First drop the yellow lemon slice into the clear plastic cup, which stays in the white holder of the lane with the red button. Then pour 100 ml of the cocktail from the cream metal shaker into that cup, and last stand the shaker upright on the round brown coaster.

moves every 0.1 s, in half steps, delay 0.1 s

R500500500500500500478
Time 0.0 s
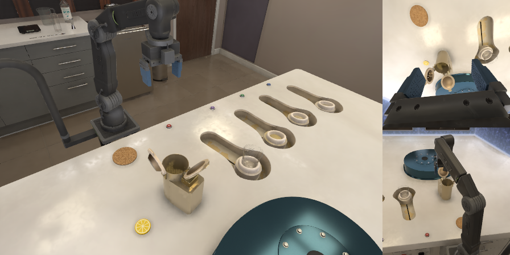C540 R481582403500600500581500559094

R500500498
R498500496
R491502488
R481504475
R470508455500502500500
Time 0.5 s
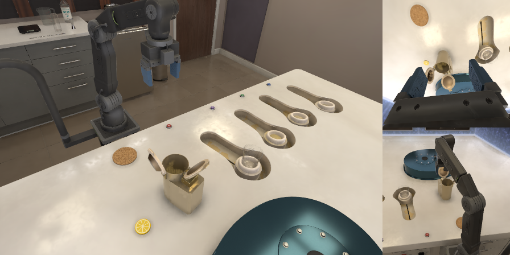C540 R480582401500600500581500559076

R461512436
R455522424500502500500
R454532418500504500500
R454540416
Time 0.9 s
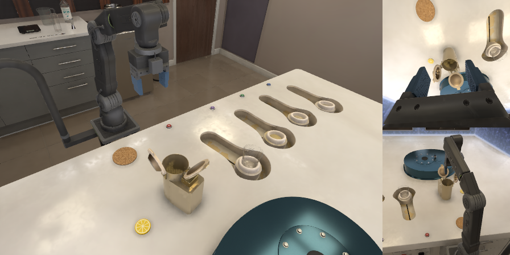C540 R473585390500600500581500558072

R458544414
R464546418498502500500
R470546423498504500500
R477546427
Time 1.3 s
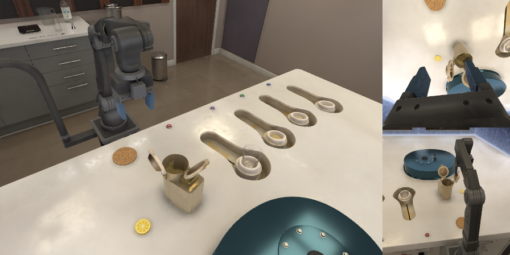C540 R465593373500600500582499557072

R483550429500504502500
R485556433
R487564437
R487574439498502500500
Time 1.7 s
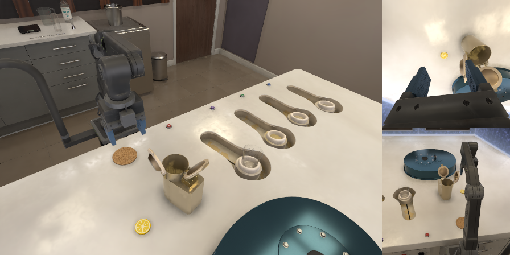C540 R460606356500600501584500555072

R491584440498504500500
R494584446500504500500
R502578452
R506564464500502500500
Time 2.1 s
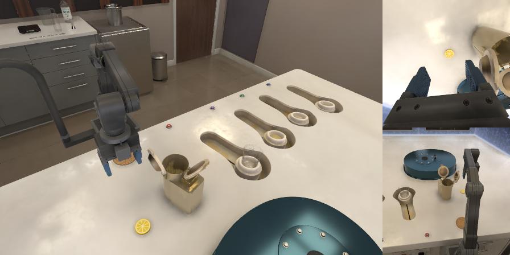C540 R459622344500600500585500553072

R505548478
R503530488
R502516494
hold
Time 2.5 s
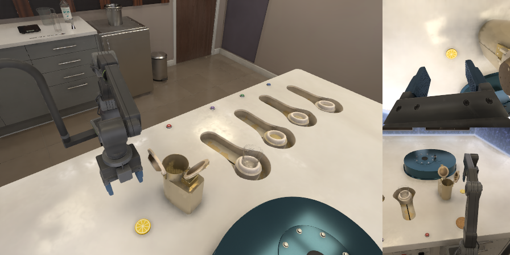C540 R460632340500600501585500552072

hold
R500500500
hold
R500500500498498500500
R500502498498492498500
R498504494498486498500
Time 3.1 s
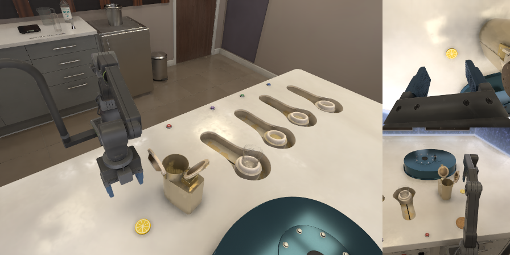C540 R460632340500600499584500554072

R497506488498480496500
R499510486496474496500
R499514486496468496500
R499516486496464496500
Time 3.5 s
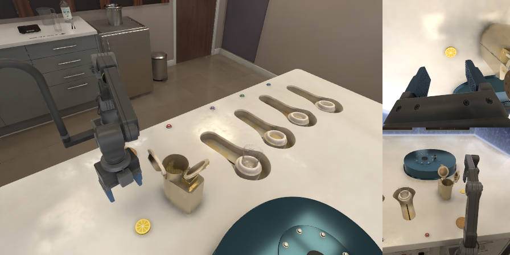C540 R459634337503600498573499569072

R501516486496464494500
R503518486494464494500
R505520486494464496500
R505522488496464496500
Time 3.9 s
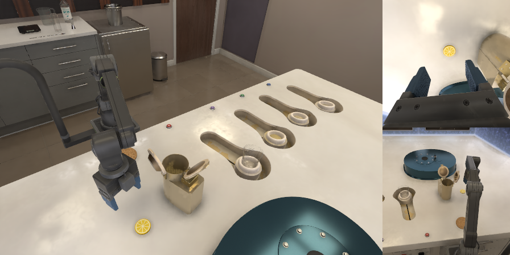C540 R460637335508600496555499583072

R507522488496464494500
R507522488496466494500
R507524488496466496500
R507528488498464494500
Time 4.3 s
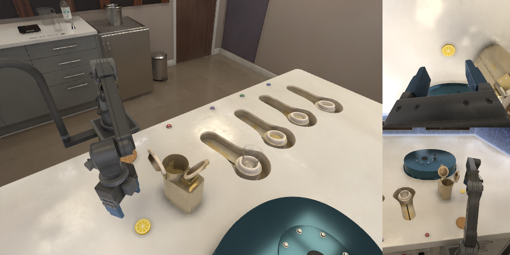C540 R461642332513599496529500596072

R508530490498464494500
R508528490498464494500
R510530494500464494500
R510532496500464494500
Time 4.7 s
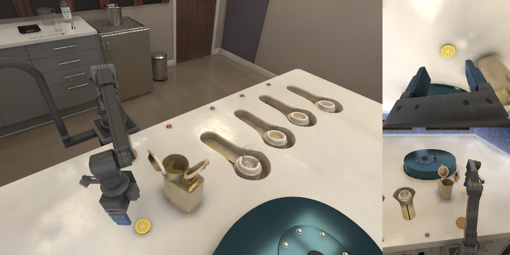C540 R463648330518598499503500600072

R512536499500464494500
R514536499500466494500
R518540501502466494500
R522542503502464494500
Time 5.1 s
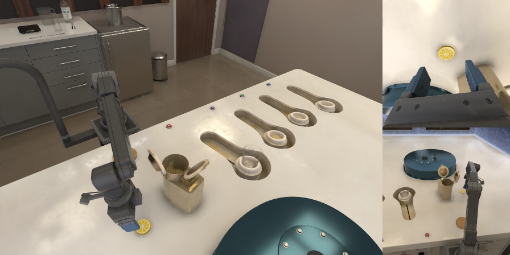C540 R465655330521598504481500598072

R522544503502466496500
R520540501500470496500
R516532501500476496500
R512522501500482496500
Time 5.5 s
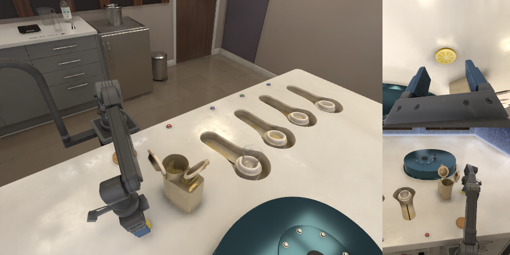C540 R470664330522597511457500590072

R508514502500490498500
hold
R502502502500498500500
hold
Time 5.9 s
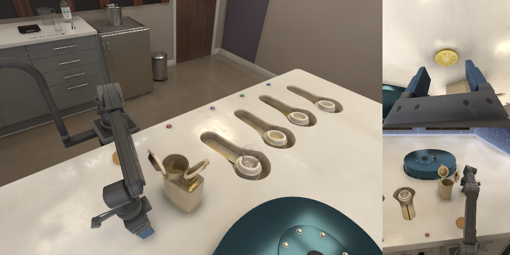C540 R471666331523597512452500588072

hold
hold
R500508500
R500516502
R500524504
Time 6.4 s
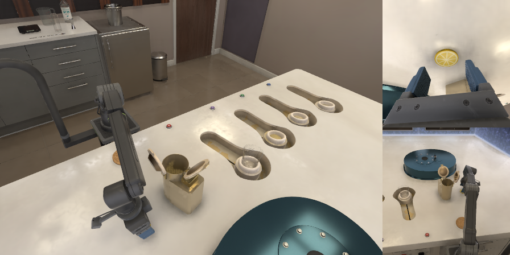C540 R471668331523597512452500588072

R500526504
R502522502
R502516502
R502508502
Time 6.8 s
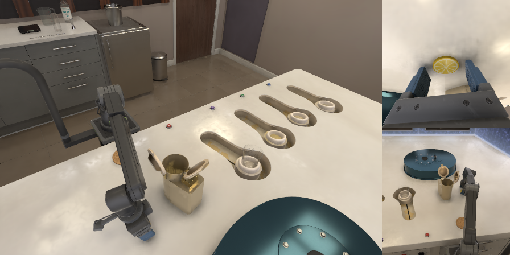C540 R471672331523597512452500588072

R500504500
hold
hold
R500502500500500500497
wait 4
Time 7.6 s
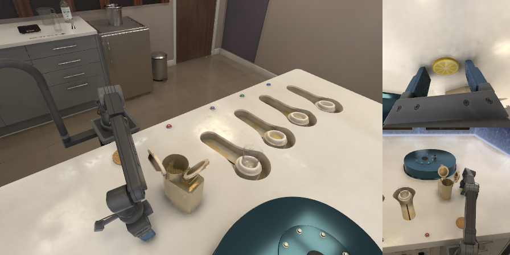C540 R471672332523597512452500588070

R500502500500500500497
hold
R500502500500500500497
hold
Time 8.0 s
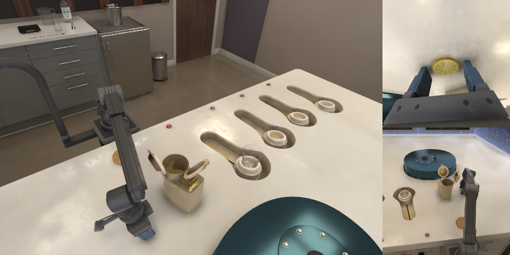C540 R471673332522597512452500588066

R500502500500500500497
hold
R500502500500500500497
hold
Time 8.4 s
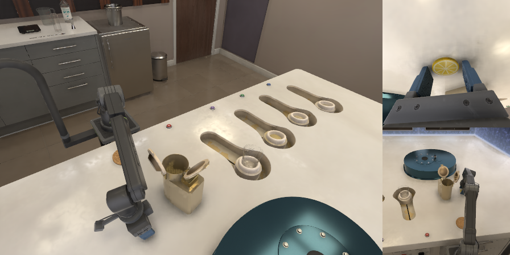C540 R471673332522597512452500588058

R500502500500500500497
hold
R500502500500500500497
hold
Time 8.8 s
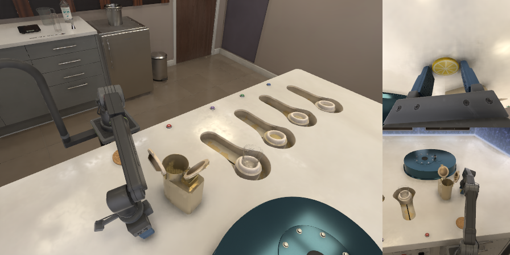C540 R471673332522597512452500588053

R500502500500500498497
hold
R500502500500500500497
hold
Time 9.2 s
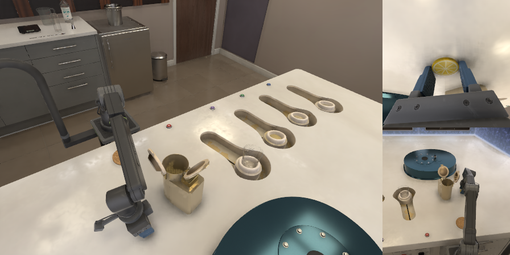C540 R471672332523597512452500588050

R502502500500500500497
hold
R502502500500500500497
R500502500500500500497
R500502500500500500497
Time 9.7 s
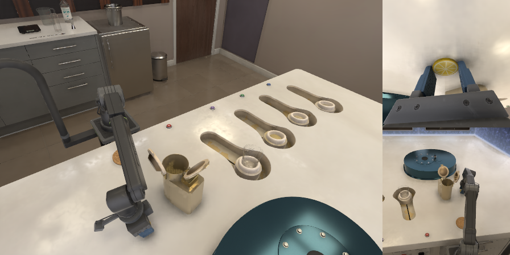C540 R471673332522597512452500588047

R500502500500500500497
R500502500500500500497
R500502500500500498497
R500502500500500498497
R500502500500500500497
R500502500500500500497
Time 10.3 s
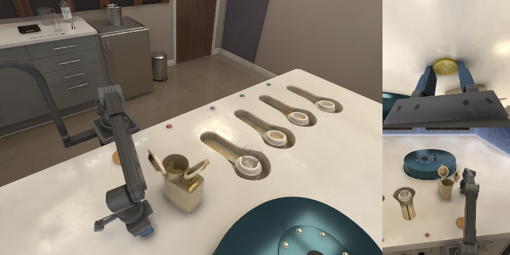C540 R471672332523597512452500588045

R500500500500500500497
R500500500500500500497
R498496498500500500497
R498490498500500500497
R496482498500502500497
R492470498500502500497
R488458495500502500497
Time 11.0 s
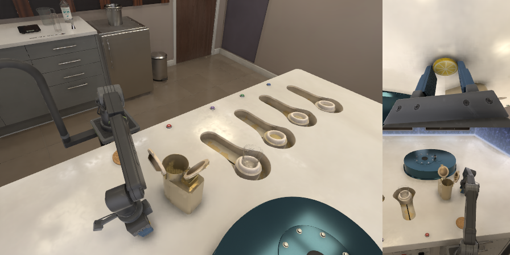C540 R471671331523597512453500588045

R486448497500504500497
R484442505500506500497
R481438517500510500497
R477438531500512500497
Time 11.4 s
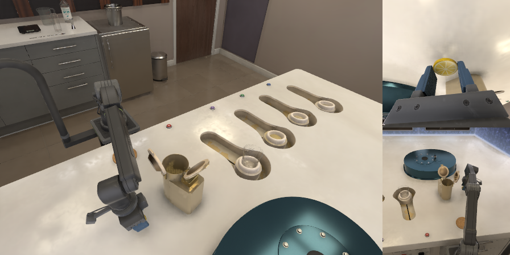C540 R468661331523597511455500589045

R470438549500514502497
R461440562500516502497
R457446568500518502497
R457454568500520502497
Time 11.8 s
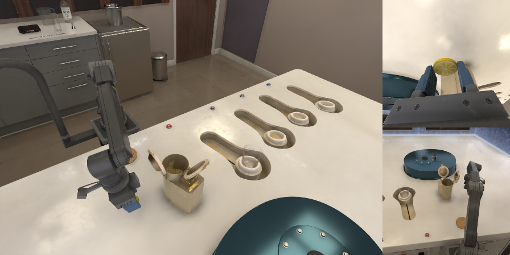C540 R461646342524597508466500594044

R465466566500518502497
R475476565500516502497
R491480574502516502497
R508480584502514500497
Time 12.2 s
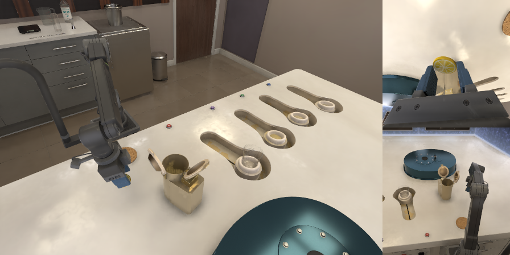C540 R454640356523597505479501598041

R524484593500512500500
R534488594500510500500
R548490588500510500500
R558490579502510500500
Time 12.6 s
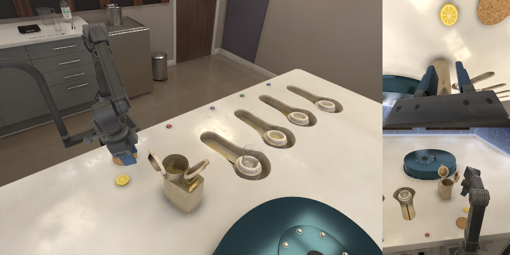C540 R458637373523597503486501599038

R563494565502510498500
R566498553500512498497
R570498545500512496500
R574496541500510496500
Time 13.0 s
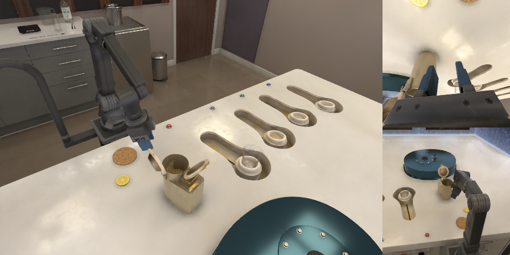C540 R471636387524597501494500600038

R578496540500510494500
R572496535500510496500
R543496520
hold
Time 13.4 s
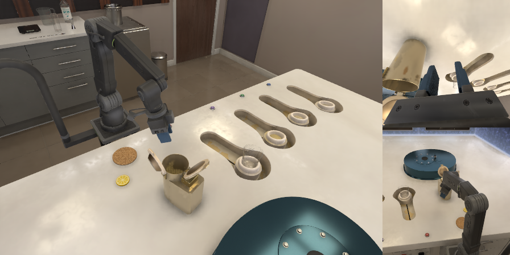C540 R486635395527596499502501600035

hold
R492502498500502502531
R482506493500506504500
R459514484502512506500
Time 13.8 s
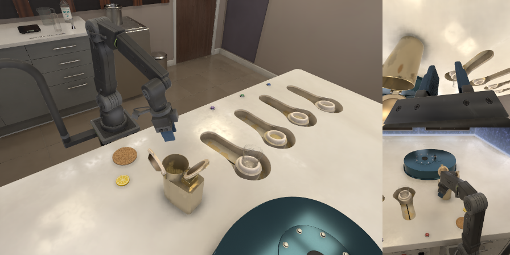C540 R487635396526596499503501600035

R435522473502520508500
R421530466503526512500
R418534462503528514500
R422540460503528514500
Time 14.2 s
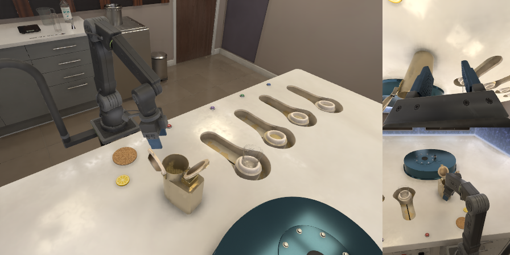C540 R476639391521598497516500599063

R426542461503528514500
R430550465503524514500
R433558467503522512500
R435566469503522512500
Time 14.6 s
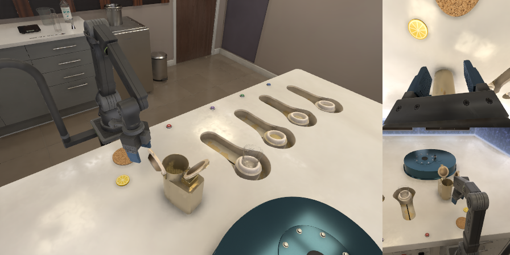C540 R458649382509600497537499593066

R437570471504520510500
R443570473504516508500
R453562476504514508500
R471544483502510506500
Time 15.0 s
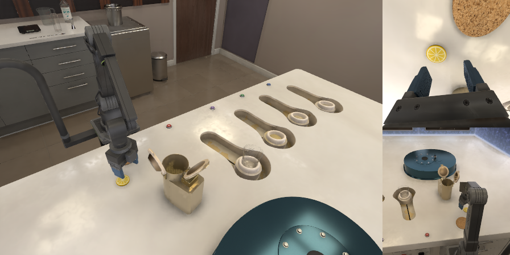C540 R447662377503600499548500588066

R486524489500506504500
R496510496
hold
R500500500
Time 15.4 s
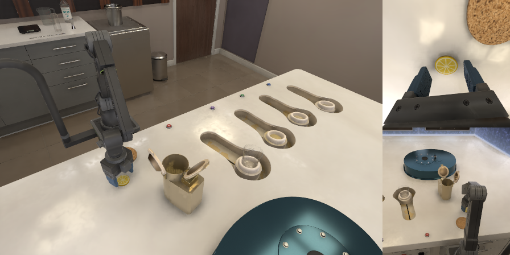C540 R443668374500600500552500585066

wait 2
R500506500
R502512498
R502518498
R504520498
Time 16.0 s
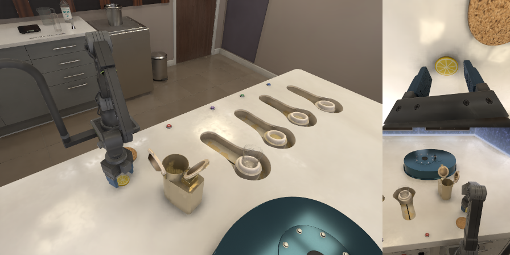C540 R443670374500600500552500585066

R502520500
R502514500
R500506498
R500502498
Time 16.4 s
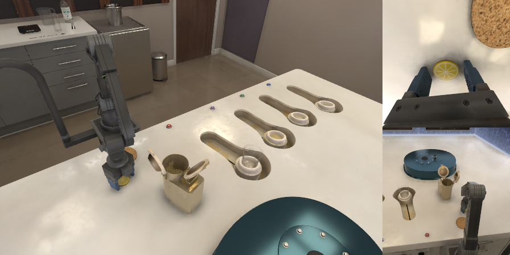C540 R444673374500600500552500585066

hold
hold
R500500500500500500497
hold
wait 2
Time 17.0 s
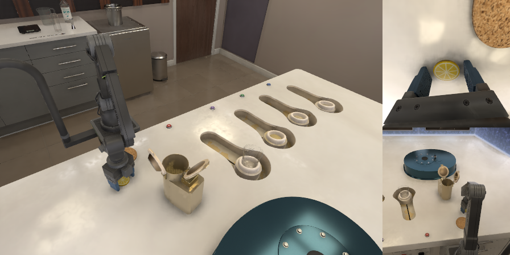C540 R444674374500600500552500585063

R500500500500500500497
hold
R500500500500500500497
hold
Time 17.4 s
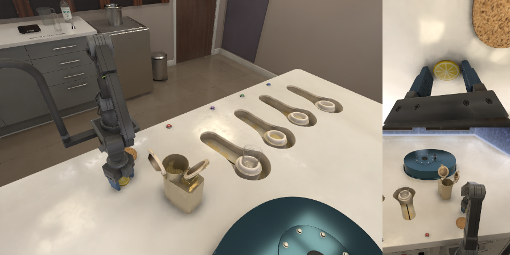C540 R444674374500600500552500585057

R500500500500500500497
hold
R500500500500500500497
hold
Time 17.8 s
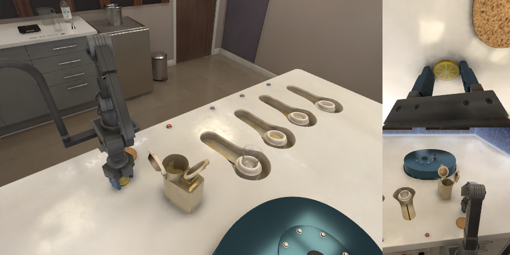C540 R444674374500600500552500585051

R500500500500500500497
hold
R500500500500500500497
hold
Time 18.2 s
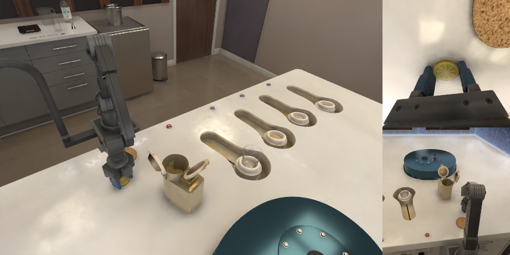C540 R444674374500600500552500585048

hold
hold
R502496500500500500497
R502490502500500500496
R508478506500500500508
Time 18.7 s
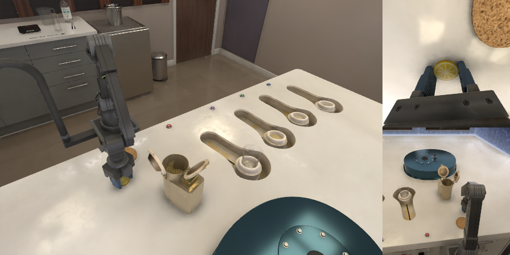C540 R444673374500600500552500585046

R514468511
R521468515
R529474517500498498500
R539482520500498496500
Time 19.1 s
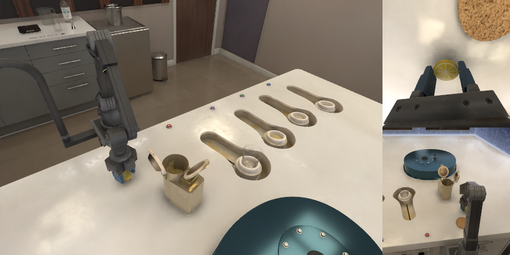C540 R447667376500600499552501585047

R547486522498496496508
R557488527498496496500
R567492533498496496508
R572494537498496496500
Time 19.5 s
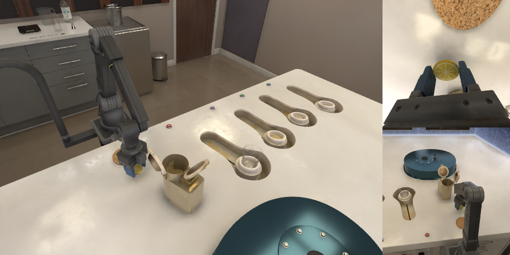C540 R458664381502600498550500587049

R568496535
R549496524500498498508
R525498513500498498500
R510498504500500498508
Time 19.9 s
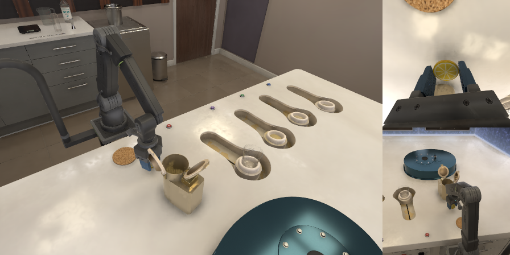C540 R470664388504600498548500588048

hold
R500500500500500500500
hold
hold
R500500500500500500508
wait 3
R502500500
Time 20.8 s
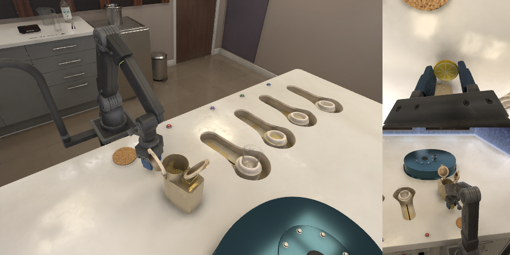C540 R470664388504600498548500588046

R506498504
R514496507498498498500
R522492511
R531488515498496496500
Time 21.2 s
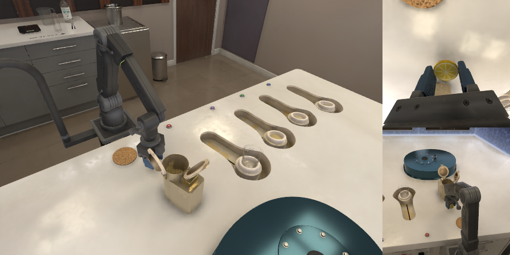C540 R473663389505600497547500588046

R543486522498496496500
R553486524498496496500
R561486527498494494500
R567484529498494494500
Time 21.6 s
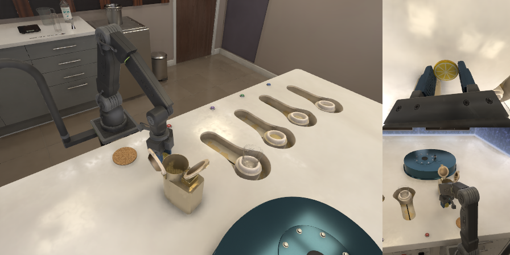C540 R483660394509600496544500590046

R571482529498494494500
R571484527498494494500
R571484523496494492500
R573484521496494492500
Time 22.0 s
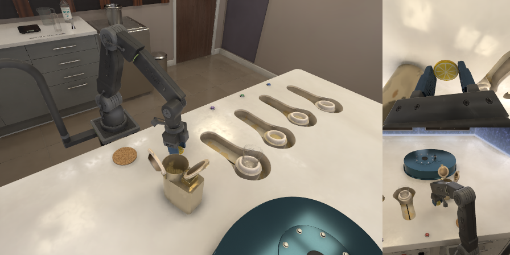C540 R498656400513599494540500591046

R573482519498494494500
R573484517498494494500
R573486513496496492500
R574486509496496492500
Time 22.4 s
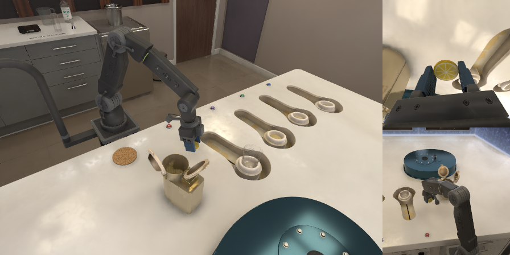C540 R511653403517598493537500593046

R574486507498496492500
R572488505498494492500
R574490503496494492500
R578490506496496492500
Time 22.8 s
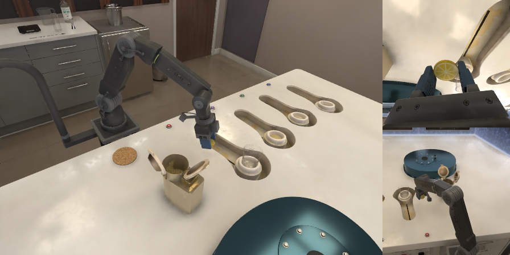C540 R529650405523597492534500594046

R578490502498496492500
R574490497498496492500
R570492495498496492500
R564494495496496492500
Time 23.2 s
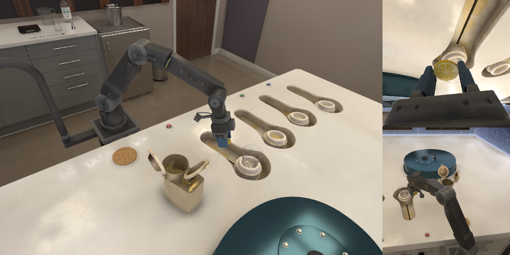C540 R544648405529595491531500595046

R556494495
R546494494498498496500
R534494494500498496500
R524496495
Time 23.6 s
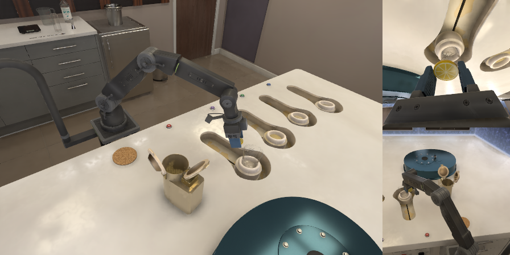C540 R553647404532594490529500596046

R512498495
hold
R502498498498500498500
hold
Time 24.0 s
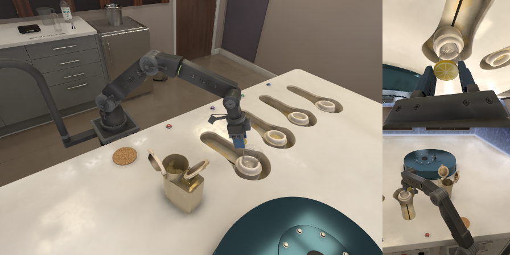C540 R556647403532594491529499596046

hold
hold
R506500498
R512500497
R526504493
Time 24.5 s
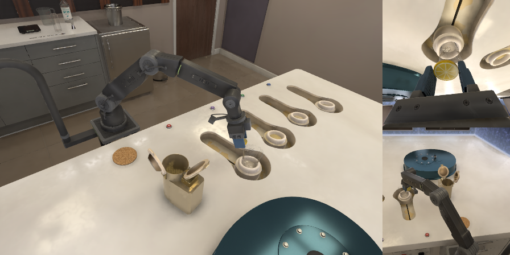C540 R556647403533594490529500596046

R538508492
R542512492500500498500
R540516492
R534522494
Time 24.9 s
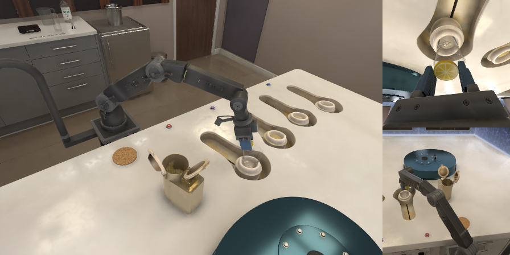C540 R564649401534594490529500596046

R528524495
R520520497
R512514499
hold
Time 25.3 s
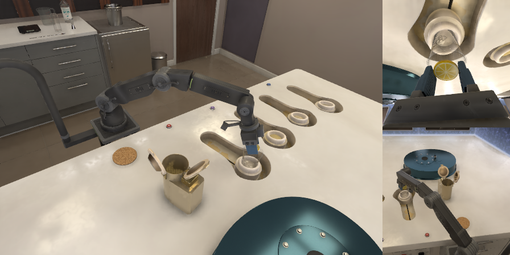C540 R569653400534594490529500596046

R502500500
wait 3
R500502500500500500516
hold
hold
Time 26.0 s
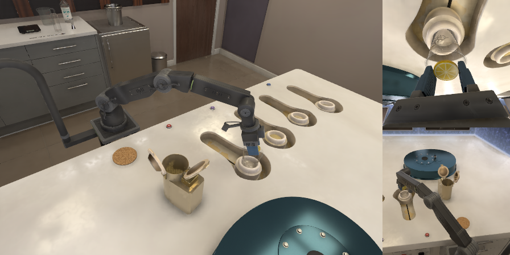C540 R570653400534594490529500596046

hold
hold
hold
hold
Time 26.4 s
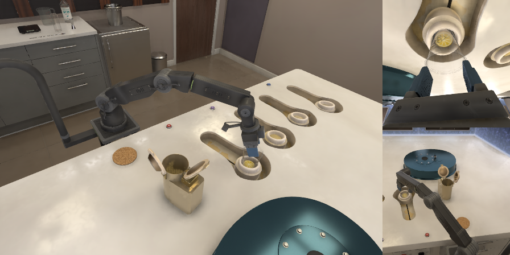C540 R570654400534594490529500596062

hold
R500498500498500500532
R498496500498500498500
R496492502
R490490502500500496500
R480484505498500494500
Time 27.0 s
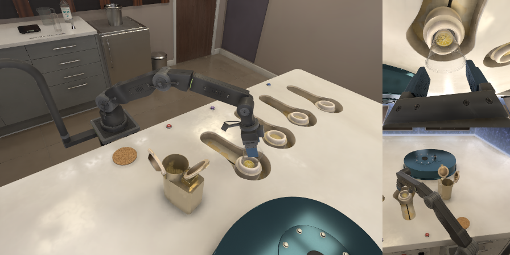C540 R569652400535593489529500596078

R470480505496500490500
R458476506497502488500
R446476506497502486500
R436476509495502484500
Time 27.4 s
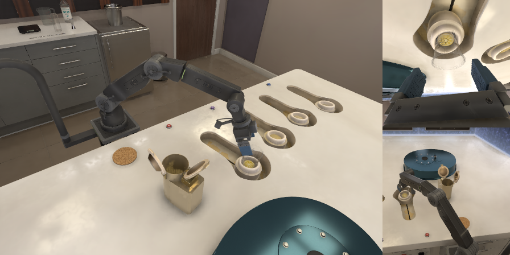C540 R561648402543589487530500595094

R432478509495502484500
R428484505495504484500
R424488499495506484500
R420490496493506484500
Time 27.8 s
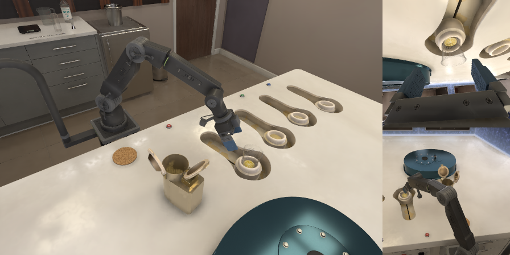C540 R548644403552583483532500595094

R418490496493506484500
R420492494495508484500
R422494490495508484500
R425496487495510486500
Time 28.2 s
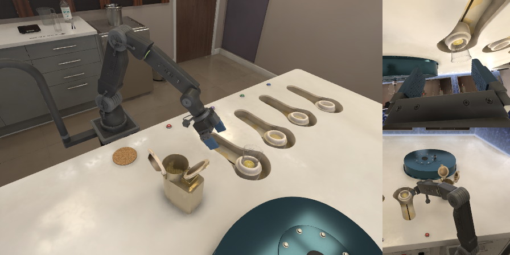C540 R529642401562574475537500593094

R425498487493510486500
R427502485493510488500
R429506483495510488500
R429506485494512490500
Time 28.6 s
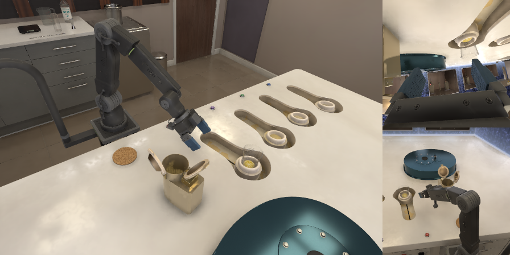C540 R516642398567567468543500590094

R424506489494512490500
R420508488493512488500
R419510484491514486500
R427510477489516483500
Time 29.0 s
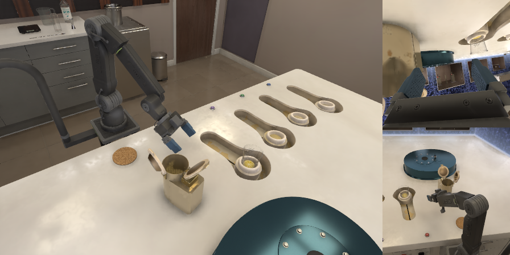C540 R500643396569560460550500586094

R437510467487518479500
R448508452483518477500
R455504438481516477500
R459502434481514479500
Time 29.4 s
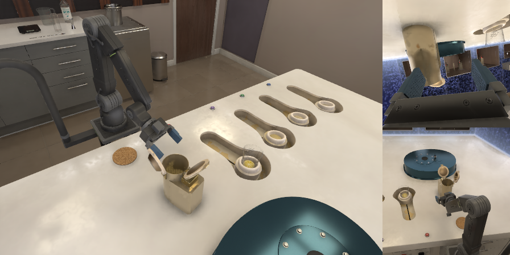C540 R487645388572544446560500580094

R461504438485510481500
R476506453489506485500
R493508468492502490500
R511506470494500492500
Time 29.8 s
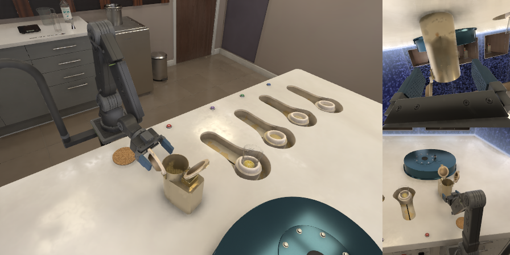C540 R481646376573529438565500576094

R521506469494498492500
R521506475494498494500
R515506481496500496500
R509508488
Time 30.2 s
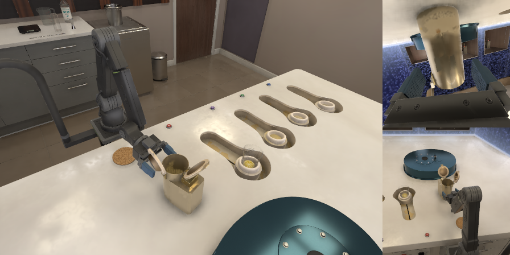C540 R485647371575523437564500577094

R504508494
hold
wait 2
R502502500
R506504496
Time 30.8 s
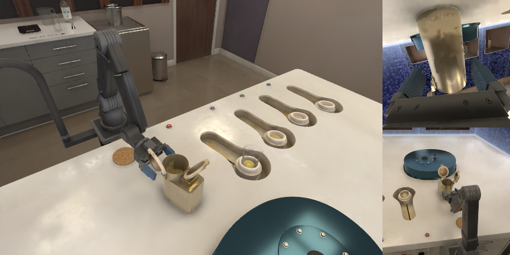C540 R486648370574523437564500576094

R512506491
R519506487
R523506483
R523504481
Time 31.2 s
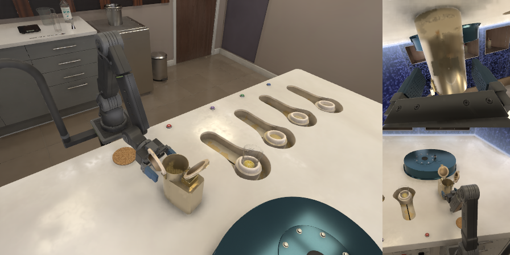C540 R489650368574523437565500576094

R523502481
R523502483
R521502483
R519502485
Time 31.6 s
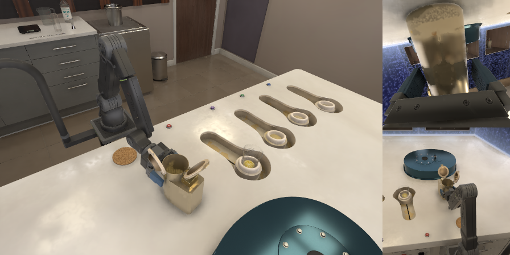C540 R493650364575523437564500576094

R513500489
R508500492
hold
hold
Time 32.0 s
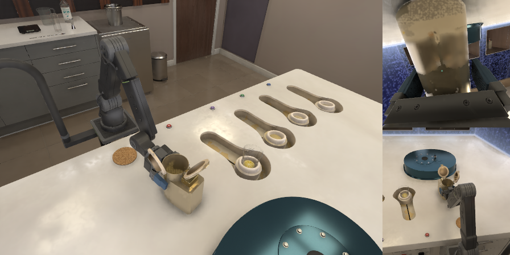C540 R496650362574523437564500576094

hold
R500500500498500500460
R502498498498500500460
R502500498500500500460
hold
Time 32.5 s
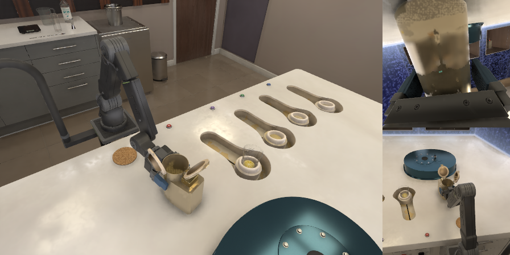C540 R496650362574522437564500576094

hold
R500500500500500500460
R500500500500500500490
R500500500500500500490
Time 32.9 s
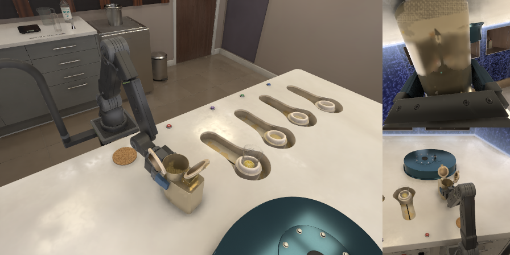C540 R496650361574523437565500576086

R500500500500500500490
hold
hold
hold
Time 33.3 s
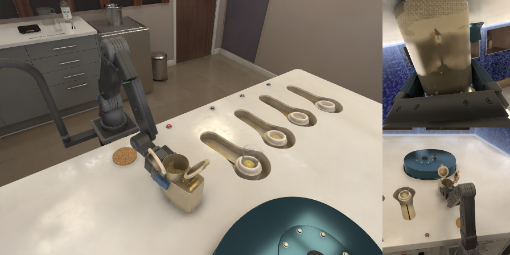C540 R496650361574523437565500576086

hold
hold
R500498500
R500494500
R500488500
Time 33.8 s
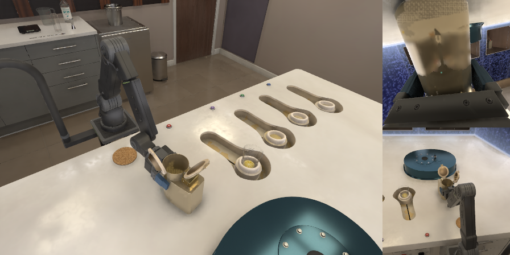C540 R496650361574523437565500576086

R500482502
R502476502
R502476502
R506476504
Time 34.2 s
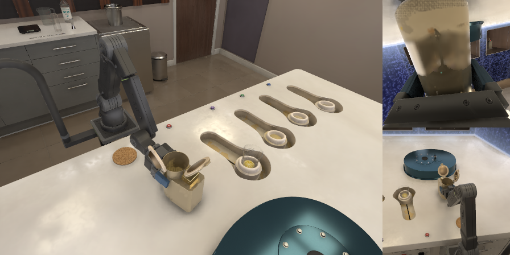C540 R496647362574523437565500576086

R510480506
R514482507
R516486507
R518486507
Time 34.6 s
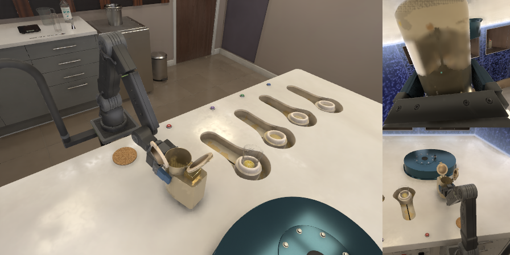C540 R499644363574523437565500576086

R518490509
R512492507498500498500
R506494504
hold
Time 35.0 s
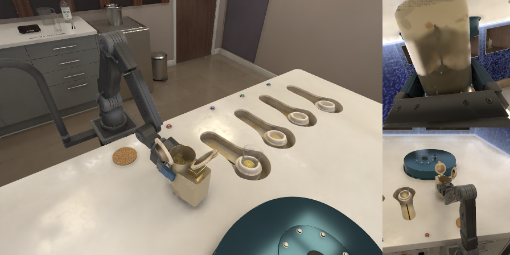C540 R501643364574523437565500576086

hold
R500498500
hold
hold
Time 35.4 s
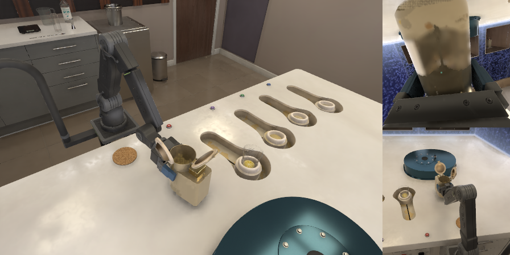C540 R501643365574523437565500576086

hold
R502498500
R508498502
R512496507498498500500
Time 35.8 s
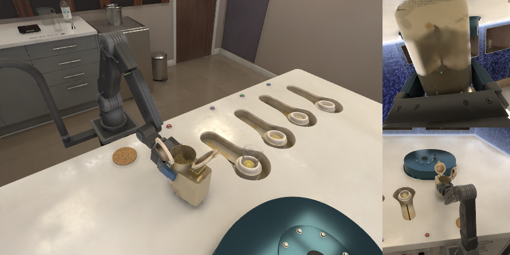C540 R502643365574523437565500576086

R520496509496498500500
R528494509
R538494510496500500500
R542496512496500502500
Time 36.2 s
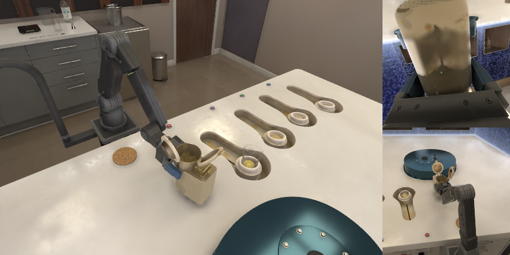C540 R507642366575522437564501577086

R545498514496498502500
R547498516496498502500
R549498516496498502500
R551498516496498502500
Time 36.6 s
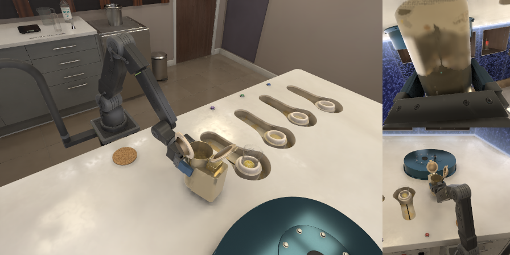C540 R516642369575522437564504577086

R549496514494498502500
R545496514494498504500
R543496514492498506500
R543496512490498506500
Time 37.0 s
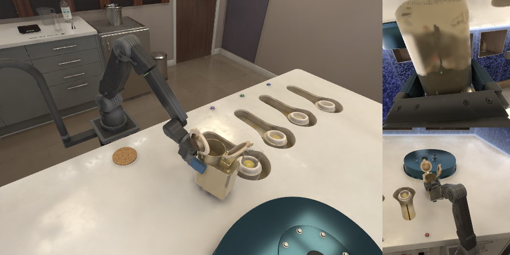C540 R526642372575522437563509578086

R547500512490498508500
R549498512488498507500
R551498512486498509500
R549496512483498511500
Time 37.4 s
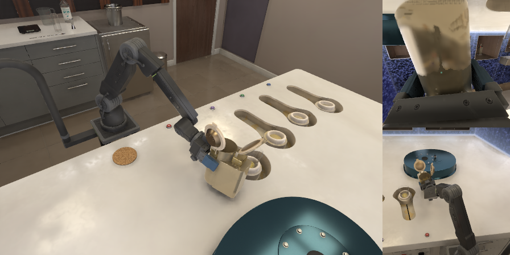C540 R537642375574522436560520577086

R545498512483498511500
R542500512481498511500
R540502510481498513500
R538500510481498513500
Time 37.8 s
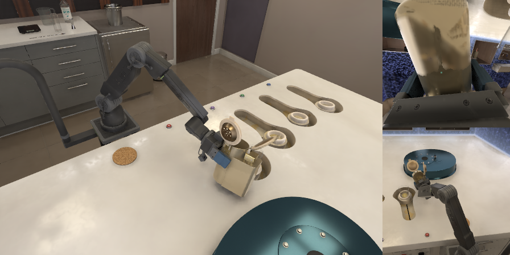C540 R546643377573521434557535574086

R532498507481498513500
R524500503481500511500
R520498503481500511500
R518502503481498511500
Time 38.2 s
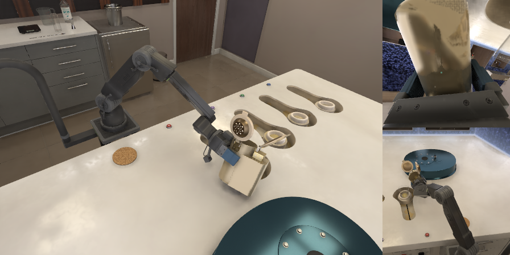C540 R552644378571520432552550569086

R516500503481498511500
R516500503481500511500
R514500505481500511500
R514500503483500511500
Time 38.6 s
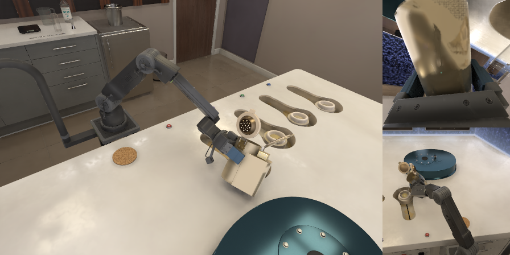C540 R555644379570517430547563562086

R512500503483500511500
R510500502483500511500
R506500502484500509500
R504500502486500509500
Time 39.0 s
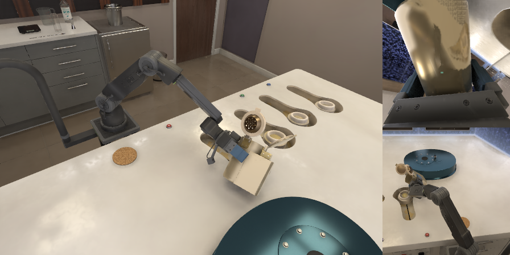C540 R557645379568515428541573555086

R504500502488500507500
R504498500490500508500
R502498500492500506500
R500498500494500502500
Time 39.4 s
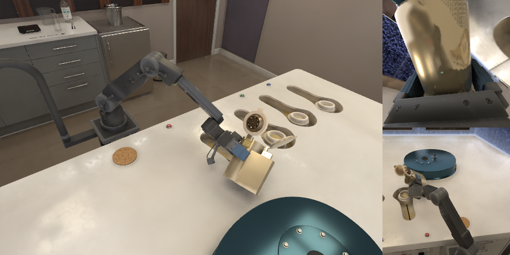C540 R558645379567514428537579550086

R498498500496500500500
hold
hold
R500496500498500500500
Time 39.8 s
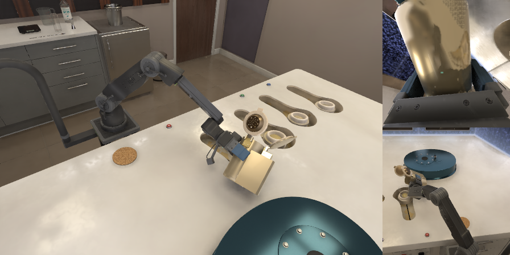C540 R558645379567514427536579549086

hold
hold
hold
R500498502496500500500
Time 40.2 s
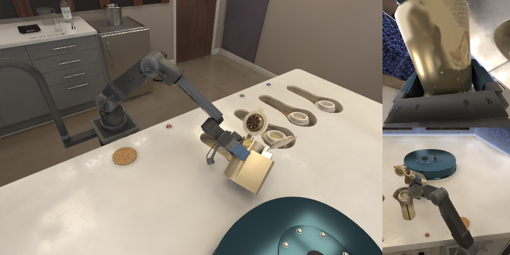C540 R558645379567514427536580549086

hold
R500500502496500502500
R502498502494500504500
R502498502492500504500
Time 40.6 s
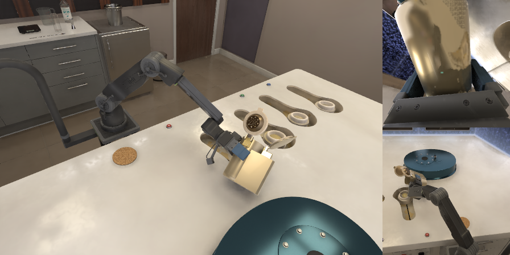C540 R558645380567513427535582547086

R502498502492500504500
R502498502492500504500
R502498502494500504500
R502498500494500504500
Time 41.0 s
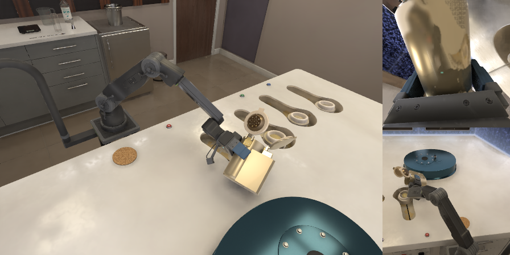C540 R558645380567512426532585543086

R502498500494500504500
R500498500494500502500
R500498502494500502500
hold
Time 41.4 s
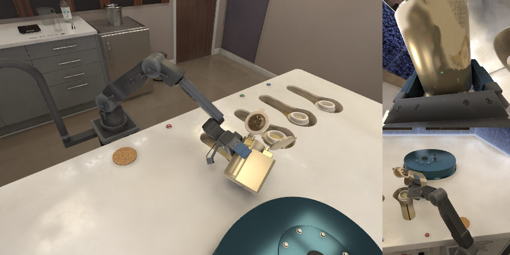C540 R558646380566511426530586540086

R500498500496500502500
R500498498496500502500
R498498500496500502500
R500496500496500500500
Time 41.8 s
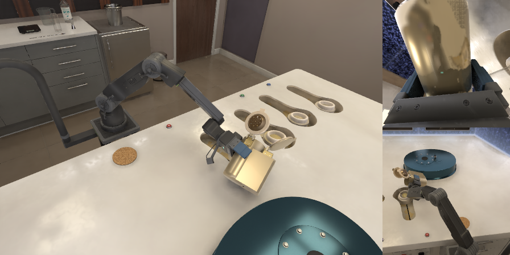C540 R559646380566511426528588538086

R500496502496500500500
hold
R500498500496500502500
hold
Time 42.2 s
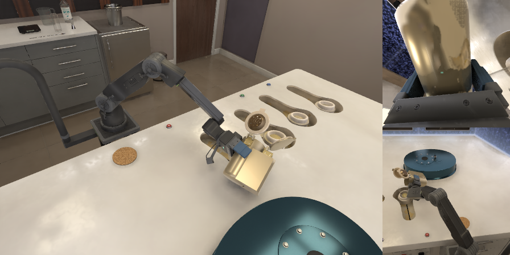C540 R558646380566510426528589537086

hold
R500496500498500500500
hold
hold
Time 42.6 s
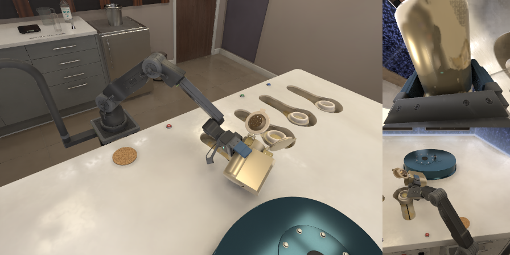C540 R559645380566510426527589536086

R500498500498500500500
hold
hold
hold
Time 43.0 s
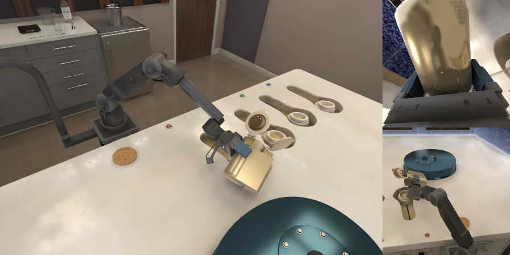C540 R559645380566510426527590536086

R500496500496500500500
hold
R502496500496500502500
hold
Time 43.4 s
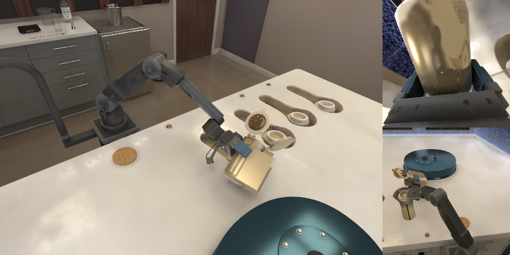C540 R559645380566510425526590535086

R500496502496500500500
hold
R500496500498500500500
hold
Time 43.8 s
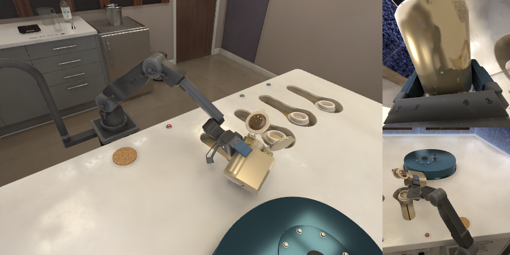C540 R559645380566509425525591534086

hold
hold
R500498500498500500500
R500498500496500500500
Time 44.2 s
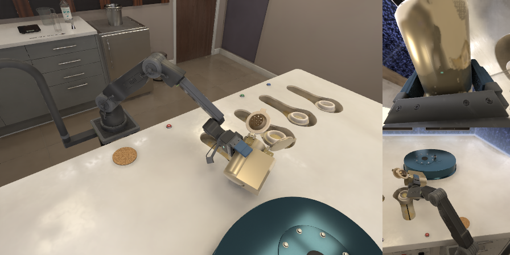C540 R559645380566509425525591534086

R500496502496500502500
R500496502496500502500
hold
R498498500496500500500
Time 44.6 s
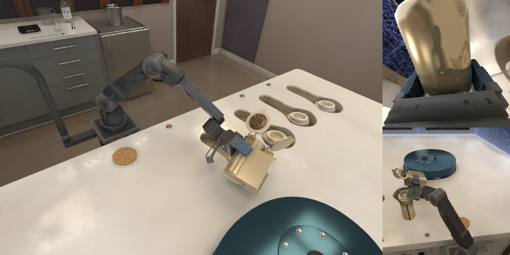C540 R559645380566509425524592532086

R498496500496500502500
R500496500496500502500
hold
hold
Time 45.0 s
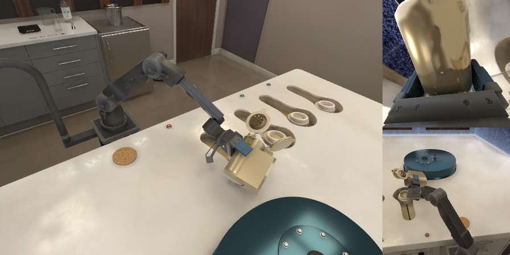C540 R559645380566509425523593531086

hold
hold
hold
hold
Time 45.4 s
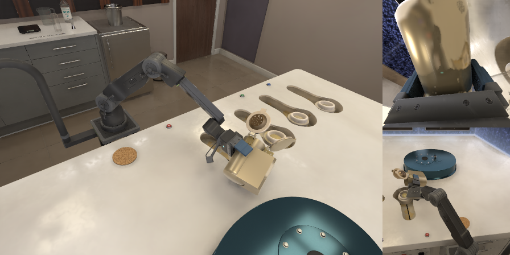C540 R559645380566509425523593531086

hold
hold
hold
R500498500498500500500
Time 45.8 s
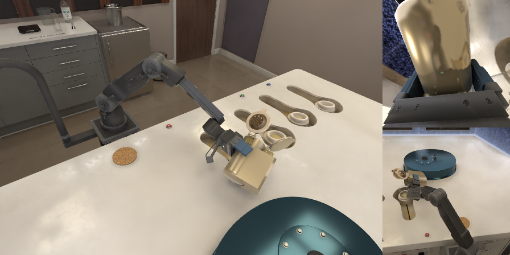C540 R559645380566509425523592531086

R500496500496500500500
R500496500496500502500
R500496500496500502500
hold
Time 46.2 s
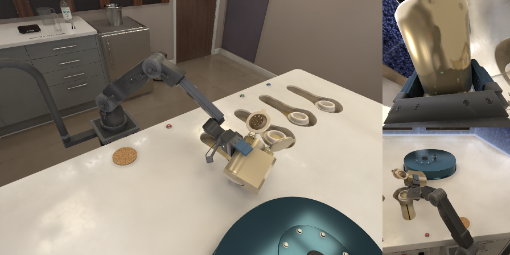C540 R559645380566509425521593529086

R500494500496500500500
hold
R500496502496500502500
R500496502496500502500
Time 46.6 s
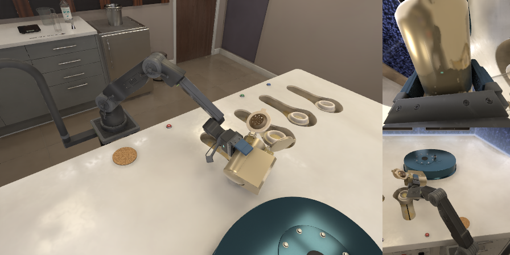C540 R559644380565508425520594528086

R500496502496500502500
R500496500
hold
hold
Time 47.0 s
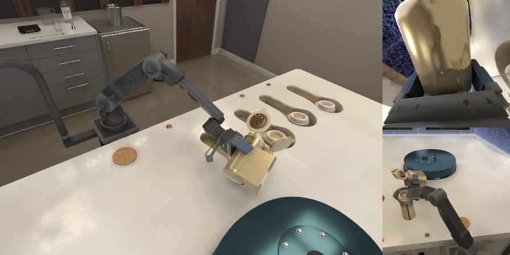C540 R559644381565508425519594527086

hold
hold
hold
hold
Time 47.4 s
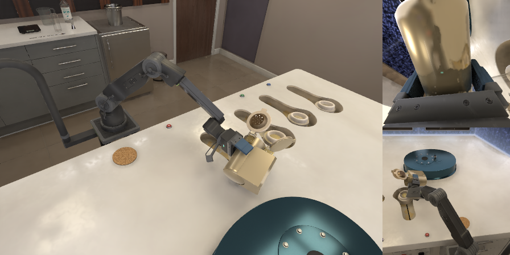C540 R559644381565508425519594527086

hold
hold
R502498500496500500500
R502496502
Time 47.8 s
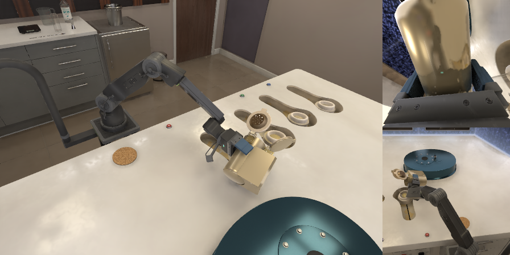C540 R559644381565507425519595526086

R500496502496500500500
R500496500496500500500
R500498498496500502500
R500496500
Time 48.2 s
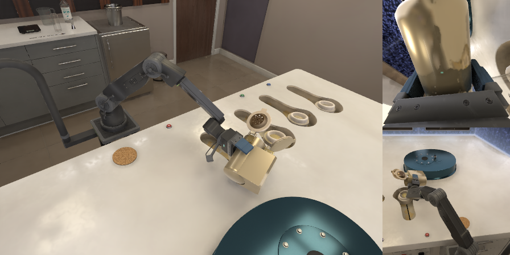C540 R559644381565507425518595524086

R500494500496500502500
hold
R500496500496500500500
R500496500496500500500
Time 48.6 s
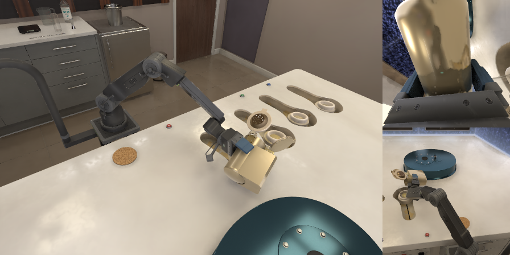C540 R559643381565506424517596523086

hold
hold
hold
hold
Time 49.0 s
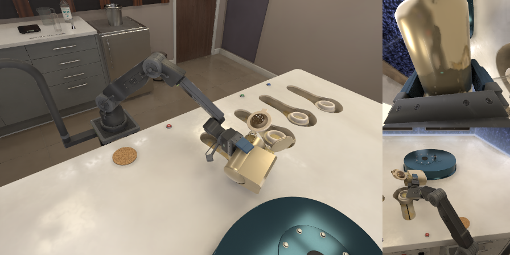C540 R559643381565506424517596522086

hold
hold
hold
hold
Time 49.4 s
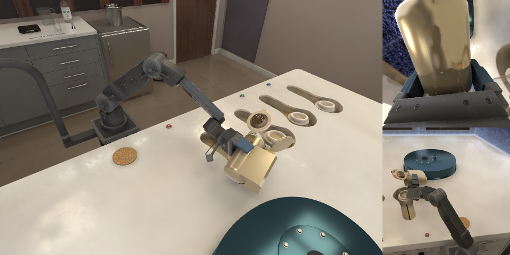C540 R559643381565506424517596522086

R500496500498500500500
R500496502496500502500
R500494502
hold
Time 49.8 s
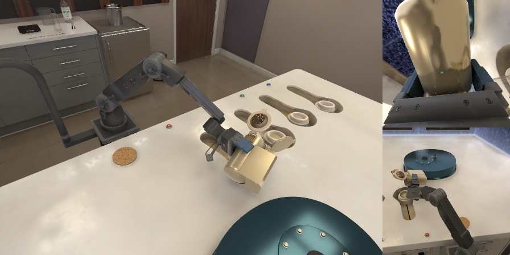C540 R559643381565506424516596521086

R500496500496500500500
R500496500496500502500
R502496502496500502500
hold
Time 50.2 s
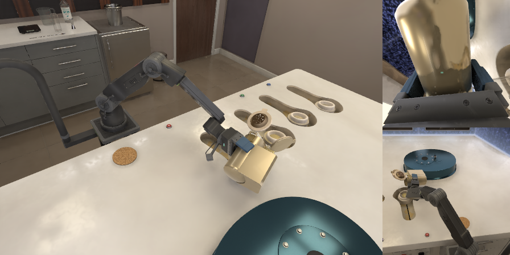C540 R559643381565506424515597520086

R502498502496500500500
R500498500496500502500
hold
hold
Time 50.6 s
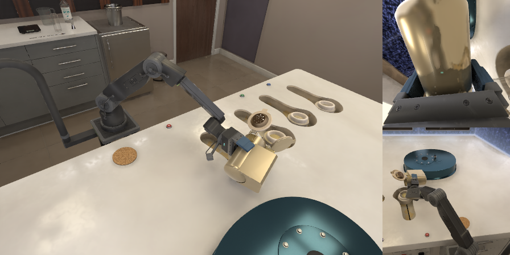C540 R559643381565505424513597518086

hold
hold
hold
hold
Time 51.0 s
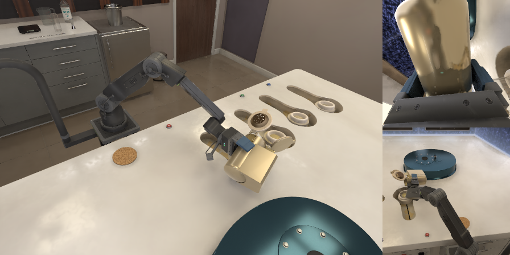C540 R559643381565505424513597518086

hold
hold
hold
hold
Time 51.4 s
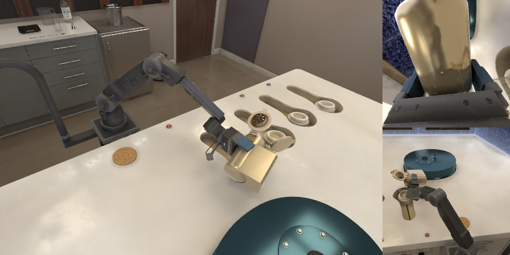C540 R559643381565505424513597518086

hold
hold
hold
hold
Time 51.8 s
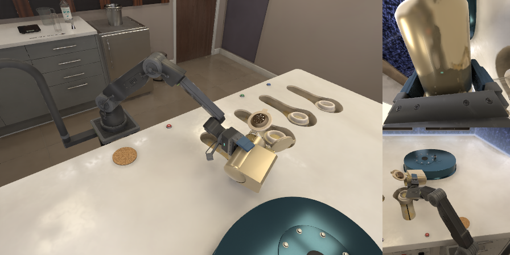C540 R559643381565505424513597518086

hold
hold
hold
hold
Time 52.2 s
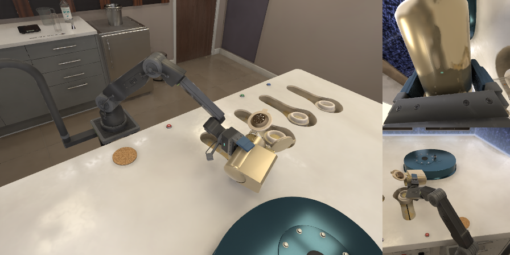C540 R559643381565505424513597518086

hold
hold
hold
hold
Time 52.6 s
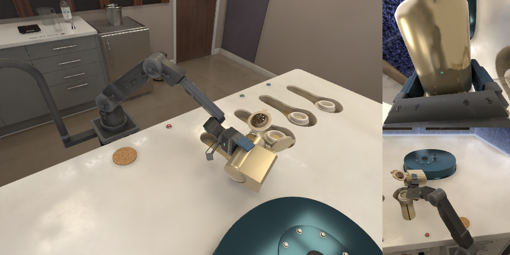C540 R559643381565505424513597518086

hold
hold
hold
hold
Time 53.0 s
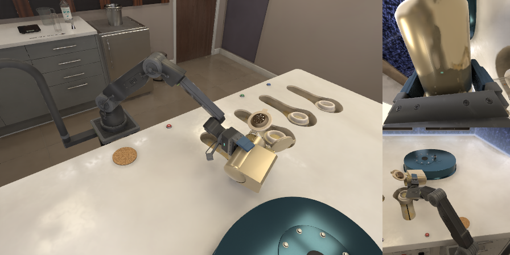C540 R559643381565505424513597518086

hold
hold
hold
hold
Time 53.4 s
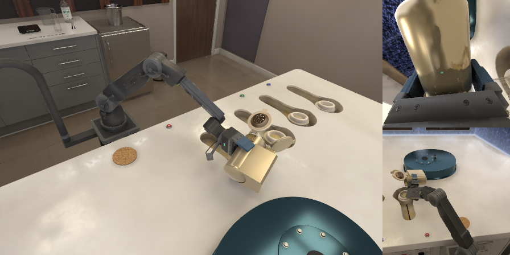C540 R559643381565505424513597518086

hold
hold
hold
hold
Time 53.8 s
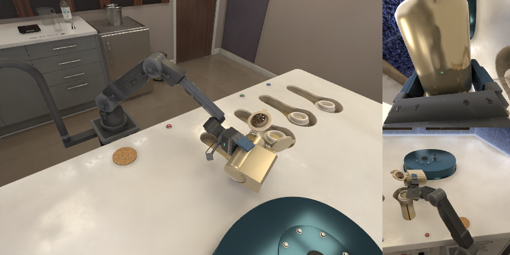C540 R559643381565505424513597518086

hold
hold
hold
hold
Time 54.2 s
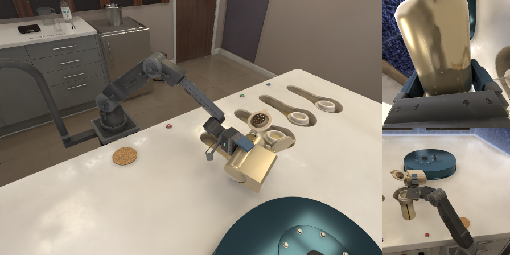C540 R559643381565505424513597518086

hold
hold
hold
hold
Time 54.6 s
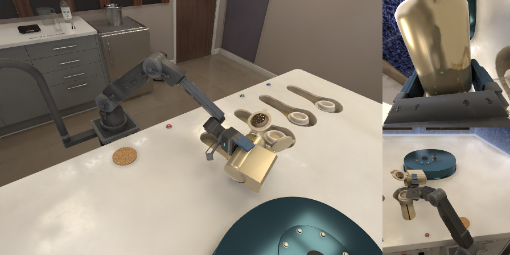C540 R559643381565505424513597518086

hold
hold
hold
hold
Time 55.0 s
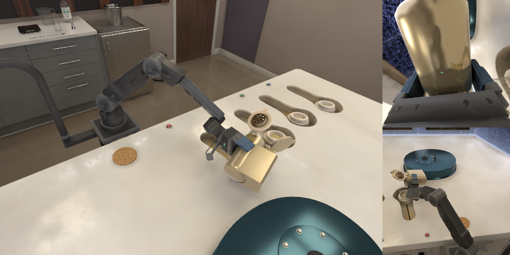C540 R559643381565505424513597518086

hold
hold
hold
hold
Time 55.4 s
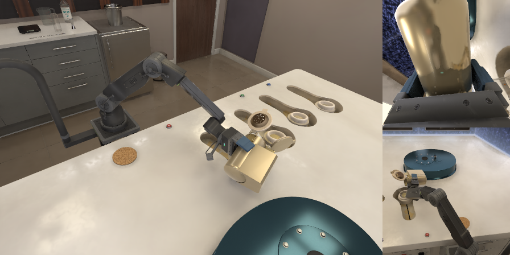C540 R559643381565505424513597518086

hold
hold
hold
hold
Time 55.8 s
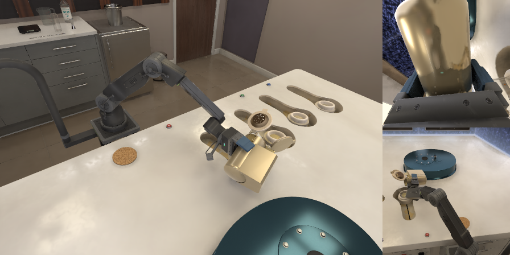C540 R559643381565505424513597518086

R502496502
R502496502498500500500
R504496504496500500500
R504496504496500500500
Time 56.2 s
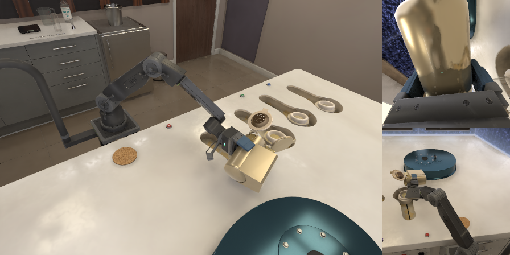C540 R559642381565505424513598517086

hold
R502496502498500500500
R500496502496500502500
R500496502
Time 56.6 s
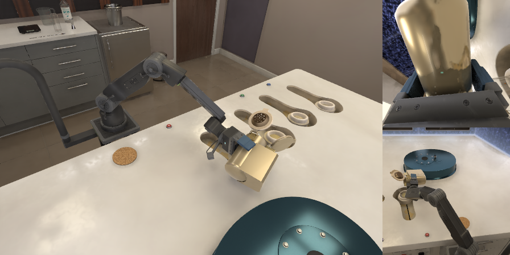C540 R560642382565505424512598516086

R500496502
R500496502496500500500
hold
R502496500496500502500
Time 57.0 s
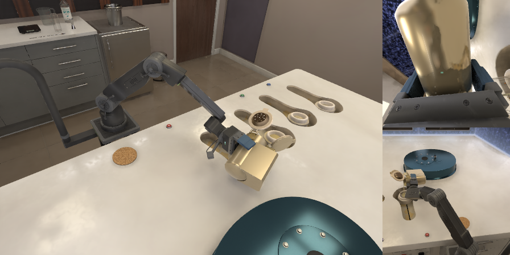C540 R560642382565504424511598515086

hold
hold
hold
hold
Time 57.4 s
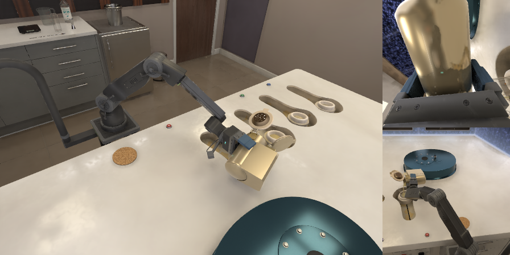C540 R560642382565504424510599514086

hold
hold
hold
hold
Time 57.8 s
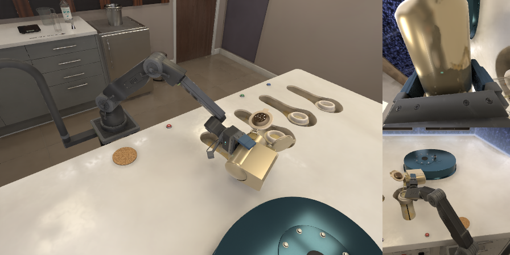C540 R560642382565504424510599514086

hold
hold
hold
hold
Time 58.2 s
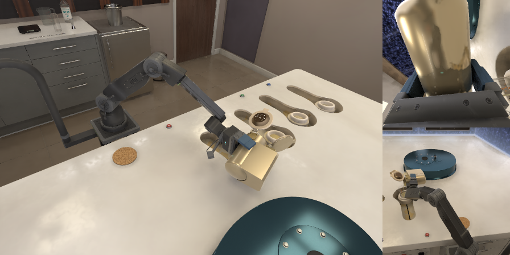C540 R560642382565504424510599514086

hold
hold
hold
hold
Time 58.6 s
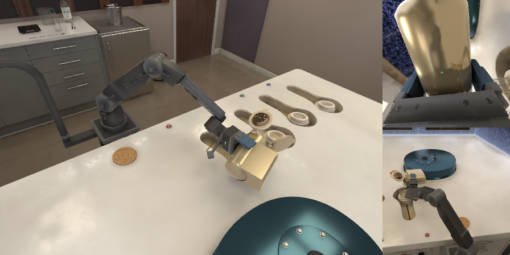C540 R560642382565504424510599514086

hold
hold
hold
hold
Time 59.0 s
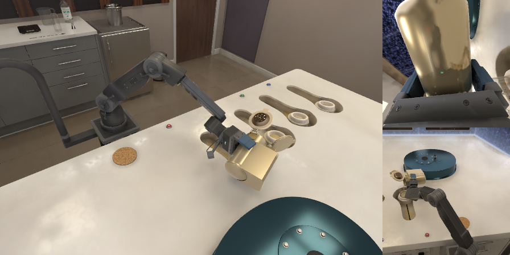C540 R560642382565504424510599514086

hold
hold
hold
hold
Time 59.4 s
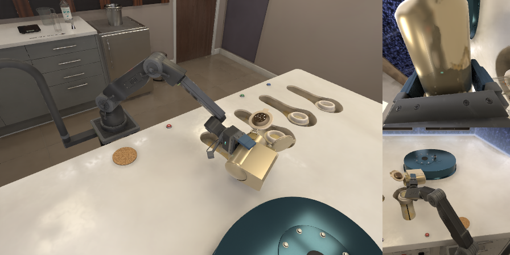C540 R560642382565504424510599514086

hold
hold
hold
hold
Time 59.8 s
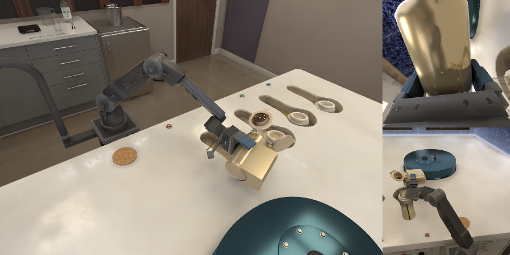C540 R560642382565504424510599514086

hold
hold
hold
hold
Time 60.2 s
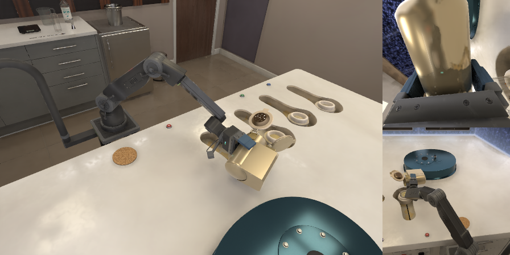C540 R560642382565504424510599514086

hold
hold
hold
hold
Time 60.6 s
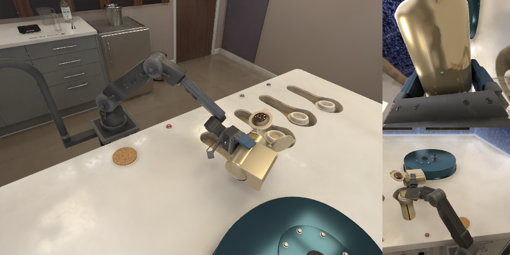C540 R560642382565504424510599514086

hold
hold
hold
hold
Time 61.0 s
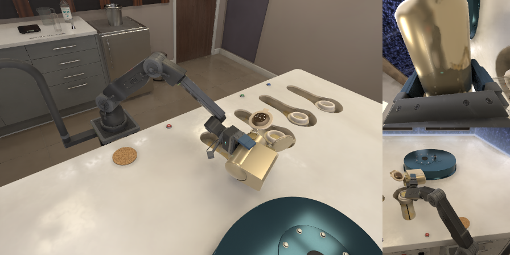C540 R560642382565504424510599514086

hold
hold
hold
hold
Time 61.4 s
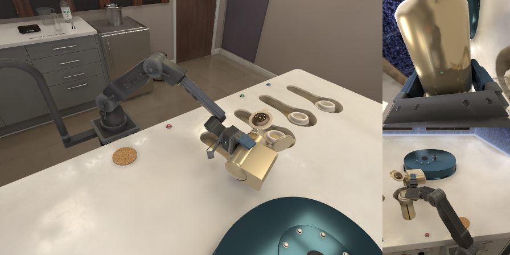C540 R560642382565504424510599514086

hold
hold
hold
hold
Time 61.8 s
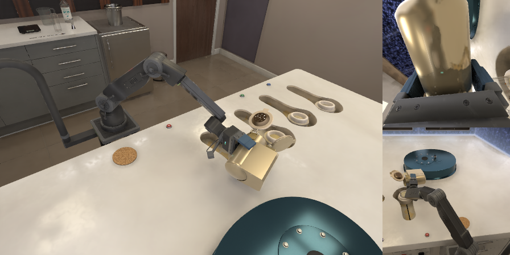C540 R560642382565504424510599514086

hold
hold
hold
hold
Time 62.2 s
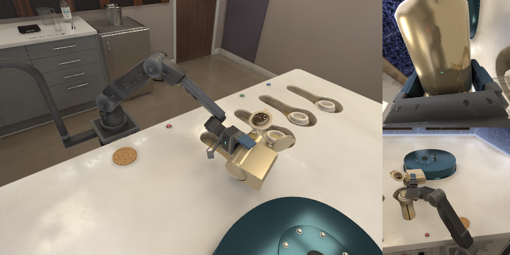C540 R560642382565504424510599514086

hold
hold
hold
hold
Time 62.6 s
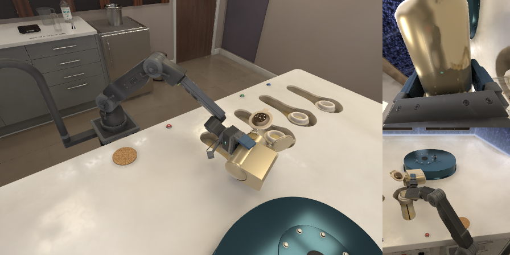C540 R560642382565504424510599514086

hold
hold
hold
hold
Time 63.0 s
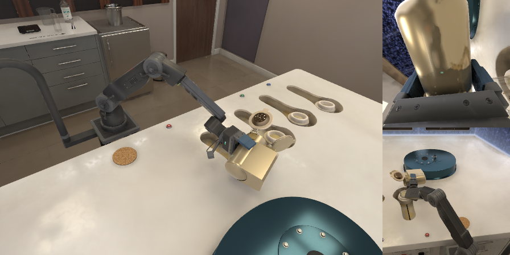C540 R560642382565504424510599514086

hold
hold
hold
hold
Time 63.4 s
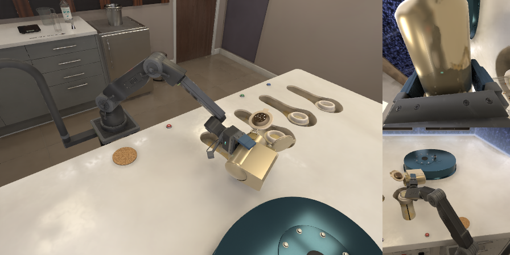C540 R560642382565504424510599514086

hold
hold
hold
hold
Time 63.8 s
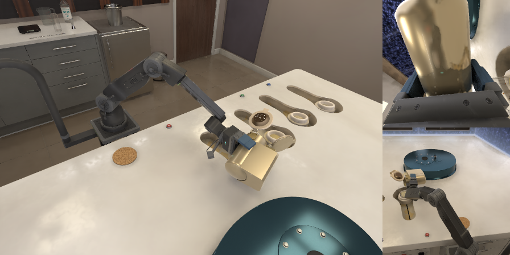C540 R560642382565504424510599514086

hold
hold
hold
hold
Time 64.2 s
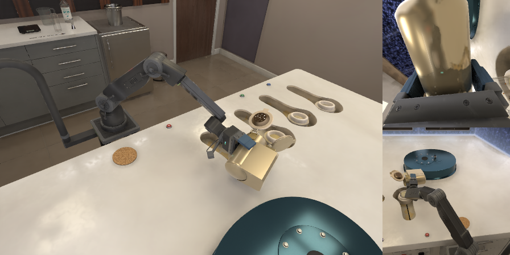C540 R560642382565504424510599514086

hold
hold
hold
hold
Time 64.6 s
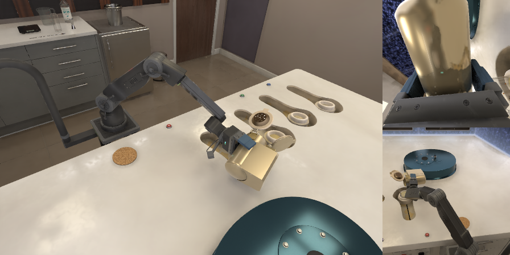C540 R560642382565504424510599514086

hold
hold
hold
hold
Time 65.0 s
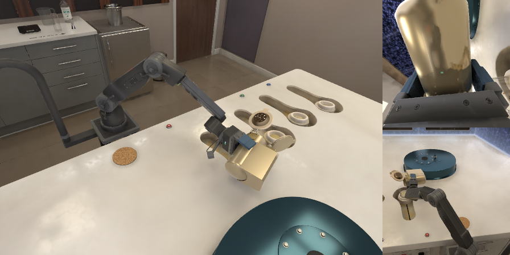C540 R560642382565504424510599514086

hold
hold
hold
hold
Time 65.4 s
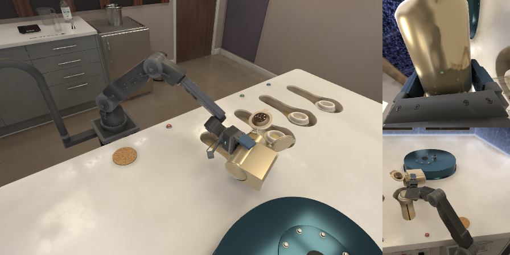C540 R560642382565504424510599514086

hold
hold
hold
hold
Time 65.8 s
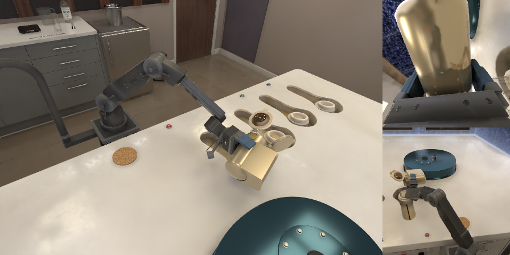C540 R560642382565504424510599514086

hold
hold
hold
hold
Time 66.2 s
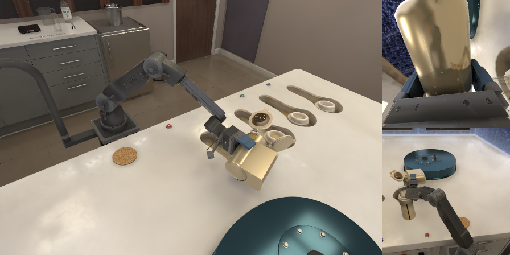C540 R560642382565504424510599514086

hold
hold
hold
hold
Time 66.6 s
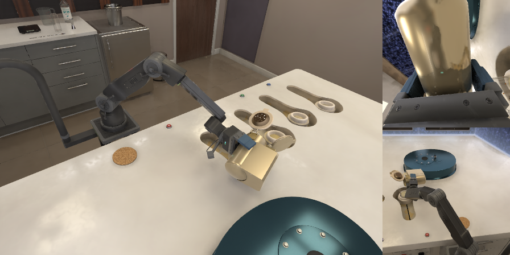C540 R560642382565504424510599514086

hold
hold
hold
hold
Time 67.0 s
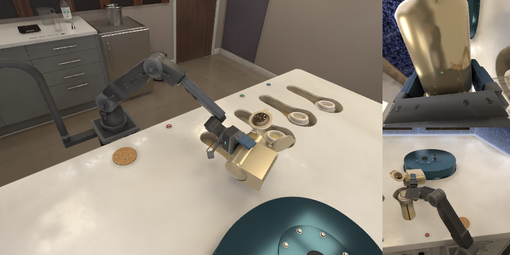C540 R560642382565504424510599514086

hold
hold
hold
hold
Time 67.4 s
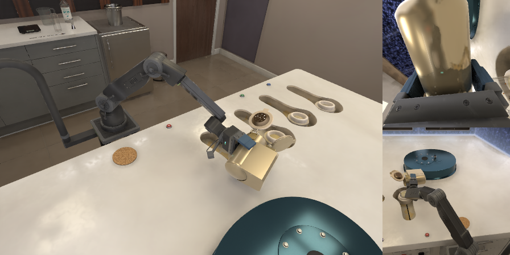C540 R560642382565504424510599514086

hold
hold
hold
hold
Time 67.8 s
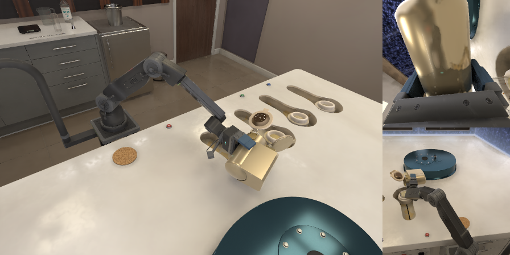C540 R560642382565504424510599514086

hold
hold
hold
hold
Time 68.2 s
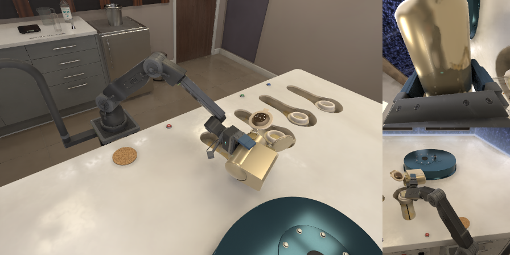C540 R560642382565504424510599514086

hold
hold
hold
hold
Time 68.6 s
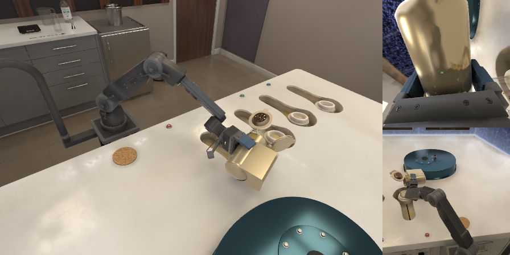C540 R560642382565504424510599514086

hold
hold
R500498500498500500500
hold
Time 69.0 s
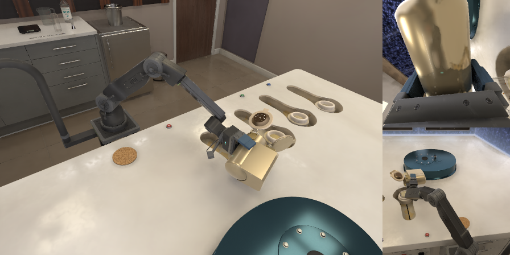C540 R560642382565504424510599514086

R500498502496500500500
R500496502
hold
R500496500498500500500
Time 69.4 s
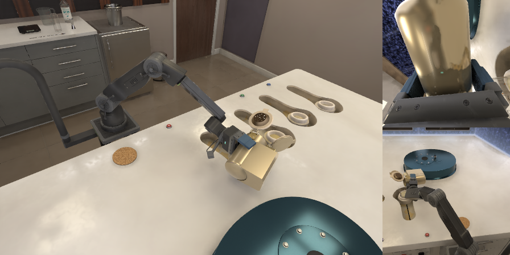C540 R560642383565503424510599512086

R500496498
R500494498498500502500
hold
R500496502496500500500
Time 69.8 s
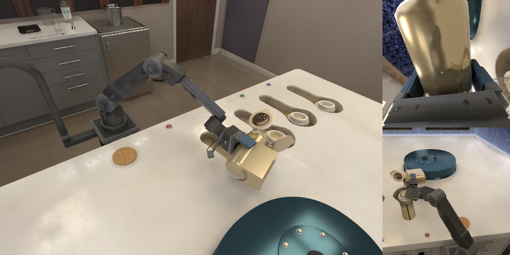C540 R560641382565504424508599512086

hold
hold
hold
hold
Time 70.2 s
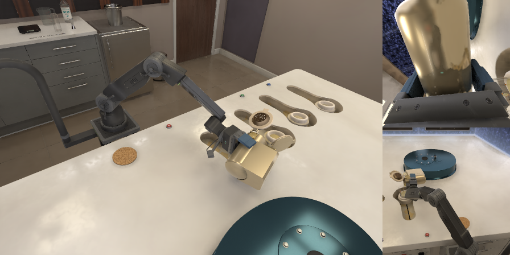C540 R560641383565503424508599511086

hold
hold
hold
hold
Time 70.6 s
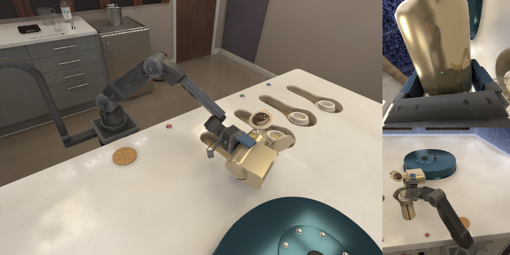C540 R560641383565503424508599511086

hold
hold
hold
hold
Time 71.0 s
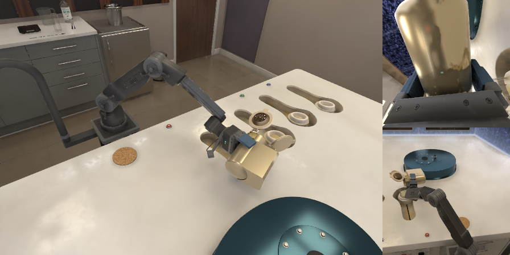C540 R560641383565503424508599511086

hold
hold
hold
hold
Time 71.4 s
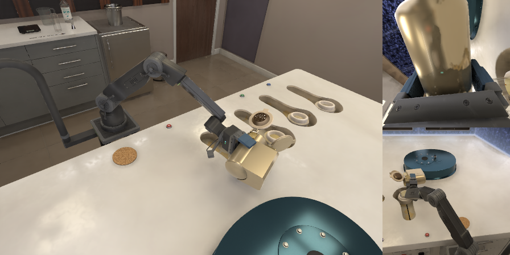C540 R560641383565503424508599511086

hold
hold
hold
hold
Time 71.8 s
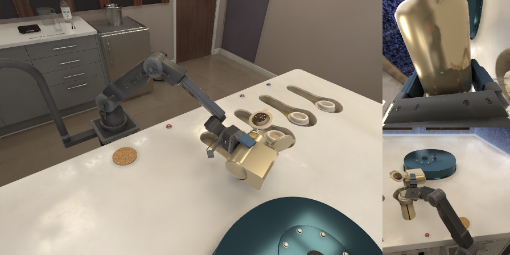C540 R560641383565503424508599511086

hold
hold
hold
hold
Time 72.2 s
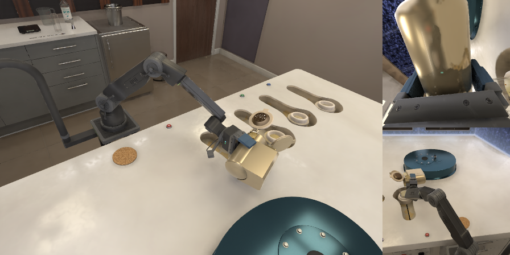C540 R560641383565503424508599511086

hold
hold
hold
hold
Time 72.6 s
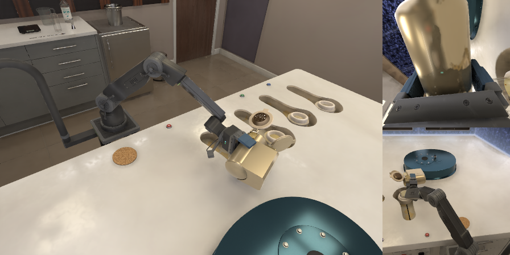C540 R560641383565503424508599511086

hold
hold
hold
hold
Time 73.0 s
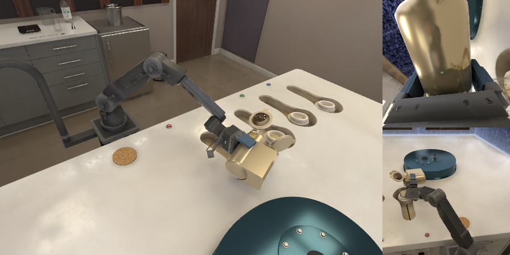C540 R560641383565503424508599511086

hold
hold
hold
hold
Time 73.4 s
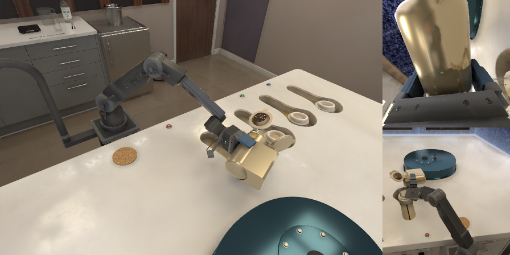C540 R560641383565503424508599511086

hold
hold
hold
hold
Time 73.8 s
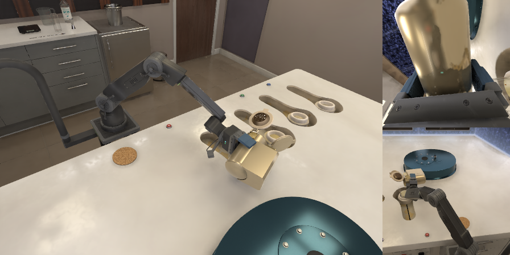C540 R560641383565503424508599511086

hold
hold
hold
hold
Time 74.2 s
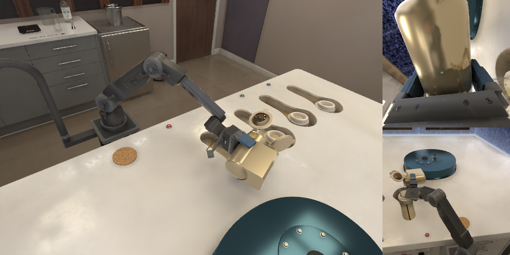C540 R560641383565503424508599511086

hold
hold
hold
hold
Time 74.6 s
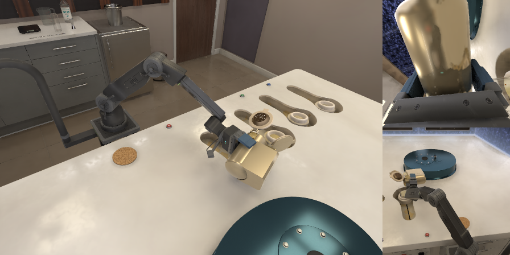C540 R560641383565503424508599511086

hold
hold
hold
hold
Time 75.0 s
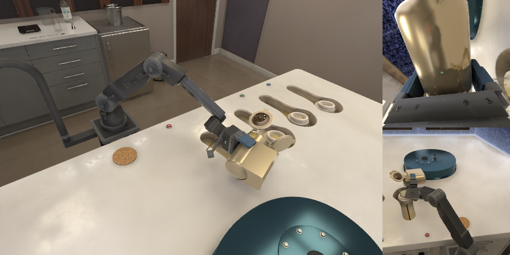C540 R560641383565503424508599511086

hold
hold
hold
hold
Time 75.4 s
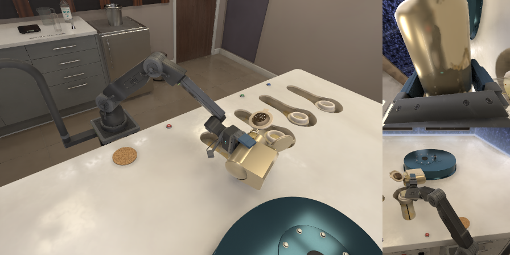C540 R560641383565503424508599511086

hold
hold
hold
hold
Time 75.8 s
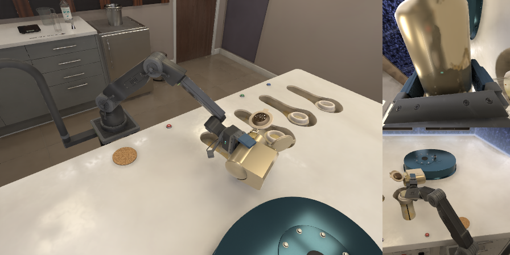C540 R560641383565503424508599511086

hold
hold
hold
hold
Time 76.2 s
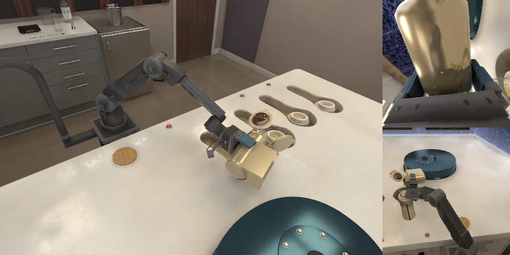C540 R560641383565503424508599511086

hold
hold
hold
hold
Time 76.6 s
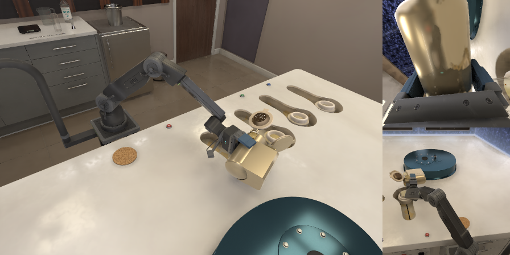C540 R560641383565503424508599511086

hold
hold
hold
hold
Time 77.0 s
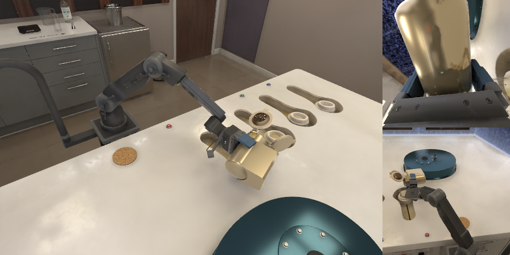C540 R560641383565503424508599511086

hold
hold
hold
hold
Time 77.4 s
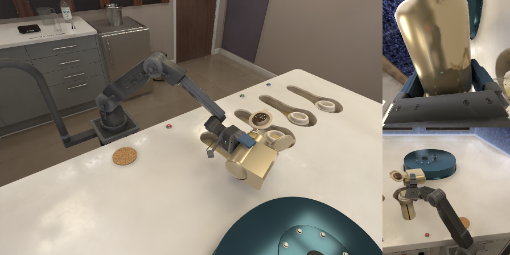C540 R560641383565503424508599511086

hold
hold
hold
hold
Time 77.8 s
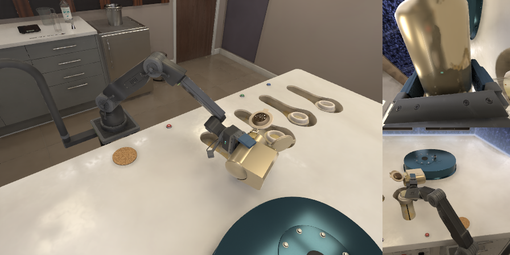C540 R560641383565503424508599511086

hold
hold
hold
hold
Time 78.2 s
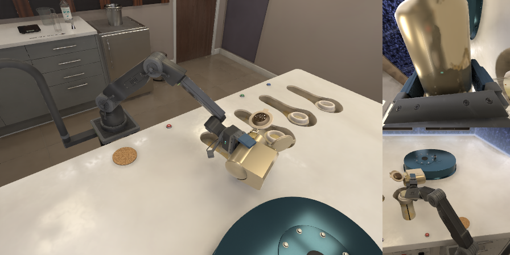C540 R560641383565503424508599511086

hold
hold
hold
hold
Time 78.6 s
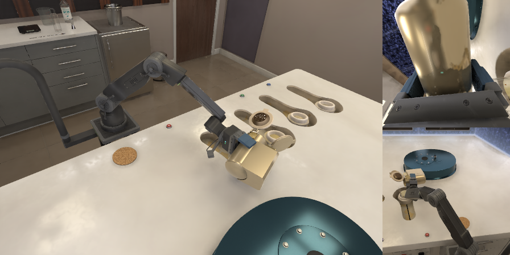C540 R560641383565503424508599511086

hold
hold
hold
hold
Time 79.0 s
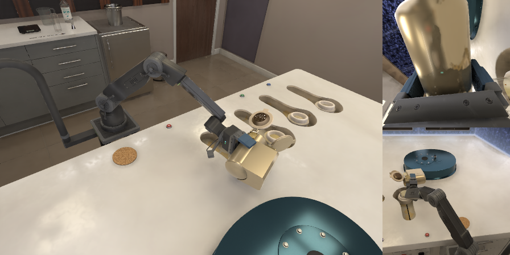C540 R560641383565503424508599511086

hold
hold
hold
hold
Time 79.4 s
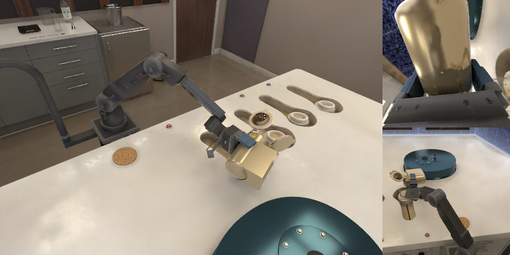C540 R560641383565503424508599511086

hold
hold
hold
hold
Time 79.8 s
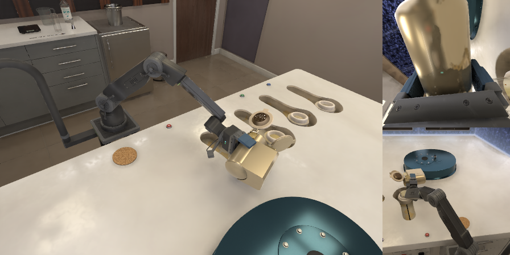C540 R560641383565503424508599511086

hold
hold
hold
hold
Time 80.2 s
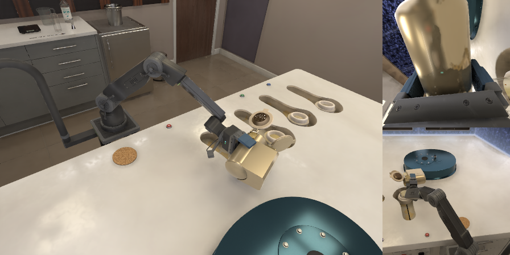C540 R560641383565503424508599511086

hold
hold
hold
hold
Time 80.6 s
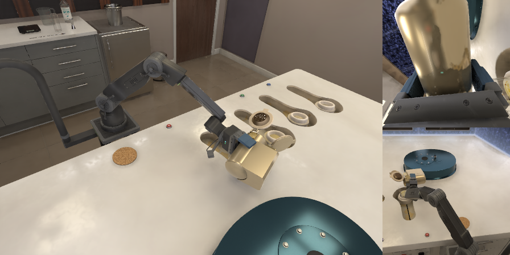C540 R560641383565503424508599511086

hold
hold
hold
hold
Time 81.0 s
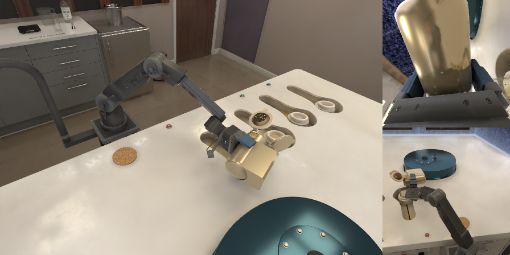C540 R560641383565503424508599511086

hold
hold
hold
hold
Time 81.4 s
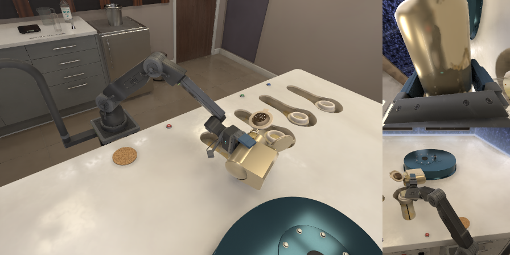C540 R560641383565503424508599511086

hold
hold
hold
hold
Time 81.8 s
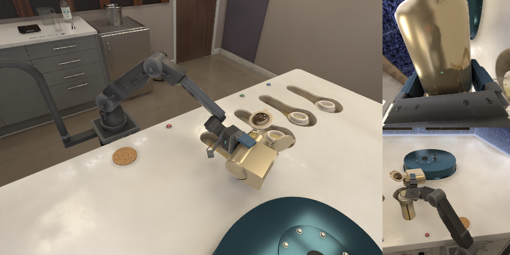C540 R560641383565503424508599511086

hold
hold
hold
hold
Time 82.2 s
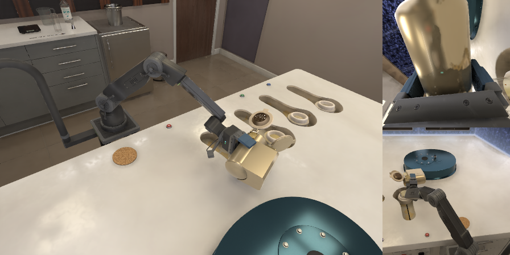C540 R560641383565503424508599511086

hold
hold
hold
hold
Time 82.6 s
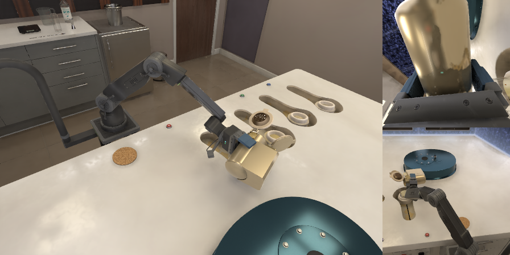C540 R560641383565503424508599511086

hold
hold
hold
hold
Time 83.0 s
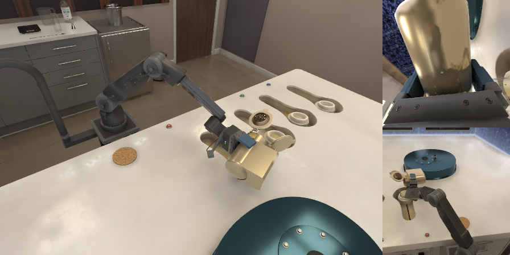C540 R560641383565503424508599511086

hold
hold
hold
hold
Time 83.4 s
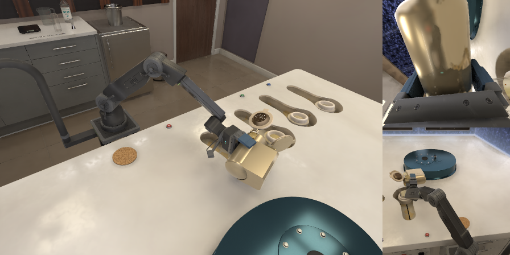C540 R560641383565503424508599511086

hold
hold
hold
hold
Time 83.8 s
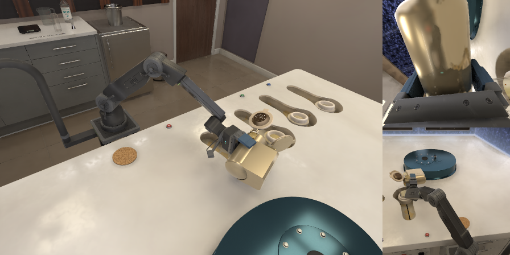C540 R560641383565503424508599511086

hold
hold
hold
hold
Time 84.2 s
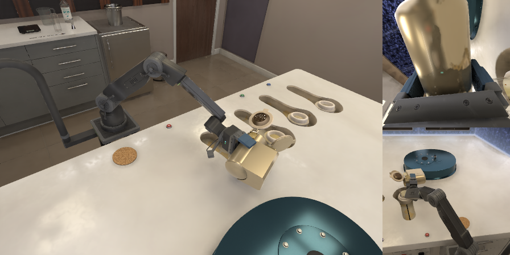C540 R560641383565503424508599511086

hold
hold
hold
hold
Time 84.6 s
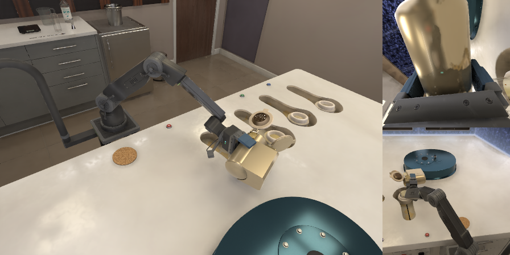C540 R560641383565503424508599511086

hold
hold
hold
hold
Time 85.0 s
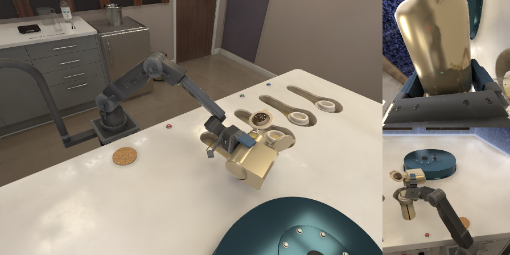C540 R560641383565503424508599511086

hold
hold
R502498500
hold
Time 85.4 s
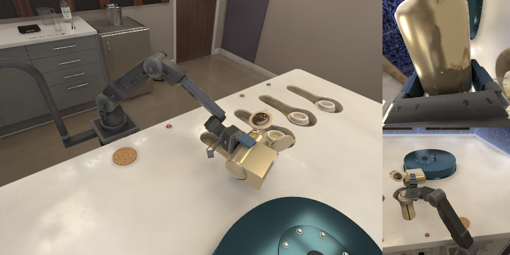C540 R560641383565503424508599511086

R500498500498500500500
hold
R500496498498500500500
hold
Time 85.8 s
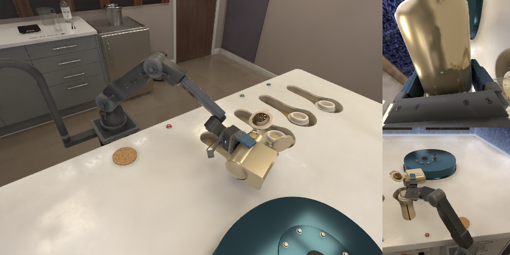C540 R560641383565503424508599510086

R500496500498500500500
hold
hold
hold
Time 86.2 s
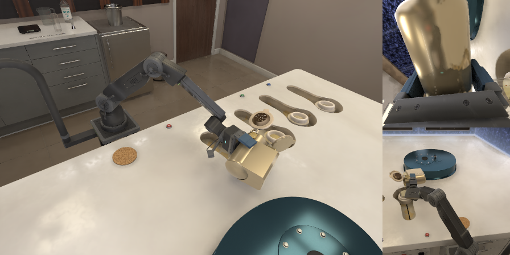C540 R560641383565503424507599510086

hold
hold
hold
hold
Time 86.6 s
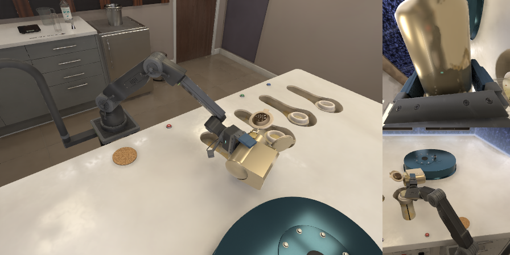C540 R560641383565503424507599510086

hold
hold
hold
hold
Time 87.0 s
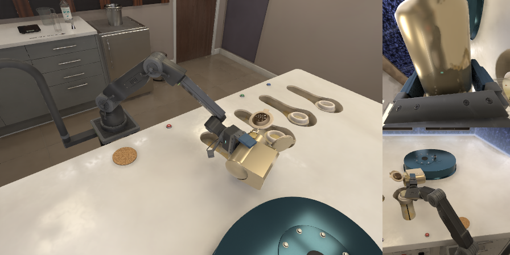C540 R560641383565503424507599510086

hold
hold
hold
hold
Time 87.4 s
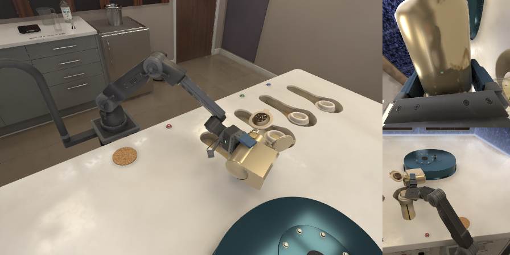C540 R560641383565503424507599510086

hold
hold
hold
hold
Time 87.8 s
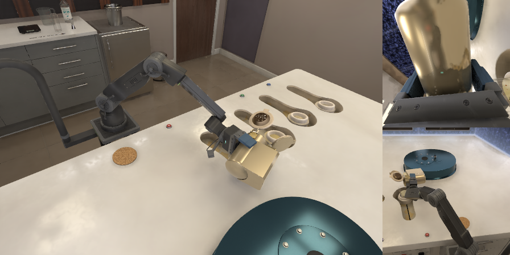C540 R560641383565503424507599510086

hold
hold
hold
hold
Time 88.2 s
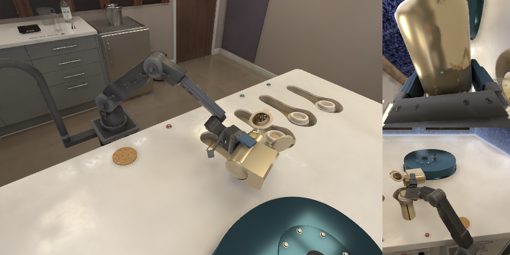C540 R560641383565503424507599510086

hold
hold
hold
hold
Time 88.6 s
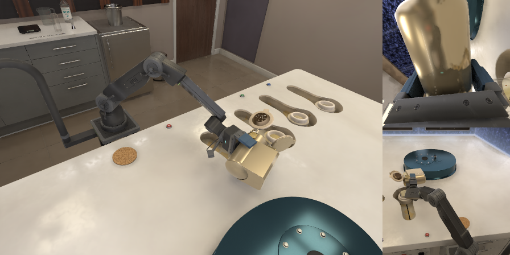C540 R560641383565503424507599510086

hold
hold
hold
hold
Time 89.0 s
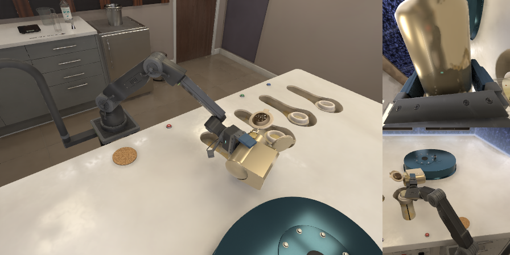C540 R560641383565503424507599510086

hold
hold
hold
hold
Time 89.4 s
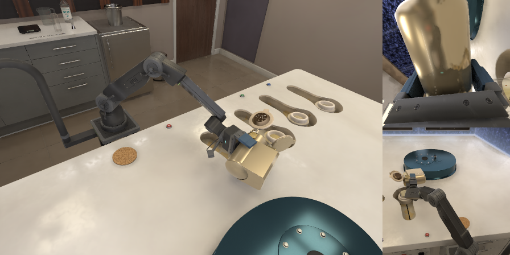C540 R560641383565503424507599510086

hold
hold
hold
hold
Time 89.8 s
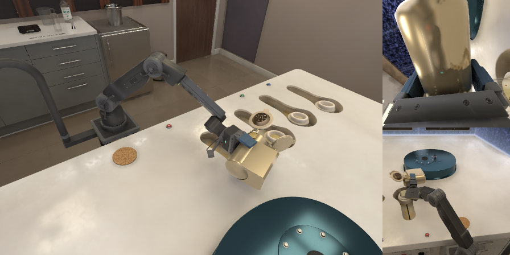C540 R560641383565503424507599510086

hold
hold
hold
hold
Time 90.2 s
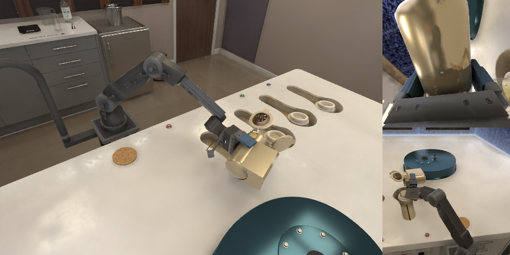C540 R560641383565503424507599510086

hold
hold
hold
hold
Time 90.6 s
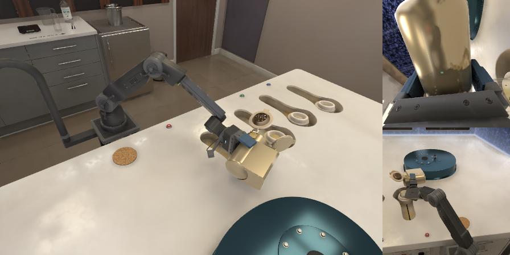C540 R560641383565503424507599510086

hold
hold
hold
hold
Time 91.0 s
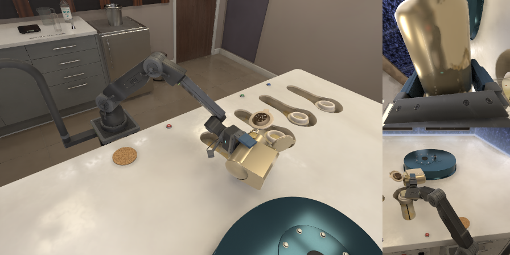C540 R560641383565503424507599510086

hold
hold
hold
hold
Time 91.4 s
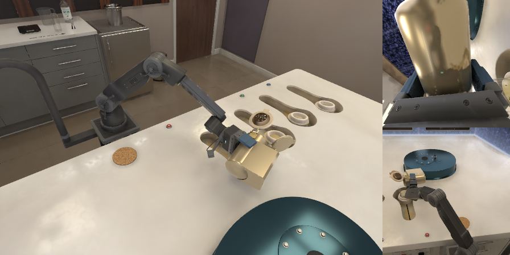C540 R560641383565503424507599510086

hold
hold
hold
hold
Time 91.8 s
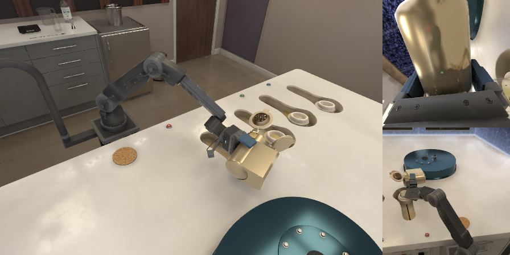C540 R560641383565503424507599510086

hold
hold
hold
hold
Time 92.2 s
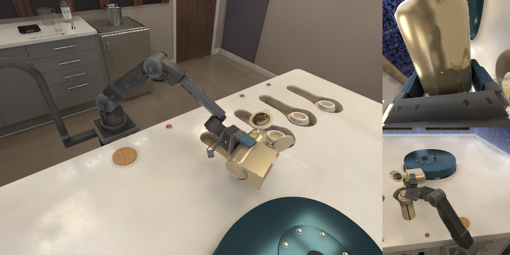C540 R560641383565503424507599510086

hold
hold
hold
hold
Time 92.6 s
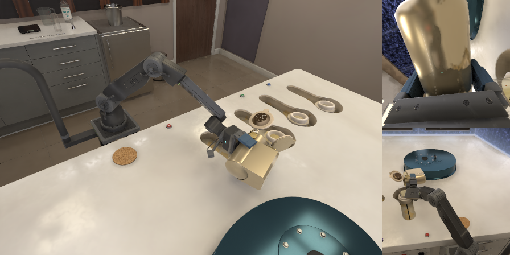C540 R560641383565503424507599510086

hold
hold
hold
hold
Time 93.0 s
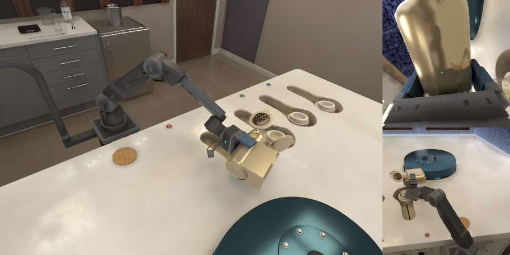C540 R560641383565503424507599510086

hold
hold
hold
hold
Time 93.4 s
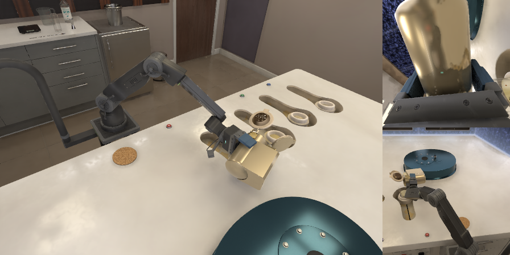C540 R560641383565503424507599510086

hold
hold
hold
hold
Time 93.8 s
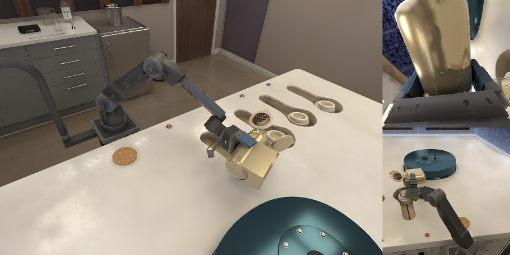C540 R560641383565503424507599510086

hold
hold
hold
hold
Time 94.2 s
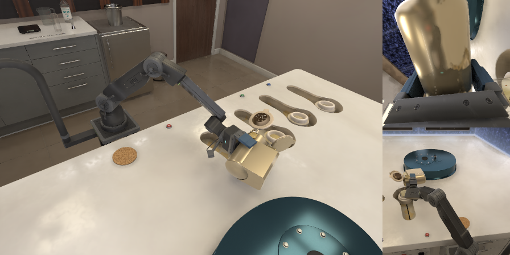C540 R560641383565503424507599510086

hold
hold
R500500500502500496500
R498500500504500494500
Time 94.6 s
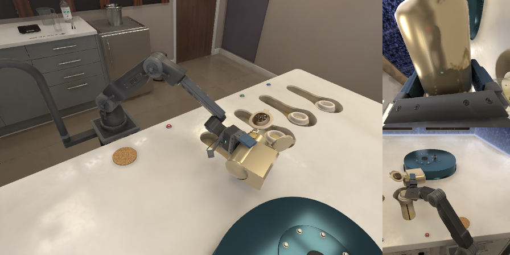C540 R560641383565503424507599510086

R498502498506500494500
R498504496508500492500
R498504496510500490500
R498504498513500489500
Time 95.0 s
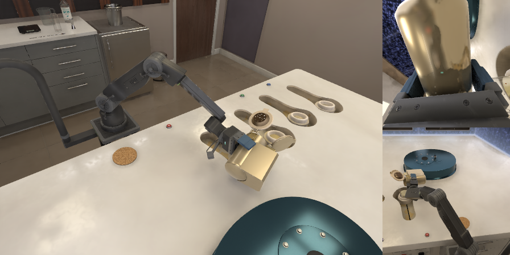C540 R560642382565505424513598517086

R496504498513500489500
R494504496513500489500
R496504494515500489500
R496504494515500487500
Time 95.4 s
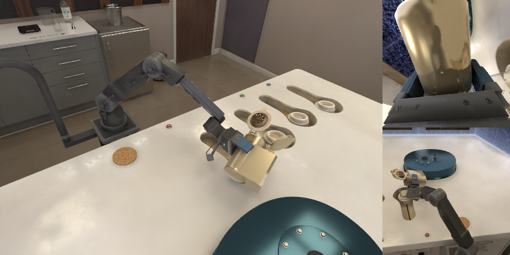C540 R559643381566507425519595526086

R496506494515500487500
R494506496515500487500
R496502496517500487500
R496500496517500487500
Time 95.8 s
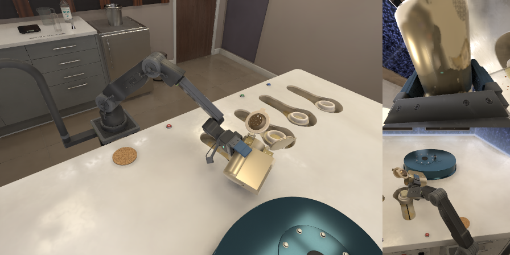C540 R558645380566510426528589537086

R498496496517500485500
R498494498517500485500
R496492498519500485500
R492492498521500483500
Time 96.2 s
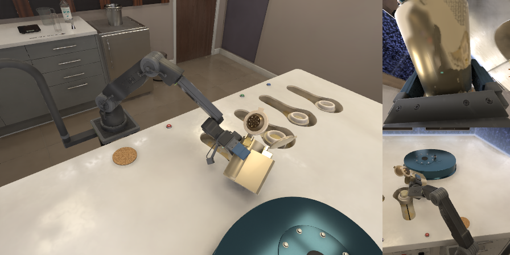C540 R558645380567514427536580549086

R490490498521500481500
R486490495521500481500
R482492495523500481500
R480492497523500481500
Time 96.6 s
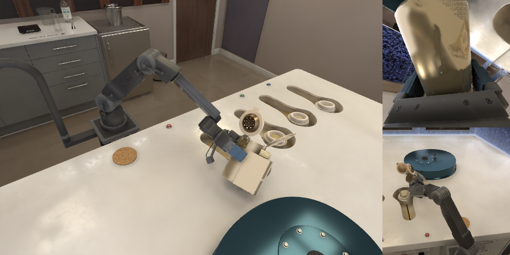C540 R555643379570517430545565561086

R476492499523500481500
R474492499523500481500
R470494497523500481500
R468494499523500481500
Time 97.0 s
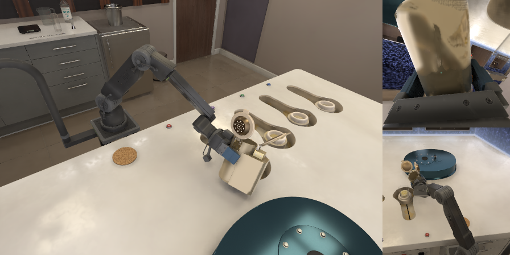C540 R550642378572520434553547571086

R466494500523500481500
R464494502523502481500
R462496502521502483500
R462496502521500483500
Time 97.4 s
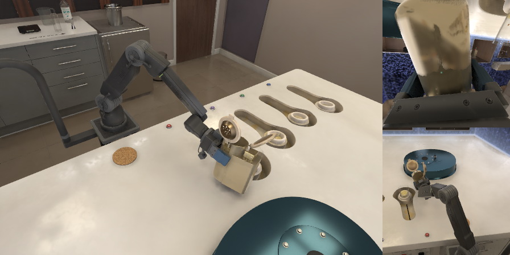C540 R542641379575522437558524578086

R462498504519500485500
R462496504517500485500
R464496504515500487500
R470496505512500491500
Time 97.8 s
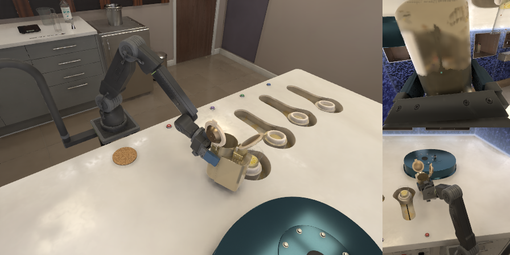C540 R535641379577522440560509580086

R476498503508500492500
R480500501506500494500
R486498501502500494500
R492496502500500496500
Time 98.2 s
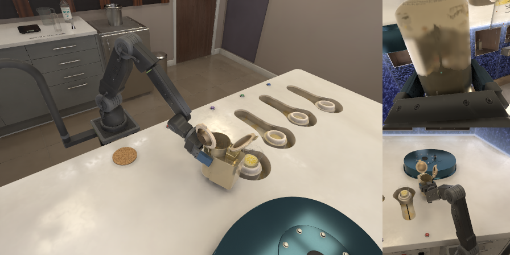C540 R530641380578523442560501580086

hold
R498498500
hold
R500498500500500498500
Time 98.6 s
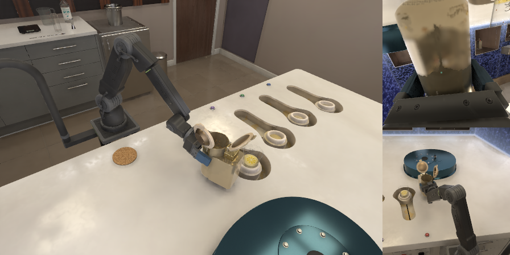C540 R529641380578522442560500580086

R500498500
hold
hold
hold
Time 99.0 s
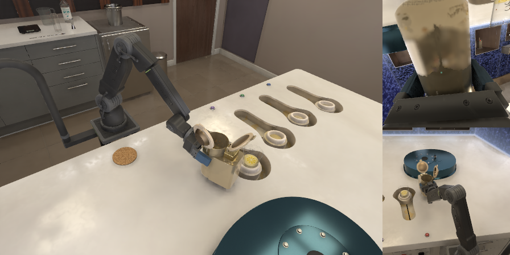C540 R529641380578522442560500580086

R498498500500502500500
R496498498500504500500
R494498498498504498500
R488498495498508498500
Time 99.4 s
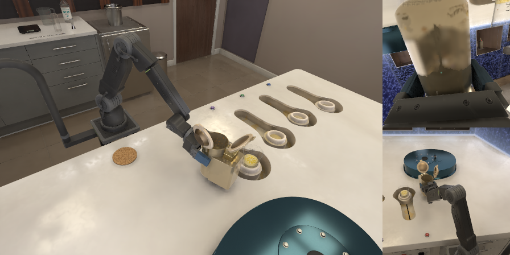C540 R529641380577523441561500579086

R480498493500512500500
R474494491500518500500
R466496488498522498500
R460498488498524498500
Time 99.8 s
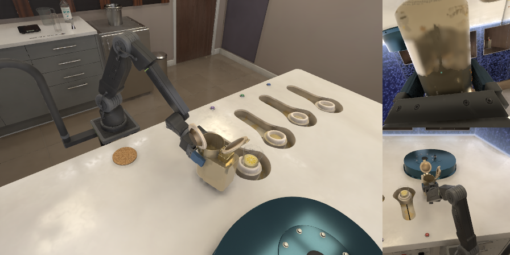C540 R524641378569522431570500571086

R455498486500526500500
R451498488500530500500
R444496491498532498500
R442496493498532498500
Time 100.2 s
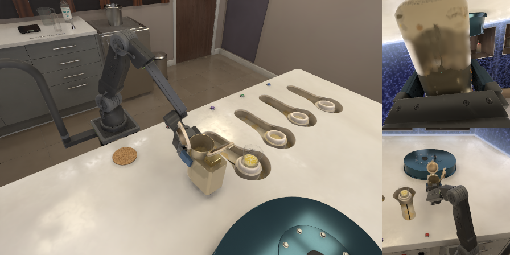C540 R515641375556523420582500557086

R442498493498532500500
R442498495500532500500
R440498499500532500500
R438496501498532500500
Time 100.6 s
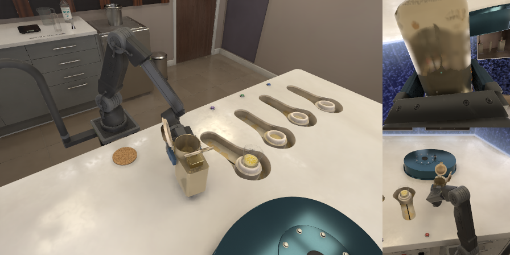C540 R501641374533523409594500534086

R436498505498532500500
R436498507498532498500
R435500511498532498500
R433500515498532500500
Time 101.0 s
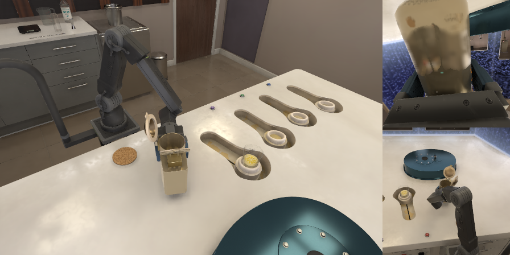C540 R489641375514523404599499514086

R433498519498532500500
R431500523498534500500
R433502527498532500500
R435502531500532500500
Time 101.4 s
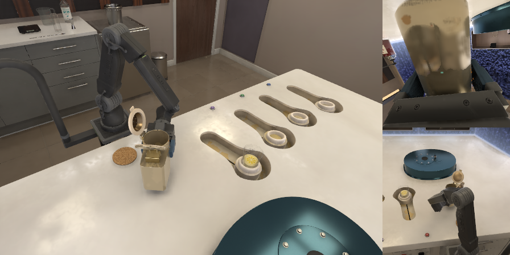C540 R473641380488523403599499487086

R436500533498532500500
R436500535498532500500
R436504537498532502500
R434506541500532502500
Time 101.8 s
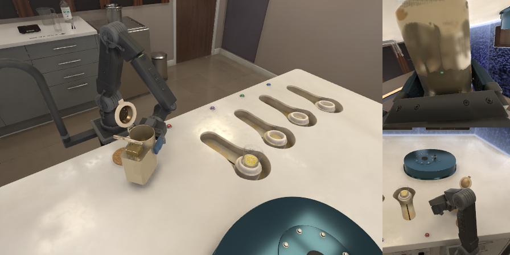C540 R460642388466523409594499465086

R436508543498532500500
R442510543498530500500
R448510544498530502500
R454508542500526502500
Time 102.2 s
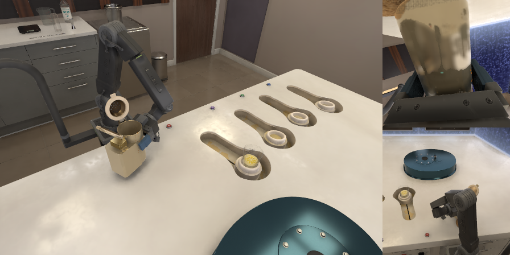C540 R447644397446523419583499445086

R458508536498524500500
R467506531498518500500
R475504525498514502500
R483502517500510502500
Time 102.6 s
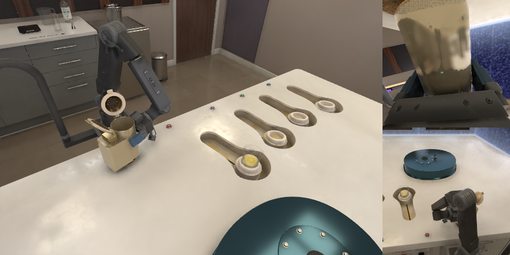C540 R441646403436523426576499434086

R490502510500508502500
R494502506
hold
hold
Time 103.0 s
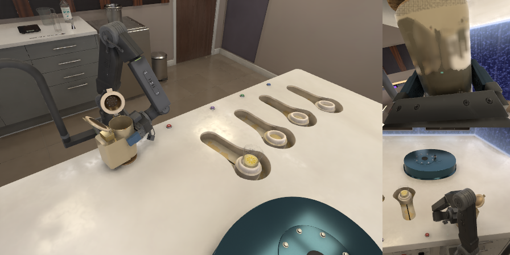C540 R439646405433523429572500431086

hold
R500500500
R500502498
R500506498
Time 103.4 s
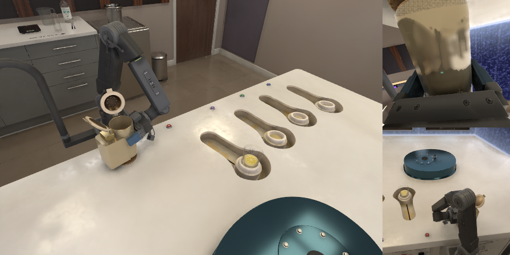C540 R439647405433523429573499431086

R502508498
R502508498
R500506498
R500504498
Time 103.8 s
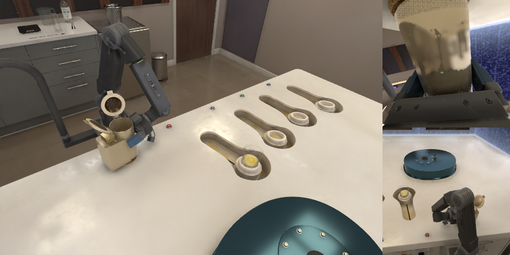C540 R439648404433523429573500431086

R500504500
R502502500500500502500
hold
hold
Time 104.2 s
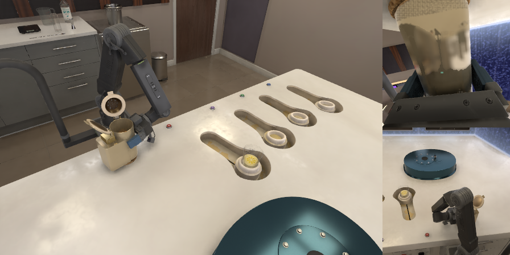C540 R439649404433522429572500431086

R500504500500500500514
hold
R498504500
hold
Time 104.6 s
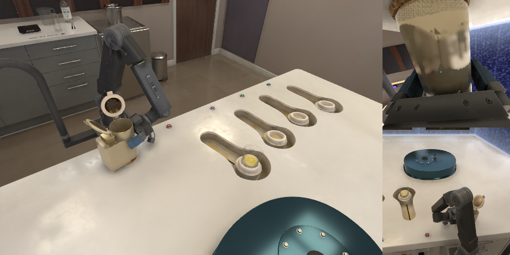C540 R439649404433522429572500431094

hold
hold
hold
hold
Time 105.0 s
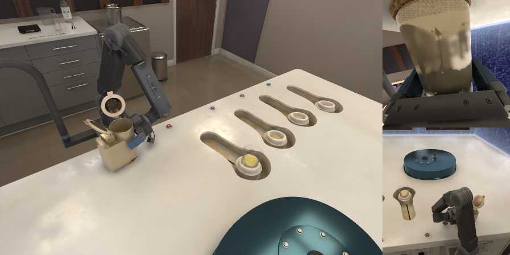C540 R439649404433522429572500431094

R502500502
R504500504
R510500510
R515502517
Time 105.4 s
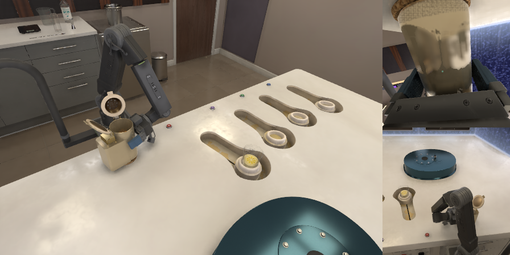C540 R440649405433522429572500431094

R523500525
R529498531
R532496536
R532494536
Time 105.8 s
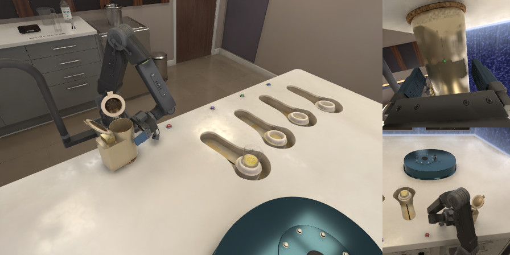C540 R445649411433522429572500431094

R533486534
R533476532
R533472530
R535474530
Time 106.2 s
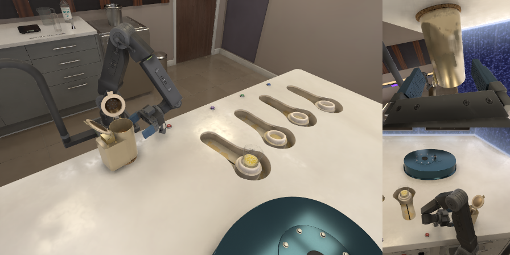C540 R452645418433522429572500431094

R535474528
R533472526
R531472523
R529472523
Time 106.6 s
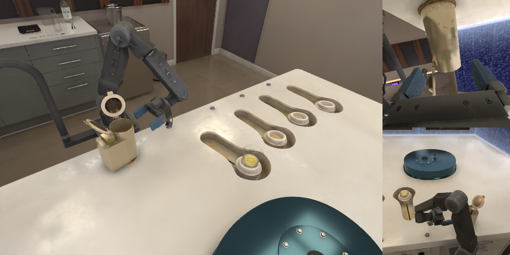C540 R459639424433522429572500431094

R523476521
R517482517
R512490509
R508494502
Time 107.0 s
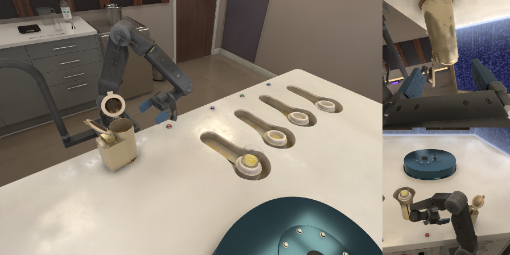C540 R463635427433522429572500431094

hold
hold
hold
hold
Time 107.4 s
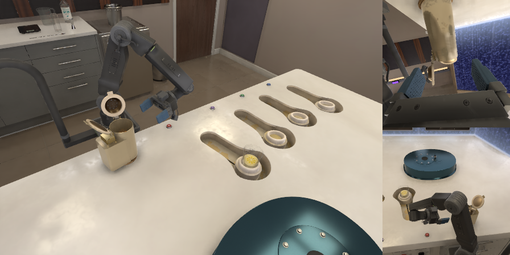C540 R463635427433522429572500431094

hold
hold
hold
hold
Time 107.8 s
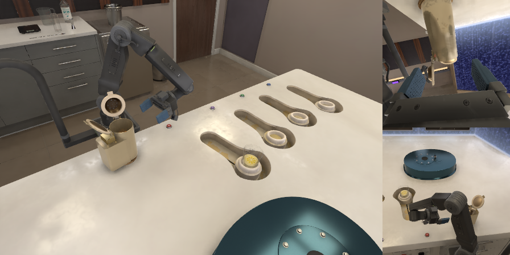C540 R463635427433522429572500431094

hold
hold
hold
hold
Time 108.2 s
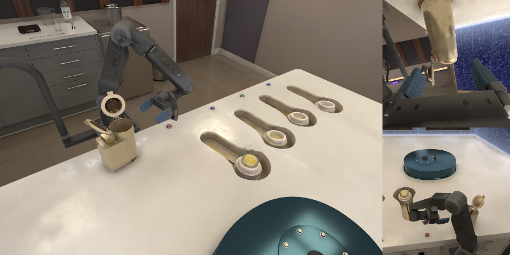C540 R463635427433522429572500431094

hold
hold
hold
hold
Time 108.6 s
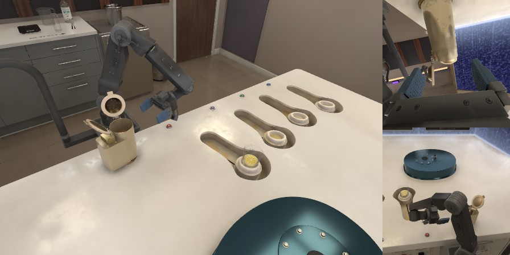C540 R463635427433522429572500431094

done
